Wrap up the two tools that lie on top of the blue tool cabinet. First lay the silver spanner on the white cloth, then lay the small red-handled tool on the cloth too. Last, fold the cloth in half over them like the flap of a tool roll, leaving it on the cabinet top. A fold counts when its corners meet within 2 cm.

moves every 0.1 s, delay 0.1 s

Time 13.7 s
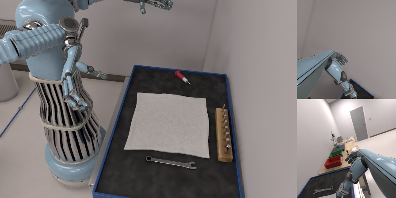C544 R459631394582554479469510405108t516523626i525655627m507655627r489656622l472656603e381603391 L511613507546543423413504450108t516477626i525345627m507345627r489344622l472344603e473621590

hold
Li499500500m500502500
Li497500500m499522502r500512503l500503502
Li494500500m498556491r499548501l502530515
Li493500500m500573472r500579478l507571508
Lm502560455r501575450l509587472
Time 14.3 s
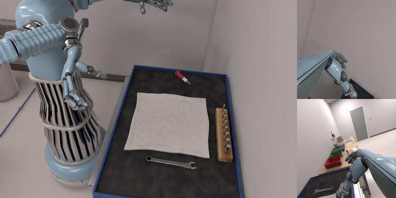C544 R459631394582554479469510405108t516523626i525655627m507655627r489656622l472656603e381603391 L511613507546543423413504450095t516477626i520345627m505386625r488376626l473363614e473621590

Li497500500r502543453l504560448
Lr501514472l502523458
Lm500502494r501502492l501503482
Ll502500497
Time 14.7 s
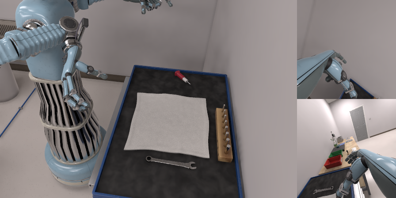C544 R459631394582554479469510405108t516523626i525655627m507655627r489656622l472656603e381603391 L511613507546543423413503450073t516477627i516345627m507431583r490437575l479439569e473621590

Lr501500498l502500497
hold
Ri499500500m500498500 Ll501500497
Ri497500500m499478502r500488503l500497502 Ll501500497
Ri494500500m498444491r499453501l502470515
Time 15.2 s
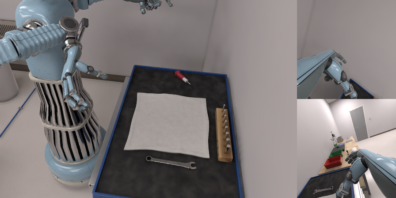C544 R459631394582554479469510405108t516523626i524655627m507654627r489656623l472656603e381603391 L511613507546543423413504450073t516477626i516345627m507431582r491437572l480439566e473621590

Ri493500500m500427472r500421478l507429508 Ll500500498
Rm502440455r501425450l509413473
Ri497500500r501457452l504440449
Rr501487476l502477457
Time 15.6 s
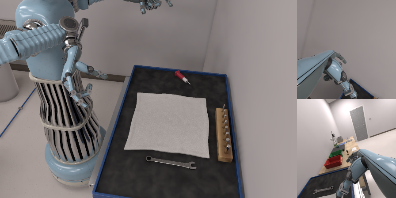C544 R459631394582554479469510405076t516522627i517655627m507574593r489569589l479570598e381603391 L511613507546543423413504450073t516477626i516345627m507431582r491437572l479439563e473621590

Rt500500499m500498494r501497492l501497481
Rt500499499r501499497l502500497
Rt500500499l502500497
Rt500497499r500500497l501500497
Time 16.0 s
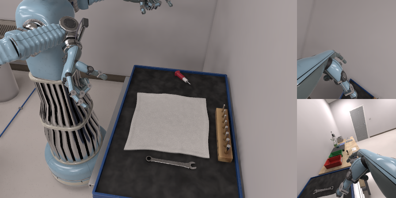C544 R459631394582554479469510405070t516526627i516655627m507569582r490563573l479561567e381603391 L511613507546543423413504450073t516477626i516345627m507431582r491437572l479439563e473621590

Rr500500498
R499502499501500501500l501500497
R499505498503501502500
R498508497505502503500
R497511497506502504500
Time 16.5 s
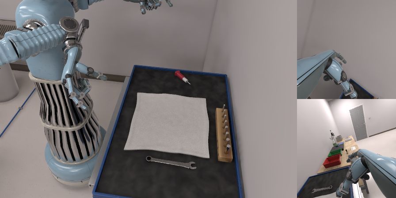C544 R459633393580556480468512406071t516525627i516655627m507569581r490563572l479561564e381604391 L511613507546543423413504450073t516477626i516345627m507431582r491437572l479439563e473621590

R496514497508503506500
R495517496510503507500
R495520497513503508500
R494523499515504508500e500509497
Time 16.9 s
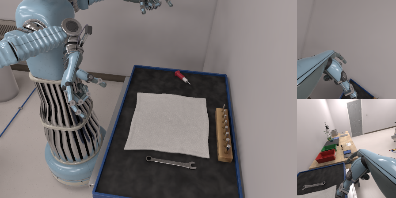C544 R457641392574566485463521410071t516525627i516655627m507569581r490563572l479561563e380606391 L511613507546543423413503450073t516477626i516345627m507431582r491437572l479439563e473621590

R494525501517504509500e499511495
R494526504520503510500e500511496
R494527509522502510500e500511496
R495527514524501509500e501513496
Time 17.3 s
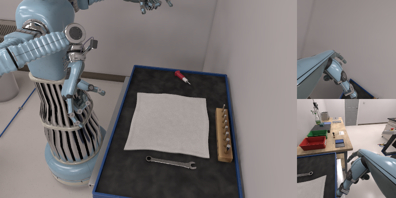C544 R454653394562578502453539420071t517525627i516655627m507569581r490563572l479561563e380610389 L511613507546543423413504450073t516477626i516345627m507431582r491437572l479439563e473621590

R497526518527501509500e502514496
R498523523530501509500e504515496
R501518529532500507500e505516496
R503513533534499506500e506518496
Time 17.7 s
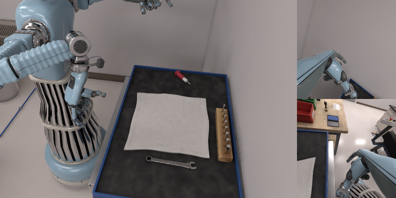C544 R452663403552580530446558439071t517525627i516655627m507569581r490563572l479561563e382616388 L511613507546543423413503450073t516477626i516345627m507431581r491437572l479439563e473621590

R507506537536498504500e510517497
R511498539538498503500e510518497
R515489540540499501500e513516498
R518482539542500500500e514517499
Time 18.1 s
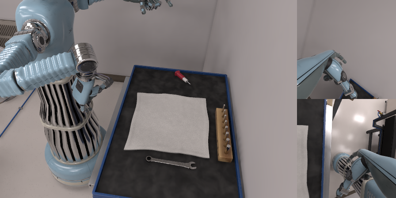C544 R455664423545552573440578482071t517525627i516655627m507569581r490563572l479561563e386623386 L511613507546543423413504450073t516477626i516345627m507431581r491437572l479439563e473621590

R520477534542501501500e515517499
R520476527542505503500e512517500
R523478520541511505500e508515500
R531480510539519505500e500512500
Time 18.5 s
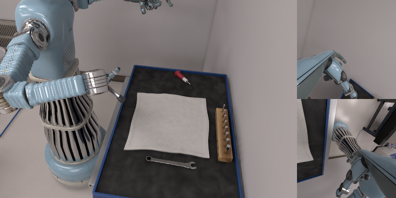C544 R464651438549501587437570534071t517525627i516655627m507569581r490563572l479561563e392630386 L511613507546543423413504450073t516477626i516345627m507431581r491437572l479439563e472621590

R547476496535528500500e494507500
R557468483526534493500e490499500
R558465473517536489500e489493499
R555465463512538489500e489490499
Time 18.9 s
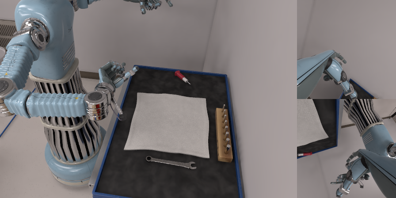C544 R487637434578465552464543583071t517525627i516655627m507569581r490563572l479561563e392633386 L510613507546543423413504450073t516477626i516345627m507431581r491437572l479439563e472621590

R551467453509539491500e488489499
R542470445507539493500e487489500
R535478438506539496500e489490500 Le499498501
R529482434507539500500e490489501
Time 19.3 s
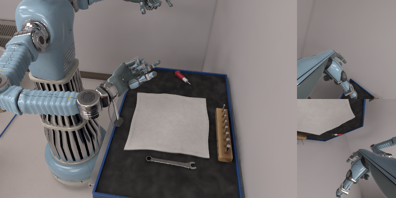C544 R509623410587451497521532592071t517525627i516655627m507569581r490563572l479561563e388629386 L511612507546543423413504450073t516477626i516345627m507431581r491437572l479439563e473621590

R521485434512537504500e494487501
R513483439520534508500e496487501
R506483449529531510500e497485502
R500487461536527511500 L499500501
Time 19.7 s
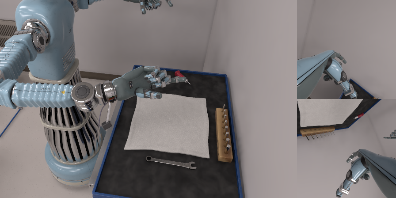C544 R518617383578463449560519578071t517525627i516655627m507569581r490563572l479561563e385624386 L511613507546543423413504450073t516477626i516345627m507431581r491437572l479439563e472621590

R496496475541522513500
R491502489542519514500e501486502
R485510503542516517500e500484503
R480515517540512519500e500485503
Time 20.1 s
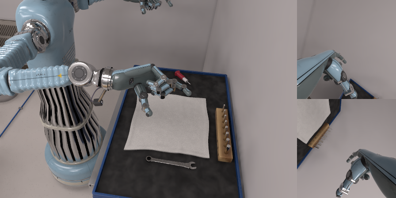C544 R515618369555518419583495555071t517525627i516655627m507569581r490563572l479561563e385617387 L511613507546543423413504450073t516477626i516345627m507431581r491437572l479439563e473621590

R475518530538509521500
R469516539536507523500
R464513542531503524500
R465506534522495521500e503500500
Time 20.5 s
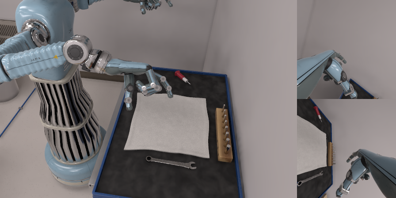C544 R501629383523579444593499538071t517525627i516655627m507569581r490563572l479561563e385611389 L511613507546543423413504450073t516477626i516345627m507431581r491437572l479439563e473621590

R475500514511487515500e509515496
R487500492502483506500e515526493
R497502479497482499500e515528494
R500507475495484496500e517528495
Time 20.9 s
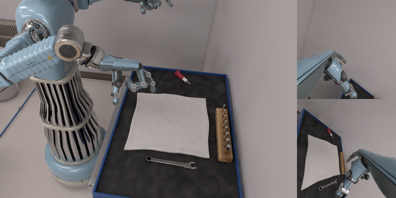C544 R492630388516589458584509553071t517525627i516655627m507569581r490563572l479561563e388615388 L511613507546543423413503450073t516477626i516345627m507431581r491437572l479439563e473621590

R501509476495485495500e515527497
R501513478495486495500e514523498
R501516480495487495500e513524500
R501517483496488495500e512522501
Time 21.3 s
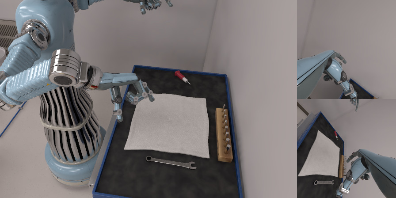C544 R493635377535584459568507573071t517525627i516655627m507569581r490563572l479561563e394627386 L511613507546543423413503450073t516477626i516345627m507431581r491437572l479439563e473621590

R500517486497489494500e511520501
R500518489497489494500e510519502
R500519491498490495500e510516502
R501517493498491495500e509513502
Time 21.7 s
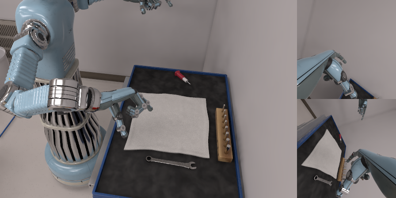C544 R494642372550579464554504584071t517525627i516655627m507569581r490563572l479561563e399637387 L511613507546543423413504450073t516477626i516345627m507431581r491437572l479439563e473621590

R500516495499492495500e509512502
R500514497499494496500e506512503
R500514498499495497500
R500512498499495497500
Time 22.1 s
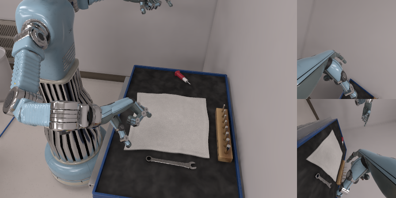C544 R495649370559575469544502590071t517525627i516655627m507569581r490563572l479561563e402642388 L511613507546543423413504450073t516477626i516345627m507431581r491437572l479439563e473621590

R500509499500496497500
R500507500500497498500
R500504500500498499500
R500502501500499499500
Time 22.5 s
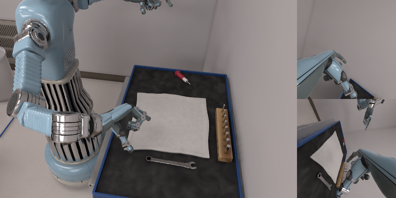C544 R495653370564572473539500592071t517525627i516655627m507569581r490563572l479561563e404645389 L511613507546543423413504450073t516477626i516345627m507431581r491437572l479439563e473621590

hold
hold
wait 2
R500506500t500505501i500491500 L500501502503501500500t500493500i500509500
R501514500t499508502i500488500 L502502505507502500500t500491502i500512500
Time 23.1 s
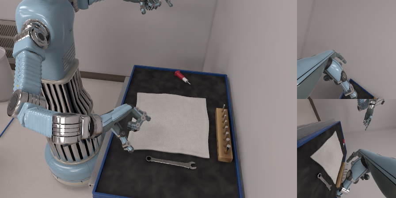C544 R495653370565572473538500592071t517525627i516655627m507569581r490563572l479561563e404646389 L511613507546543423413504450073t516477626i516345627m507431581r491437572l479439563e473621590

R502521500t500511500i500488500 L503503507511504499500t500489500i500512500
R503523500t500511500i500488500 L504504509513505499500t500490500i500512500
R502521501499501500500t500511499i500488500 L504505510515505499500t500488500i500512500
R501515501i500488500 L504505510516506499500t500492500i500512500
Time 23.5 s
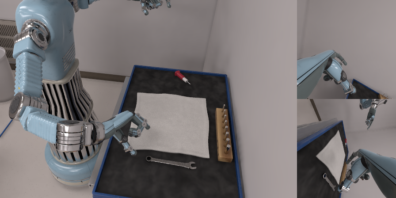C544 R496662370565572474538500592052t516536628i516641627m507569581r490563572l479561563e404650390 L512615510542555428411511456054t516465627i516359627m507431581r491437572l479439563e470620595

R500507500i500488500 L504505510517506499500t500494499i500512500
Rt500505499i500488500 L505505510517506500500t500495498i500512500
Rt500509500i500488500 L505505509516506500500t500491500i500512500
Rt500512500i500488500 L504506509516506499500t500488500i500512500
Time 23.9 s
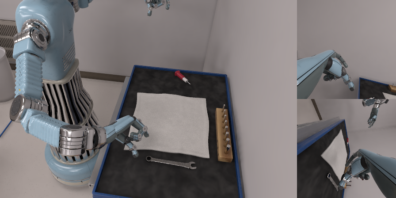C544 R497666370564571472539500592038t516543628i516626627m507569581r490563572l479561563e403652391 L513618514537570439408520467039t516458628i516373627m507431581r491437572l479439563e466617602

Rt500512500i500495500 L504506509516506499500t500488500i500505500
Rt500512499i500496500m500499500 L504506509516505499500t500488499i500504500e492492509
Rt500512499 L504506509516505499500t500488499
Rt500503500i501493499m500499499r500500499l501500498 L504506509517506499500t499499500i500505500r499500499l501500499
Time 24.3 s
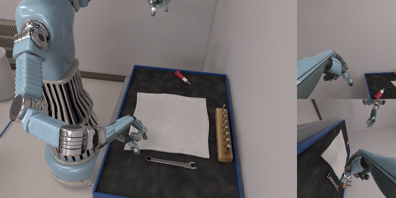C544 R497666370564571472539500592020t517556628i516615627m507570582r490563572l479561563e403652391 L515621519532584457405528483020t517444628i516385627m507430582r491437572l479439563e462614606

Rt499504499i500499500m500499500r500499500l501500499 L504506509517506499500t499494500i501512498m500502497r499500497l501500497
Rt499505500i501495500m500499499r500500499l501500499 L504507508516506499500t499497500i500502500m500501500r499500500l501500499
Rt499512499i501489499m501499496r500500496l501500497 L504507509516505499500t499490499i501506499m500501497r500500498l501500498
Rt499503499i499502500m500499500r500500501l501500500 L504506509516506499500t499497499i499493501m501500500r500500502l501500501
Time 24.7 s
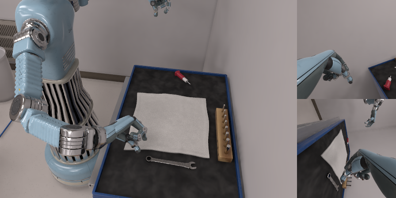C544 R497666370564571472539500592011t517562627i517611627m507570582r491563571l479561562e403652391 L517625524530593477405531500009t517438628i517394626m507431581r490437570l479439562e459612608

L504507509516506499500
L504507509516505499500i499494501
Ri500503500 L503507508516506499500m500501501
Rt499499500 L503508508516506500500
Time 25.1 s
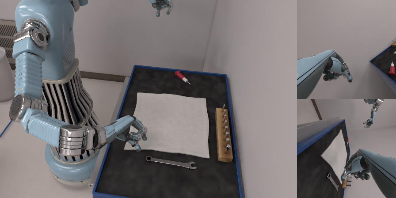C544 R496666370564571472539500592008t517566627i516612627m507569581r491563572l480561562e403652391 L519628529530595499406530515010t518435627i516387627m507430581r491437572l479439563e457611610

L504508509516505499500
L504508509517505499500
L503507508517506499500
L503508508516506499500
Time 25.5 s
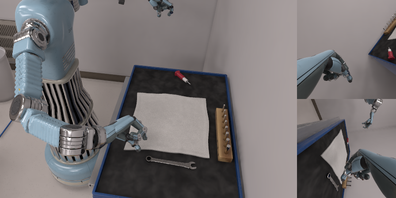C544 R497666370564571472539500592010t517565627i516613627m506569581r491563572l480561563e403652391 L520632534531593520408524531010t517435627i516387628m507430581r491437572l479439563e457610610

L503508509516506499500e497496501
L504509509516506499500e497496501
L504509508516506499500
L503508509516505500500
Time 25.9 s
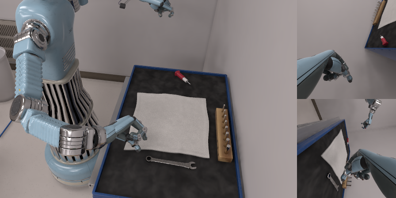C544 R496666370564571472539500592010t517565627i516613627m506569581r491563572l480561563e403653391 L522635538534585540412515544010t517435627i516387628m507430581r491437572l479439563e456609611

L502508509515505500500
L502508508514505499500
L502506506511504499500
L502504504507502500500
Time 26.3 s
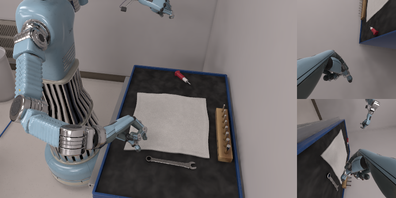C544 R496666370564571472539500592010t517565627i516613627m506569581r491563572l480561563e403652391 L524638543539574556416504553010t517435627i516387628m507430581r491437572l479439563e456609611

L501502502504501500500
hold
hold
R505506498
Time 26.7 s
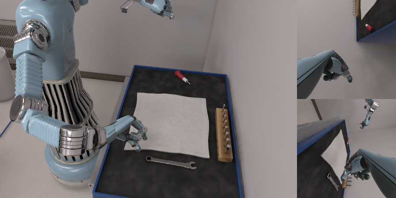C544 R497666370564571472539500592010t517565627i516613627m506569581r491563572l480561563e403652391 L524640544540569560417500555010t517435627i516387628m507430581r491437572l479439563e456609611

R511514496
R514519494 L500500500
R513521494
R508519496500500500500
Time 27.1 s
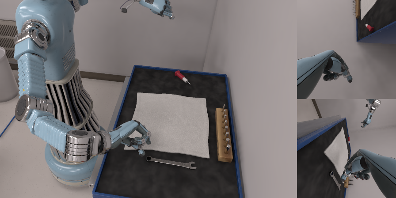C544 R501671368564571473539500592010t517565627i516613627m506569581r491563572l480561563e408653392 L524640544540569560417500555010t517435627i516387628m507430581r491437572l479439563e456609611

R503515498
R501508500
hold
hold
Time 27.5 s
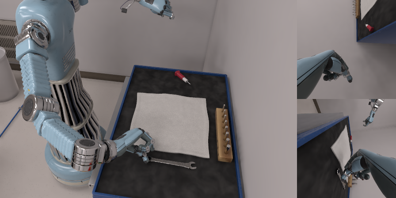C544 R503678367565572473538500592010t517565627i516613627m506569581r491563572l480561563e411654393 L524639544540569560417500555010t517435627i516387628m507430581r491437572l479439563e456609611

R499500500
hold
R500501500
R500502501
R500504501
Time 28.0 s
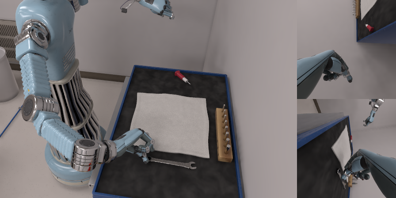C544 R503678367564571473539500592010t517565627i516613627m506569581r491563572l480561563e411654393 L524639544540569560417500555010t517435627i516387628m507430581r491437572l479439563e456609611

R499505500
R499505500
R500505500
R500505500
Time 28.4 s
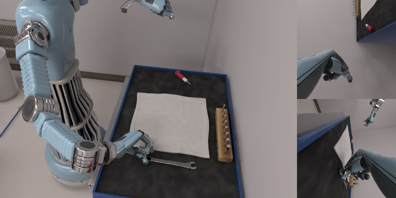C544 R503680367564572473539500592010t517565627i516613627m506569581r491563572l480561563e411655394 L524639544540569560417500555010t517435627i516387628m507430581r491437572l479439563e456609611

R500505501
R500505501
R500505500
R500505500
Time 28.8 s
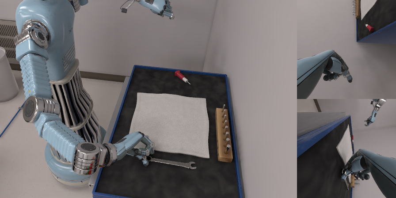C544 R503683367564571473539500592010t517565627i516613627m506569581r491563572l480561563e411656394 L524639544540569560417500555010t517435627i516387628m507430581r491437572l479439563e456609611

R500505500
R499505500
R499507500
R500500500500500500500i500500501
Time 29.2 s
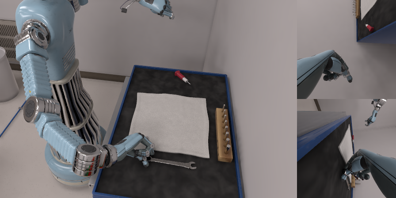C544 R503684367565571473539500592010t517565627i516613627m506569581r491563572l480561563e411657394 L524639544540569560417500555010t517435627i516387628m507430581r491437572l479439563e456609611

R500500500500500501500
R500500500
hold
hold
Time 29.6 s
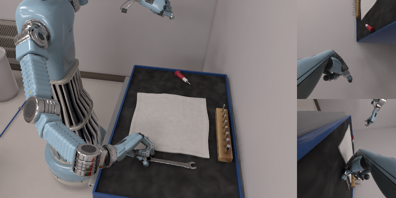C544 R503684367565571473539500592010t517565627i516613627m506569581r491563572l480561563e411657394 L524640544540569560417500555010t517435627i516387628m507430581r491437572l479439563e456609611

Ri501501500
hold
R499502499
R498503499499500501500t499504500i500496500
Rt499505502
Ri500495500
R499503499t499506499i500495500
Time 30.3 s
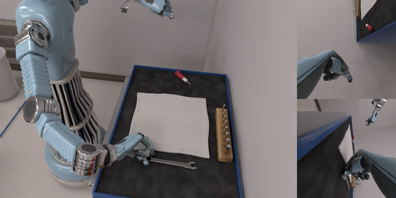C544 R503684367565571473539500592004t517569628i516612627m506569582r491563572l480561563e411657394 L524639544540569560417500555010t517435627i516387628m507430581r491437572l479439563e456609611

Ri500495500
Rt500513496i500495500
Rt500504499i501495500
R500503499t499499500i500499500
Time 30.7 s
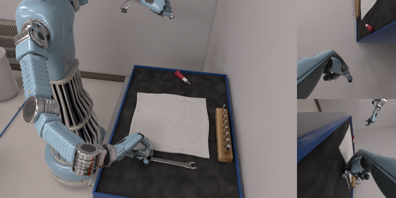C544 R503684367564571472539501592000t517576627i516609627m506569582r491563572l480561563e411657394 L524639544540569560417500555010t517435627i516387628m507430581r491437572l479439563e456609611

Rt499500500i502490498m501500498r500500498l500500499
Rt499508497i503480495m501499496r500500496l501500497
Rt500516495i505473492m501499496l501500496
Ri504476493m501499496r500500496l501500496
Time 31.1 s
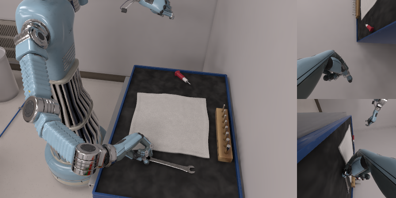C544 R502684367564571472539501592000t517576627i516605626m506567581r491563569l479561561e411656394 L524639544540569560417500555010t517435627i516387628m507430581r491437572l479439563e456609611

Rt500519492i504474492r499500496l501500497
Rt501521489m501499496r499500496l501500497
Rt501520489r499500496l501500497
Rm501499496r500500496l500500497
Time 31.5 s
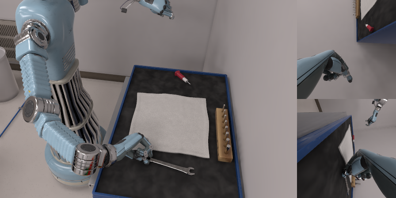C544 R503684367564571472539501592000t517576627i516604626m506567581r491562565l479561557e411656394 L524639544540569560417500555010t517435627i516387628m507430581r491437572l479439563e456609611

hold
R500503501501500501500i505474492m501499496r500500497l500500497
R500498501502501503500
R499492501504503505500r499501498l500501497
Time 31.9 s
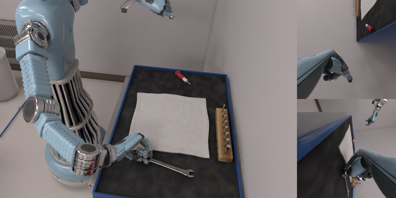C544 R503684367564572472539501592000t518576626i518604627m506565581r491562561l479561553e411656394 L524639544540569560417500555010t517435627i516387628m507430581r491437572l479439563e456609611

R499483501505505508500
R499474501506507510500t500515493i501477493m501499496r499502498l500501498
R499470501507508512500t499512495i500481495
R499471500508509512500t499509497i500486497r500502498
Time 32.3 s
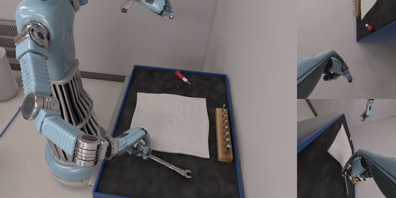C544 R502678367553580473545500589000t518576626i519604627m506564581r490562559l478562551e412652393 L524639544540569560417500555010t517435627i516387628m507430581r491437572l479439563e456609611

R497472500509509512500t499508497i502488498
R495474501509509512500r500502499
R493475501509509511500
R492477501509509511500
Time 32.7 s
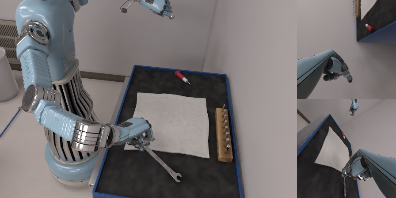C544 R499665368531593479559499581000t518575626i517605627m506564581r491565557l478562550e416642392 L524639544540569560417500555010t517435627i516387628m507430581r491437572l479439563e456609611

R491480501509510511500
R490481502509510510500
R488482502510510509500
R487482501510510509500t499511496i502484496m501499495l501500500
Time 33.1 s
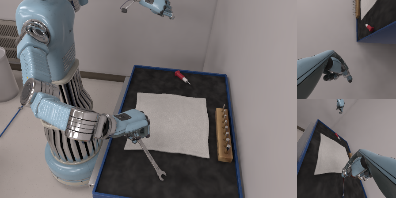C544 R494656368512599489571499571000t518575626i517605627m506564581r490565557l478562550e416636392 L524639544540569560417500555010t517435627i516387628m507430581r491437572l479439563e456609611

R488482501510510509500t499513495i502482495
R488483501511510509500
R487484501511510508500
R486484501511510508500
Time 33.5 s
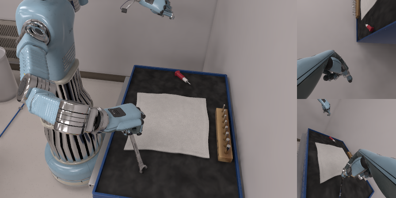C544 R489650369499600502580499560000t518575626i516604627m506564580r491565557l478562550e415631391 L524639544540569560417500555010t517435627i516387628m507430581r491437572l479439563e456609611

R487484501511510507500t498509496i502486496
R488485501510509506500t499512495i503484496
R491489501508507504500t499514494i503481494
R493493501506505503500t499516493i504479493
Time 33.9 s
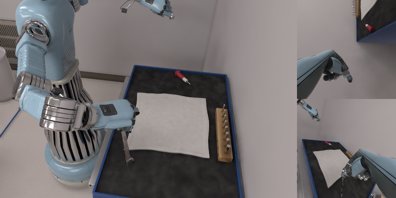C544 R483643370490598519588500547000t518575626i516604627m506563580r491565557l478562550e413628390 L524639544540569560417500555010t517435627i516387628m507430581r491437572l479439563e456609611

R496496500t499518492i504476492
Rt500520491i505474491
hold
hold
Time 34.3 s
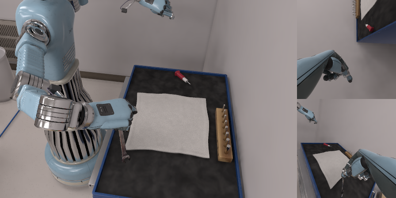C544 R481641370488596525590500543000t518575626i517604627m506563580r491565557l478562550e412628390 L524639544540569560417500555010t517435627i516387628m507430581r491437572l479439563e456609611

R505500508500503500500
R512499517500507500500e485515495
R519498526500511500500e480517495
R523497533500513500500
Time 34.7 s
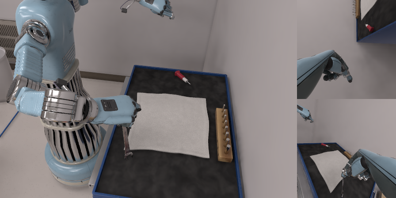C544 R485641375489596525593501537000t518575626i517604627m506563580r491565557l478562550e408631389 L524639544540569560417500555010t517435627i516387628m507430581r491437572l479439563e456609611

R525498537501514499500
R526498537501515499500
R523499533501513499500
R519502528500510499500
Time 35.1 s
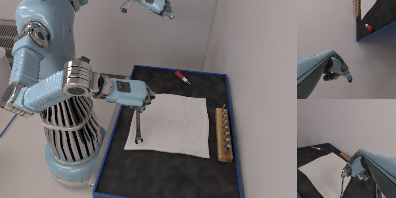C544 R495640391494596527599501516000t518575626i517604627m506563580r491565557l478562550e403637388 L524639544540569560417500555010t517435627i516387628m507430581r491437572l479439563e456609611

R511509520500507499500
R504513515
R500514521499501499500
R499512529497500499500
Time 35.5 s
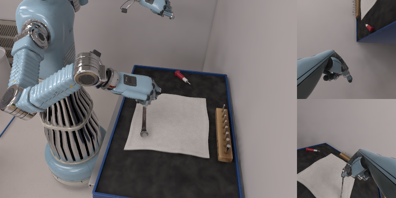C544 R499645400497596527600501508000t518575626i517604627m506563580r491565557l478562550e401640388 L524639544540569560417500555010t517435627i516387628m507430581r491437572l479439563e456609611

R499511532491499499500
R498512530486499499500
R498513527483500499500
R498514525483500499500
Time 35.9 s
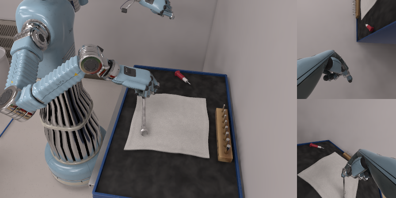C544 R499650412499599511600500508000t518575626i517604627m506563580r491565557l478562550e398642387 L524639544540569560417500555010t517435627i516387628m507430581r491437572l479439563e456609611

R499515524483500499500t499519491
R499517522483500500500
R499518521483500500500
R499520520483499499500
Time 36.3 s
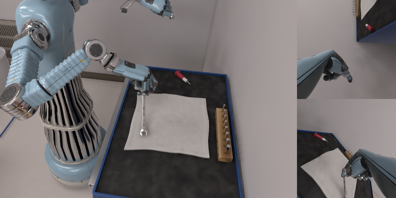C544 R498658421500599484600501507000t518576626i517604627m506563580r491565557l478562550e400639387 L524639544540569560417500555010t517435627i516387628m507430581r491437572l479439563e456609611

R499521518483499499500
R499522516483499499500
R499523515483499499500
R499524514483500499500
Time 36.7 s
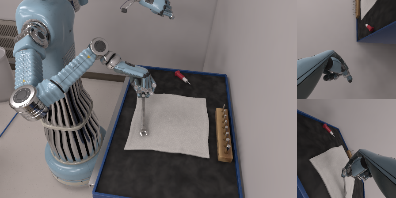C544 R498666427503592461600500508000t518576626i517604627m506563580r491565557l478562550e407643389 L524639544540569560417500555010t517435627i516387628m507430581r491437572l479439563e456609611

R499523511484500500500
R499521509486500500500
R499519507489500500500
R500518505491500500500
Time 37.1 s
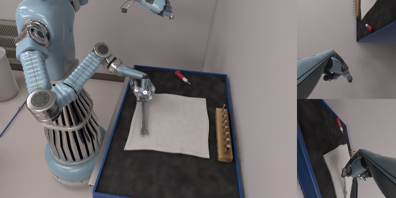C544 R497676432504579439600501508000t518576626i517604627m506563580r491565557l478562550e415650394 L524640544540569560417500555010t517435627i516387628m507430581r491437572l479439563e456609611

R500516503493500500500
R500514503494500500500t498513495i503481494m501499497
R499508502t499504499i501493499m500500499
Rt500499500i500501500m500500499
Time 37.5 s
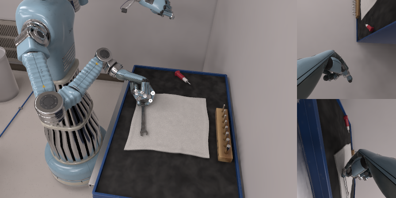C544 R497683433504572431600501507000t518575626i517604627m506563581r491565557l478562550e418656397 L524639544540569560417500555010t517435627i516387628m507430581r491437572l479439563e456609611

Rt500497499i500503500m500500499
Rt500497502i500505500m500500499
Rt498492499i500507500m501502500r500499506l501499505
R500500500t498495498r500499505l501499504
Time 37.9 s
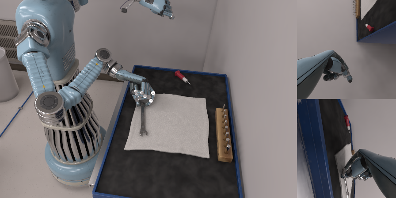C544 R497683433504572431600501507000t519571628i516608627m506564581r491565557l478562550e418656397 L524639544540569560417500555010t517435627i516387628m507430581r491437572l479439563e456609611

Rt498500496i500503500m501502500r500498509l501499508
Rt499498499m501504501r500500505l501500503
Rt499496502i500499500r499501505l502498505
Rt500498502r499501504l501499504
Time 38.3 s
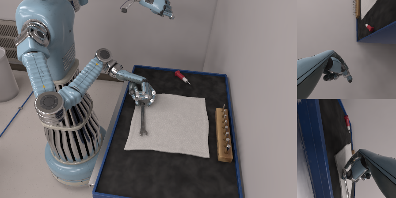C544 R497683432504572431600501507005t517568625i516612627m507567581r491563566l479561558e418656397 L524640544540569560417500555010t517435627i516387628m507430581r491437572l479439563e456609611

Rt500500499r500500503
Rt500507497r500500502
Rt499504499r500500502l501501501
Rt499502500i501494500m500498499
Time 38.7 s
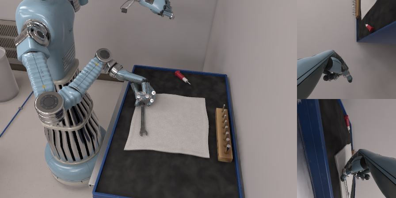C544 R497683432504572431600501507008t517566626i516612627m507570582r490564570l479560562e418656397 L524639544540569560417500555010t517435627i516387628m507430581r491437572l479439563e456609611

Rt499504500i501490499m500499496r500500497l501501497
Rm500499496
R500499500m500499497
R500491500t499500500i500501500r500499500l501500500
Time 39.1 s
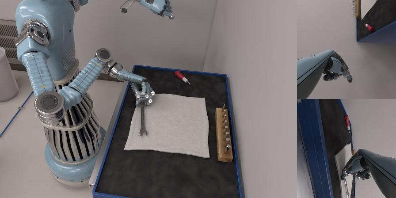C544 R497683433504572431600501507001t518569627i517604627m507570581r491564568l479561559e418656397 L524639544540569560417500555010t517435627i516387628m507430581r491437572l479439563e456609611

R500481500t499496500i499508500m500499500r500500502l501500502
R501470502500499499500t499493500i499512500m500499501r500500503l500500502
R503466506t498494500i499510501l500500502
R512472517500496500500t499496500r500500502l500500502e522488508
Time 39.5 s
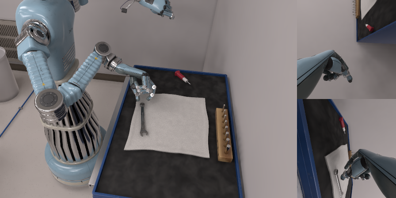C544 R498673433506572431600500508007t517566627i516613627m507568581r491563570l479561561e420653397 L524639544540569560417500555010t517435627i516387628m507430581r491437572l479439563e456609611

R522483529500492500500t499495501e528494514
R527493535499490500500t499495499l501500501
R528499537499490500500t500505498
R529501538500489500500t500504499
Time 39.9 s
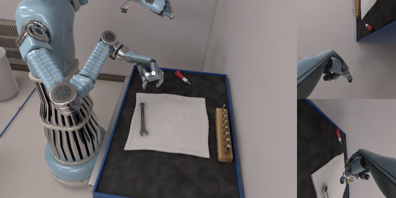C544 R506667444512572431598501518017t516559629i516616628m507569582r491564571l479561563e431650402 L524640544540569560417500555010t517435627i516387628m507430581r491437572l479439563e456609611

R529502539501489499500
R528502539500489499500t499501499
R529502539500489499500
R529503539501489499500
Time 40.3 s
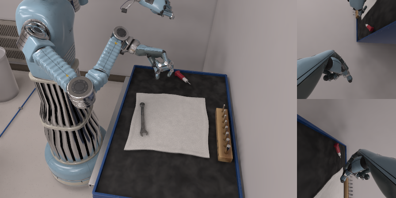C544 R518667461522572434594501533015t517561628i516616628m507570582r491564571l480561563e442652413 L524639544540569560417500555010t517435627i516387628m507430581r491437572l479439563e456609611

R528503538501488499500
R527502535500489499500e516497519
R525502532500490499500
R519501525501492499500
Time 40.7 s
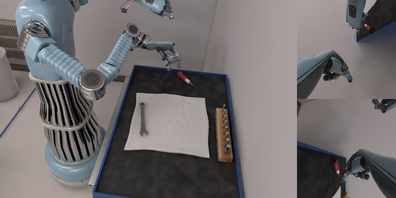C544 R533669480533571438587501549014t517562627i516616628m507570582r491564571l480561563e451652423 L524640544540569560417500555010t517435627i516387628m507430581r491437572l479439563e456609611

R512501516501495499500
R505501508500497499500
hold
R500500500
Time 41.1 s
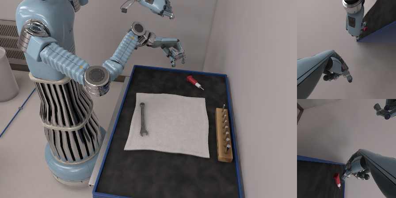C544 R537669487538571441584501555014t517562627i516616628m507570582r491564571l480561563e454651429 L524639544540569560417500555010t517435627i516387628m507430581r491437572l479439563e456609611

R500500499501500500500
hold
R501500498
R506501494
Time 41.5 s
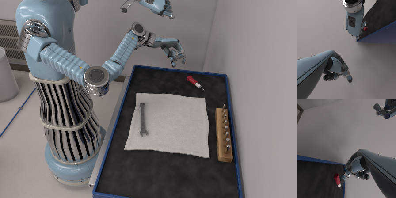C544 R537669487538572441584501555014t517562627i516616628m507570582r491564571l480561563e454651428 L524640544540569560417500555010t517435627i516387628m507430581r491437572l479439563e456609611

R513502487
R522504479
R528506473499500499500
R529508472
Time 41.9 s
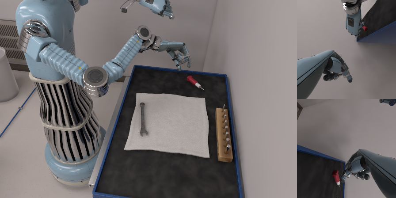C544 R545671480538571441584501554014t517562627i516616628m507570582r491564571l480561563e453651427 L524639544540569560417500555010t517435627i516387628m507430581r491437572l479439563e456609611

R526511475
R517515484
R507519493
R501518499
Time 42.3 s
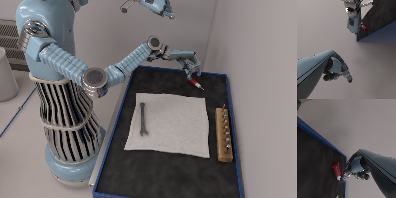C544 R555676471538571440584501554014t517562627i516616628m507570582r491564571l480561563e453651426 L524640544540569560417500555010t517435627i516387628m507430581r491437572l479439563e456609611

R499515500
R499513501
R499512500
R500507500
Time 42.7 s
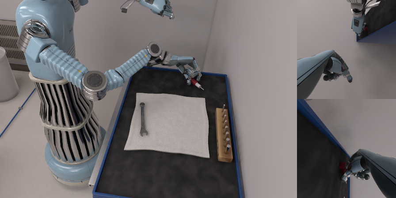C544 R555682471538571441584501555014t517562627i516616628m507570582r491564571l480561563e451655427 L524639544540569560417500555010t517435627i516387628m507430581r491437572l479439563e456609611

R500501500
Ri500501500
Rt499505500i500495500
Rt499505499
hold
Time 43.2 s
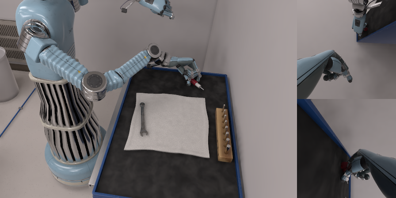C544 R555684471539571441584500555013t517562627i516615628m507570582r491564571l480561563e451656427 L524639544540569560417500555010t517435627i516387628m507430581r491437572l479439563e456609611

Rt499504499i500495500
Rt499505502i500494500
Rt500505500i501494500
Rt499506499i501494500
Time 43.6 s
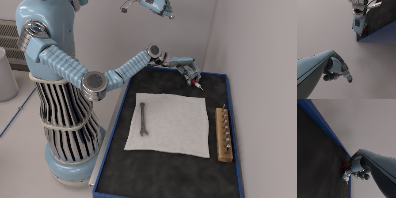C544 R555684471539571441584500555005t517568627i515610628m507569581r491564571l480561563e451656427 L524640544540569560417500555010t517435627i516387628m507430581r491437572l479439563e456609611

Rt499504498i501494500
hold
Rt499503500i501495499
Rt500510498i503485496m500499496r500499497l501500497
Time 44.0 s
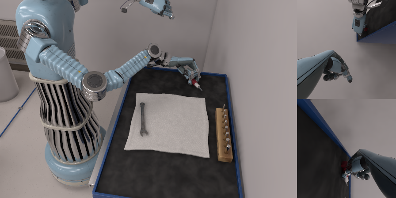C544 R555684472539571441584500555000t517571627i516607628m507569581r491564571l480561563e451656427 L524640544540569560417500555010t517435627i516387628m507430581r491437572l479439563e456609611

Rt500518495i504476492r500499496
Rt500519494i504474492m501499496l501500496
Rt500519494i505471491m501499496r499500496l501500496
Rt501521489r499500496
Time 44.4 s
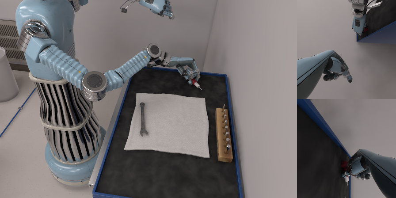C544 R555684471538571441584500555000t517574627i516605627m506567581r491563568l480561560e451656427 L524639544540569560417500555010t517435627i516387628m507430581r491437572l479439563e456609611

Rr499500496l500500497
Rm501499496r500500496l500500497
R500500500m501499496r500500496l500500497
R499493500
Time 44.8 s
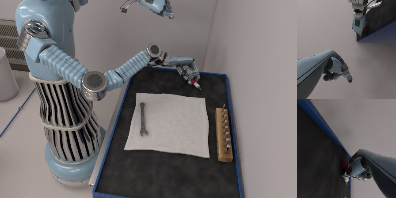C544 R555684471538571440584501555000t517574627i516604627m506565580r490562563l479561555e451656427 L524639544540569560417500555010t517435627i516387628m507430581r491437572l479439563e456609611

R497484501m501499496r500501497l500501497e502489496
R495474501t500518492i504477494r500501497
R493470501t499514494i503482496l500501497
R495473501t499512495i502485497m502499495r499501498l500501498
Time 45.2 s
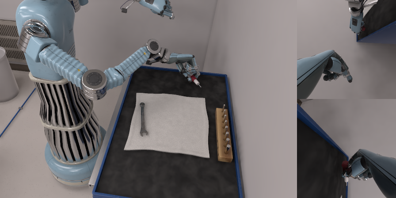C544 R554678472538571441584500555000t518574626i517604627m506563580r491563559l478562552e452652425 L524639544540569560417500555010t517435627i516387628m507430581r491437572l479439563e456609611

R496481501t499514494i503482496r499502498
R498490500t499514495i503483496
Rt499511496i503486497
Rl501500500
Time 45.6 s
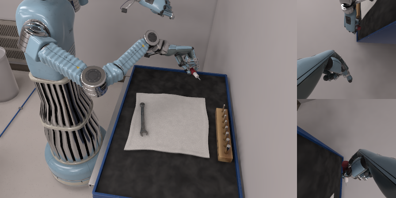C544 R552669472538571441584500555000t518573626i516604627m506562580r490564557l478563550e452648424 L524639544540569560417500555010t517435627i516387628m507430581r491437572l479439563e456609611

Ri502486497
R499500499
R494499493500502500500
R488499485500504500500
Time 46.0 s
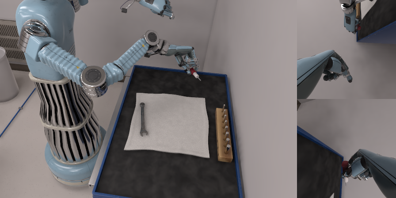C544 R552669472538571441584501555000t518573627i517604627m506562580r490565557l478563550e452648424 L524640544540569560417500555010t517435627i516387628m507430581r491437572l479439563e456609611

R480499475500506500500t498512495i502485497
R474499468501508500500t498514494i503482496r500500501
R471499464501509501500t499517493i504480494
R470498462500509501500t499518492i504477493
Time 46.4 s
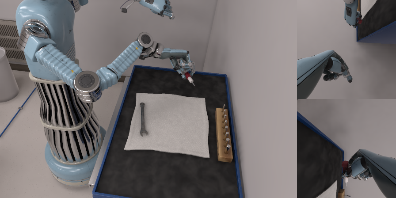C544 R545669463534571438587500549000t518573627i516604627m506562580r490565557l478563550e446650417 L524640544540569560417500555010t517435627i516387628m507430581r491437572l479439563e456609611

R470499461500509501500t499520491i504475492
R470499460500510501500t499522490i505472491e474493476
R470498460501510501500
R469498461501510501500
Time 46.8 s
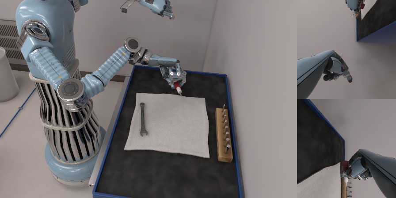C544 R531668444524572435594500535000t518574626i516604627m506562580r490564558l478563551e435648405 L524640544540569560417500556010t517435627i516387628m507430581r491437572l479439563e456609611

R469499461500510501500i505473491
R470499461500509501500
R472502463501509501500
R474506467501509501500
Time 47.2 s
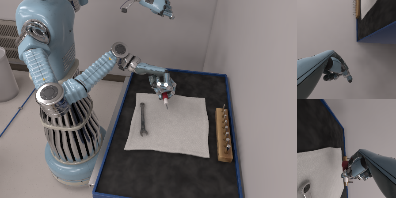C544 R519668428516572433597500523000t518574626i518604627m506562580r490564558l478563551e421645395 L524640544540569560417500556010t517435627i516387628m507430581r491437572l479439563e456609611

R482516477500506501500
R490524487500503501500
R496524494500502500500t499520491i502475492r499501500
R498520498t499516493i501479494r499501499l500500499
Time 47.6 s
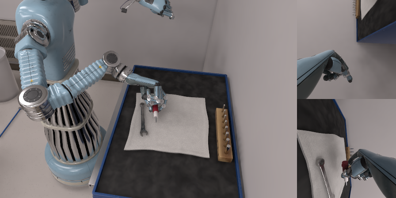C544 R509674415509573433599501513000t518574626i519604627m506562580r490564558l478563551e412645391 L524639544540569560417500555010t517435627i516387628m507430581r491437572l479439563e456609611

R499517501t498512495i502484496r499501498l500500498
R500514501t499509497i502489498m501499497l500500499
R500508500t500503499i501496500m500500499r500500501l501500500
Rt500499500i500501500m500500499l501500501
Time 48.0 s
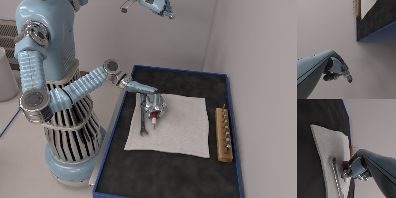C544 R509682415508573432599500512000t518573627i516604627m506562580r490565556l477563549e411649392 L524639544540569560417500555010t517435627i516387628m507430581r491437572l479439563e456609611

Rt500498500i500503500m500500499
Rt499497502i499504500
Rt499491499i500509500m501503500r500499506l500501503
Rt498495498m501504502r500499505l501499505
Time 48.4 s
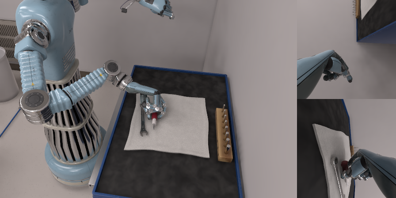C544 R509683415508573432599500512000t519571627i516607628m506562581r490565557l478563550e410649392 L524639544540569560417500555010t517435627i516387628m507430581r491437572l479439563e456609611

Rt498500496i500504499m501504502r500499509l502498508
Rt498499498m501504501r500500505l501499505
Rt499500501i500499500r500501505
Rt499497502m500502499r500500503l501499504
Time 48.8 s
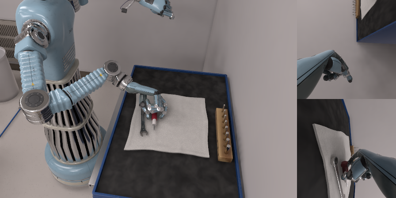C544 R509683415508573432599500512006t517567625i516614627m507566582r490563566l479561558e410649392 L524639544540569560417500555010t517435627i516387628m507430581r491437572l479439563e456609611

Rr500500503l502499504
Rt500506498m500499499r500500502
Rt500503499r500500502
Rt500501500i501495500m500499499r500499501
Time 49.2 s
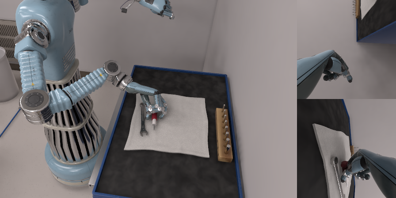C544 R509683415508573432599500512012t517563627i516613627m507570582r490564570l479561562e410649392 L524639544540569560417500555010t517435627i516387628m507430581r491437572l479439563e456609611

Rt499504500i501490499m500499496r500499497l501500497
Ri501490499
Ri500495499m501499496r500500496l501500496
Rt499504499i500495500m501499496r500500496l501500497
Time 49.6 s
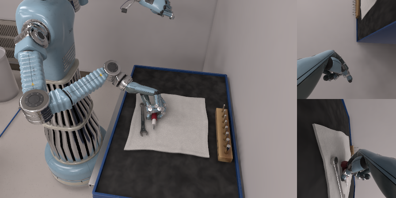C544 R509683415508573432599500512004t517567627i517606627m506570581r491563568l480561560e410649392 L524639544540569560417500555010t517435627i516387628m507430581r491437572l479439563e456609611

Rt499501499i499500501r500500496l501500497
Rr500500498l500501499
Rr500500502l500500501
Ri500499500m500499498r499500503l500500503
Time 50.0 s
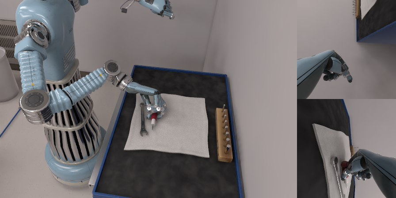C544 R509683415508573432599500512003t517568627i517605628m507569580r491563564l480561556e410649392 L524639544540569560417500555010t517435627i516387628m507430581r491437572l479439563e456609611

R500498500m500499499r499500504l501500503 L500500499
R500489500l501500503e502491499 L502502491500501500500
R500479499m500499500r500500502 L504506480500503500500
R505472494499497500500t499500500i500501500 L507510468500505500500
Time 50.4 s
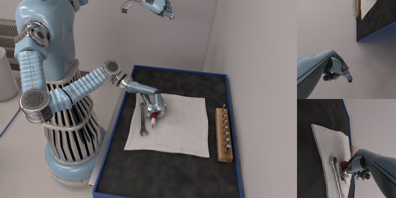C544 R509682415508573432599501512003t517567626i517606628m507569580r490563568l479561560e411648392 L524640543540569560417500556010t517435627i516387628m507430581r491437572l479439563e457609610

R511470487499494500500t499499500i500505500m500499501r500500502l501500501 L509513459500507500500
R521481476500490500500t499498500i500507500m500500502l501500502 L511513454500507500500
R529493466500486500500r500500502 L511514452500507499500
R532500460499485500500 L511515451500508499500e519509467
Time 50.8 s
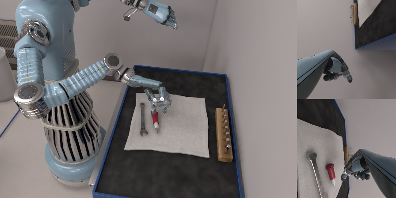C544 R513670411512572432598501519006t517566627i517608628m507569580r490563570l479560561e409640390 L529644528544570557422499562010t517435627i516387628m507430581r491437572l479439563e467614598

R533502460499484499500 L511515452499508500500
R532502461499484498500 L511513453499508500500
R531502462499485498500 L511514454499508499500
R529502464499486498500 L510514456500508499500
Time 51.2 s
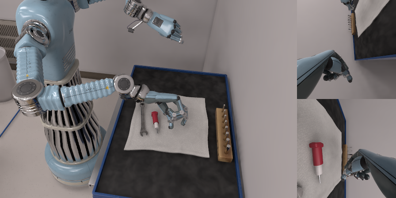C544 R529670395527572436591502540009t517565627i517612628m507570581r490563572l480560563e411637390 L535651507550570552429499570010t517435627i516387628m507430581r491437572l479439563e475618583

R527501466499487498500 L510514458500507500500
R523501472499489498500 L510512457499507499500e506509466
R517501480499492499500 L511513454499508499500e504508466
R510501489499495499500 L511514452499508500500e502510463
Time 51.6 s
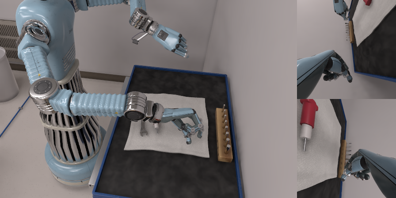C544 R542671380541571442581501558009t517565627i517612628m507570581r490563572l480560563e423639395 L540657487555569547436499577010t517435627i516387628m507430581r491437572l479439563e479623568

L511514452499508500500e500511462
L511514452499508499500e498511460
R500500500 L511514452499508499500e495511459
L511514454499508499500e492510460
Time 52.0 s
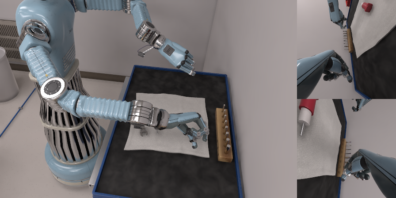C544 R546671376545570445577500563009t517565627i517612628m507570581r490563572l480560563e428641398 L547664463560570540446498584010t517435627i516387628m507430581r491437572l479439563e480627550

L511513457499508499500e489509459
L509510464499507499500
L506506474498505499500
R499500501 L504504486498503499500
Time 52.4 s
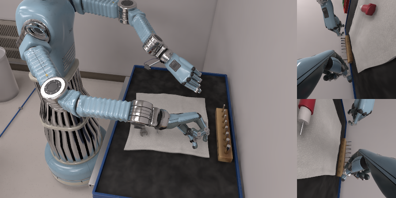C544 R546671376545570444578500563009t517565627i517612628m507570581r490563572l480560563e428641398 L552670444564570533455498589010t517435627i516387628m507430581r491437572l479439563e476630531

L502501495
hold
hold
hold
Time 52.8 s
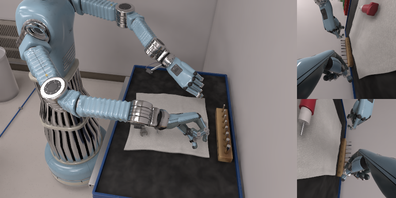C544 R546671376545570444577500563009t517565627i517612628m507570581r490563572l480560563e428641398 L553671440565570531457500591010t517435627i516387628m507430581r491437572l479439563e474631527

L500499501
hold
R499499501
hold
hold
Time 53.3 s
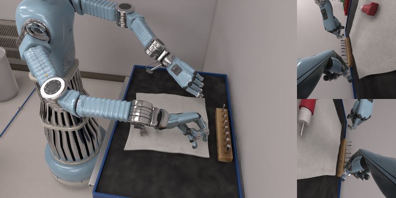C544 R546671376545570444577500563009t517565627i517612628m507570581r490563572l480560563e428641398 L553671440565570530458500591010t517435627i516387628m507430581r491437572l479439563e474632527

R500500500 L501501501
R504506500 L505507500
R509513500 L509514499
R512518500 L510517498
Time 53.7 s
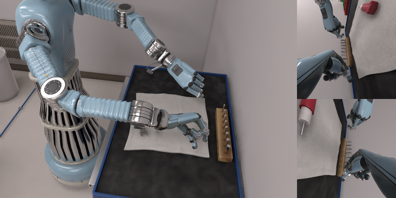C544 R547672376545570444577500563009t517565627i517612628m507570581r490563572l480560563e429641399 L554672440565570530458500591010t517435627i516387628m507430581r491437572l479439563e474632526

R510517499 L509517499
R506514500 L505515500
R503512501 L502513500
R501511501 L501511500
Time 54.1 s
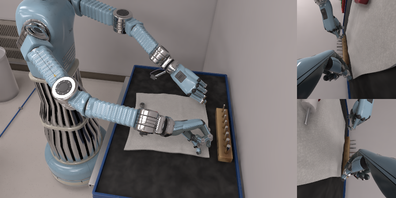C544 R551679376545570445577500563009t517565627i517612628m507570581r490563572l480560563e435645404 L558679440565570531458500591010t517435627i516387628m507430581r491437572l479439563e471637521

R499511500 L500510500
R499506500 L500506501
hold
hold
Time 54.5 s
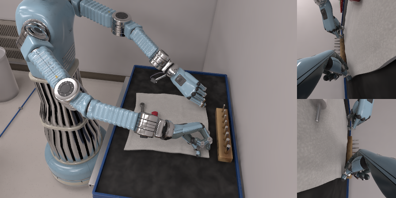C544 R551684376545570444578500563009t517565627i517613628m507570581r490563572l480560563e436647405 L558684440565569530458500591010t517435627i516387628m507430581r491437572l479439563e470639520

Rt499503501i499495500 Lt499496501i500505500
Rt500505501i500495500 Lt499495502
Ri500495500 Lt499496500i500505500
Rt500506499i501494500 Lt499495499i500506500
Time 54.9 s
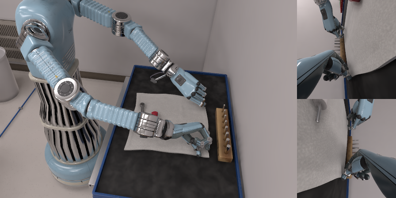C544 R551684376545569444578500563004t517569627i516610628m506569582r490563572l480560563e436647405 L558684440565569530458500591003t517430628i516390628m507432582r491437572l479439563e470639520

L500502500t499496498i501506500
Ri500495500
R500502500i500495499 Li501506500
Ri500495500
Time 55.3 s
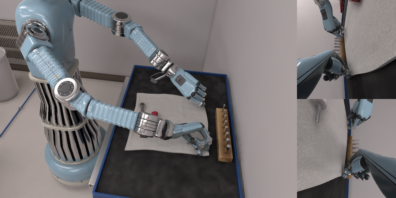C544 R551684376545569444578500563000t517572627i516607628m506569582r490563572l480560563e436647405 L558684439565569530458500591000t517428627i516393628m507431582r491437572l479439563e470639520

hold
Rt499497502i501495500 Lt499502501i501506499
Ri501494500 Lt498505502
Rt499497501 Li500505500
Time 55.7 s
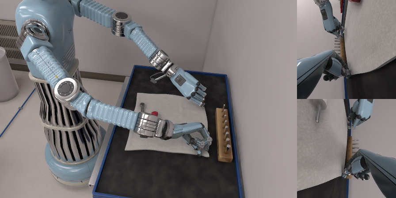C544 R551683376545570444577500563000t517573628i517605628m506568582r490563572l480560563e436647405 L558684439565569530458500591000t518426627i517396628m507433582r491437572l479439563e470639520

Ri500494500 Li500505500
hold
Ri501494499 Li501505500
Lt499497499i501505499m500499499r500500499
Ri500494499 Lt499489496i502514496m501500497r500500497l501500497
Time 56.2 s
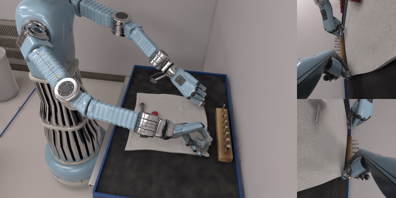C544 R551683376546570444577500563000t517570628i517601628m507568582r490563572l480560563e436647405 L558684439565569530458500591000t517429628i517398628m507432582r491437572l479439563e470639520

Ri500495500 Lt501481492i504523492m501501496r500500496
Ri500495500 Lt500482489i504524491m501501496r500500496l501500496
Lt500482491i503523492r500500496l501500496
Ri500495500 Lm500501496r500500496
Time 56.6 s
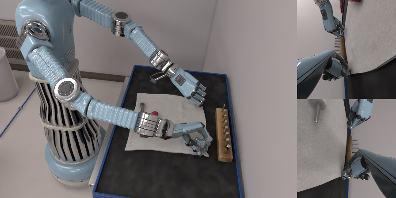C544 R551683376546570444577500563000t517570628i517599628m507568582r490563572l480560563e436647405 L558683439565569530458501591000t519423625i520405625m507433581r491438568l480439559e470639520

Rt500505499i501495499m500500499r500500499l500500499 Lm501501496r499500496l501500497
Rt500513495i502485495m500500496r500500496l501500497 L501501502501500500500r499500496l500500497
Rt501520490i504477490m500499496l501500496 Lt500481491m501501496r499500496l500500497
Rt501519490i505477491m500499496r500500496 Lr500500496l500500497
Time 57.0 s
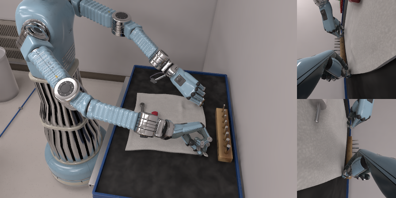C544 R551684376545570444577500563000t517576626i518593626m507569580r491563569l479560561e436647405 L558684439566569530458500591000t518423626i519406625m507433580r491438563l479439555e470639520

Rt501519491i504477492m501499496r500500496l501500496 Lr500499497l500499497
Rm501499496r500500496
Rm500499496r500500496l501500497 Lr499498498l500499498
Rm500499496r499500496l500500497
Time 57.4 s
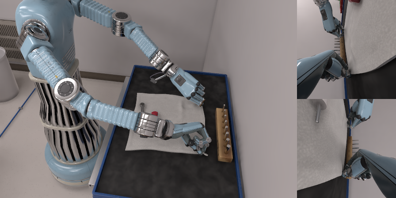C544 R551684376545570444577500563000t517576625i519591625m507569578r491563565l480561557e436647405 L558684439566569530458500591000t518423626i519406625m507433580r491438559l478438552e470639520

Ri504478491m500499496r499500496l500500497 Lr499498499
Rt501520491m500499496r499500496l500500497
R499501499m500499496l500501497 L501500501
R498496499m500499496r500501498 L499495501
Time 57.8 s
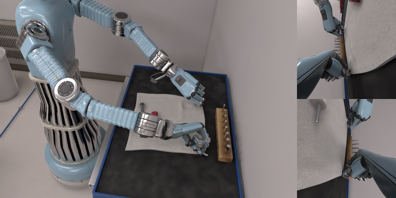C544 R551684376545570444577500563000t517576626i519591626m507569574r490562560l479561553e436647405 L558684439565569530458500591000t518423626i519406625m507433580r490436558l478437551e470639520

R496490500m500499496r500502498l500501498 L496489502
R493482500m500500496 L494482502
R492479501m500500496r499502499 L493479502
R493482501m500500496 L494482502
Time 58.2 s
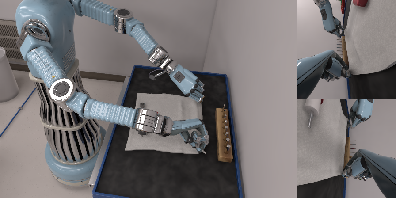C544 R549678376545570444578500563000t517576626i519591626m507569571r491564558l478562551e433645403 L556678440565569531458500591000t518423626i519406625m507433580r490436558l478437551e472637523

R495487500m500500496 L496487501
R498493500 L498493501
Rm500499497
hold
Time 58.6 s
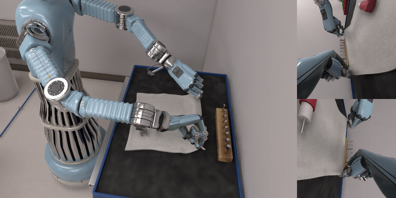C544 R548674376545570444578500563000t517576626i519591626m507570568r490564558l478562551e430643400 L555673440565569530458500591000t518423626i519406625m507433580r490436558l478437551e473634525

hold
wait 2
R492493501 L492493502e504493507
R483485502e478489485 L484486503e507488514
R473479503 L474479504
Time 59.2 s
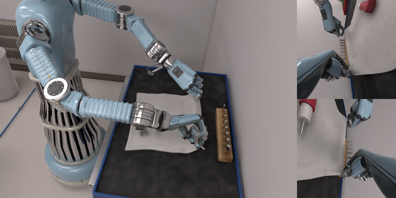C544 R547673376545570444578500563000t517576626i519591626m507570567r490564558l478562551e429642399 L554673440565569531458500591000t518423626i519406625m507433580r490436558l478437551e474632527

R466477504 L467477505
R461481504 L462481506
R459487504 L459487506
R457495505 L458495506
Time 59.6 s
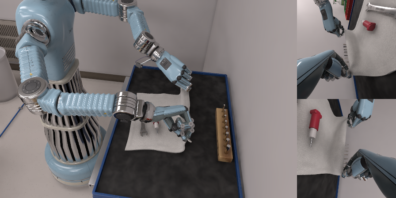C544 R533664377545569444578500563000t517576626i519591626m507570567r490564558l478562551e412635390 L540664441566569530458500591000t518423626i519406625m507433580r490436558l478437551e477627535

R457502505 L457502506e502497508
R458510505500500501500 L458510506e501501504
R460516504 L460516506e501507503
R463521504 L463522506e500512499
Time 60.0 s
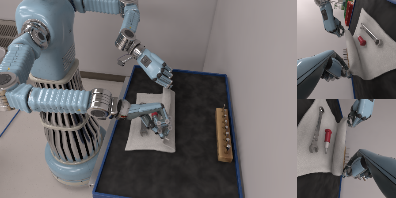C544 R514664378545569444578500563000t517576626i519591626m507570567r490564558l478562551e393626386 L521664443566569530458501591000t518423626i519406625m507433580r490436558l478437551e478627539

R467524504 L467524505m501501496e499513497
R475521503 L475521504
R483517501e491497501 L484517503
R491509500 L492509501
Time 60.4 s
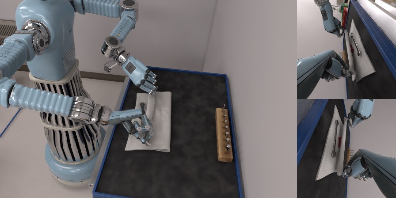C544 R501673380545569444578500563000t517576626i519591626m507570567r490564558l478562551e381619387 L508673444566569530458501591000t518423626i519406625m507433580r490436558l478437551e478632539

hold
hold
hold
hold
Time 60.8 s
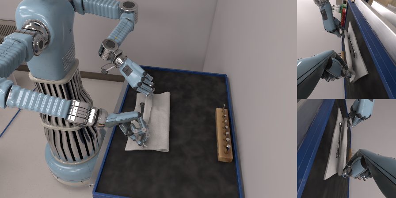C544 R498676380545570444578501563000t517576626i519591626m507570567r490564558l478562551e380618387 L505676444565569530458500591000t518423626i519406625m507432580r490436558l478437551e478634538

hold
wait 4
R496500501 L500500501
R493501501 L499501502
R491502501 L498501502
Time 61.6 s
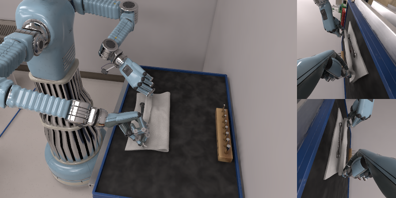C544 R498676380545570444578501563000t517576626i519591626m507570567r490564558l478562551e380618387 L505676444565569530458500591000t518423626i519406625m507432580r490436558l478437551e478634538

R492501501 L499501501
R495501500
L500500501
R499500500
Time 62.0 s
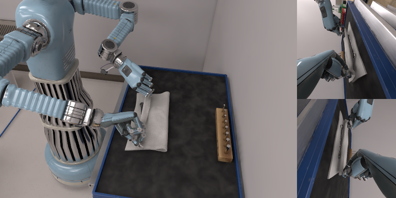C544 R495677380545570444578501563000t517576626i519591626m507570567r490564558l478562551e377617388 L504677444565569530458500591000t518423626i519406625m507432580r490436558l478437551e478634538

hold
L500500501
Rm500499499 Lt500481492m501501497
Rt500513496i502488496m500499502r500500502l501500502 Lt499488496i501512496r500500502l501500502
Rt499501501i499506501m500499508r500500505l502499507 Lt498500501i498495501m500499500r500501505l501501504
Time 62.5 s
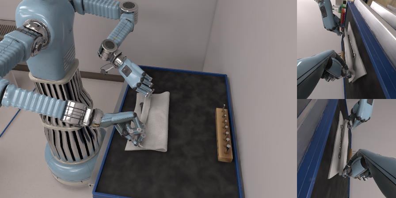C544 R494677380545570444578501563000t517576626i519591626m507570567r490564558l478562551e377618388 L504677445565569530458500591000t518423626i519406625m507432580r490436558l478437551e478634538

Rt500492501i498519502m500499512r500499512l501500507 Lt498512501i498483502m500499501r500501511l502502510
Rt499486500i498522501m500499508l501499509 Lt498513500i498481501r500501507l501501505
Rm500500505 Lt498510500i498484501
Rt499493500i500505499m500500505r500500503l501499504 Lt499502500i499495500r500500503l501500502
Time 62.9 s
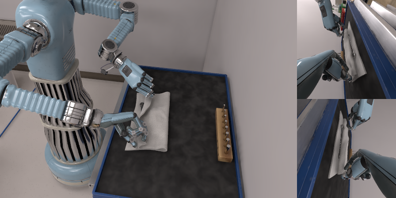C544 R494677380545570444578501563006t516567627i516611628m507569577r490563569l479561560e377618388 L504677445565569531458500591007t516433627i516389627m507431581r490437567l479439559e478634538

Rt500502500 Lt500500501i500501500l501501504
Rt500503500i500499500r500500501 Lt500502499
Lt501494497r500500502l501500502
Rt501506498 Lt500497498
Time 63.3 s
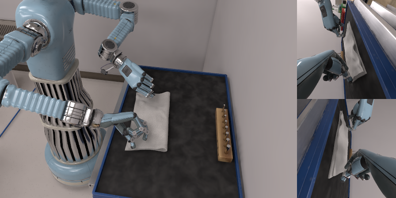C544 R494677380545570444578501563012t516563628i517613627m507570582r490563571l479560563e377618388 L504677445565569531458500591013t517438628i516388627m507430582r490437570l479440562e478634538

Rt500503499
hold
hold
R499498500t499493500i500507500 L500498501t499506501i500494500
R498490501i500508500 L498490501t499508501i500492500
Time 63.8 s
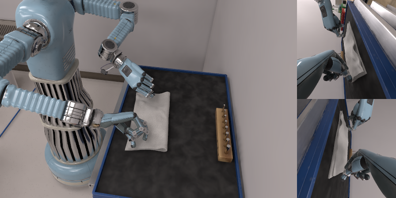C544 R494677380545570444578501563010t517565627i516613627m507570582r490563572l479560563e377618388 L504677445565569531458500591009t517434627i516388627m507430581r491437571l479440563e478634538

R497480500i500506500 L496480502t499505500i500495500
R495472494t499494500i500505500 L496471509t499507500i500494500
R493468484 L497467519t499505500
R493469470i500503500 L500470531i500496500
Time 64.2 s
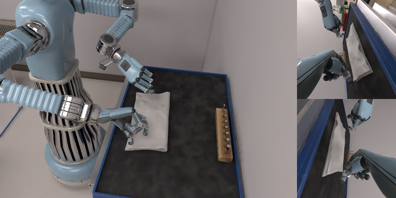C544 R493669379545570444578501563019t517559627i516620627m507569582r490563572l479560563e374615388 L503669446565569531458500591018t517440627i516381627m507431582r491437571l479440563e478630539

R494474459500500500500t499497500m500500499 L503475541e506482539
R494477455 L505478546
R494477455e512512496 L505478547
R495479457e516512496 L505479545
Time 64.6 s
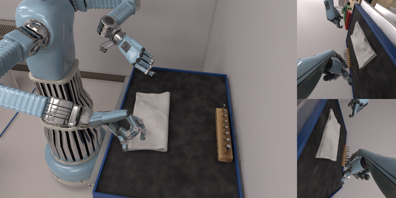C544 R491659365545570444577501563023t517556628i516623627m507568582r490563572l479560563e374619388 L503658460566569530458500591023t517444628i516377627m507431582r491437571l479440563e480623556

R496482460 L504481540
R497485469 L503486531
R498490479 L502491522
R499495489 L501495511
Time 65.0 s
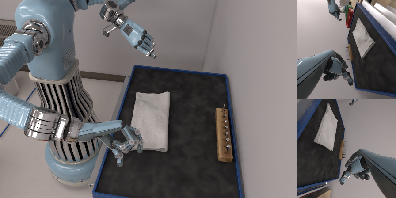C544 R489649346545570445577500564023t517556628i516623627m507568582r490563572l479560563e381623386 L505649479566569530458500591023t517444628i516377627m507431582r491437571l479440563e478618573

hold
hold
L500500501
hold
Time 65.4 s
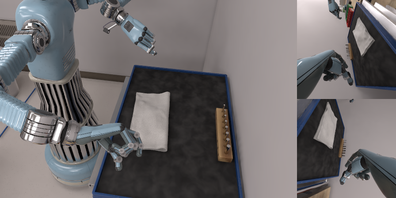C544 R489648343545570444578501563023t517556628i516623627m507568582r490563572l479560563e383623386 L505648482565569530458500591023t517444628i516377627m507431582r491437571l479440563e477617576

hold
hold
hold
hold
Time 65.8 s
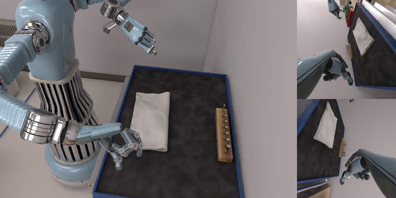C544 R489648343545570444578501563023t517556628i516623627m507568582r490563572l479560563e383623386 L505648482565569531458500591023t517444628i516377627m507431582r491437571l479440563e477617576

hold
hold
hold
hold
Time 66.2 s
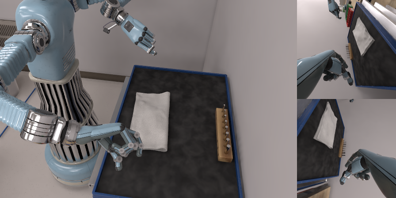C544 R489648343545570444578501563023t517556628i516623627m507568582r490563572l479560563e383623386 L505648482565569531458500591023t517444628i516377627m507431582r491437571l479440563e477617576

done
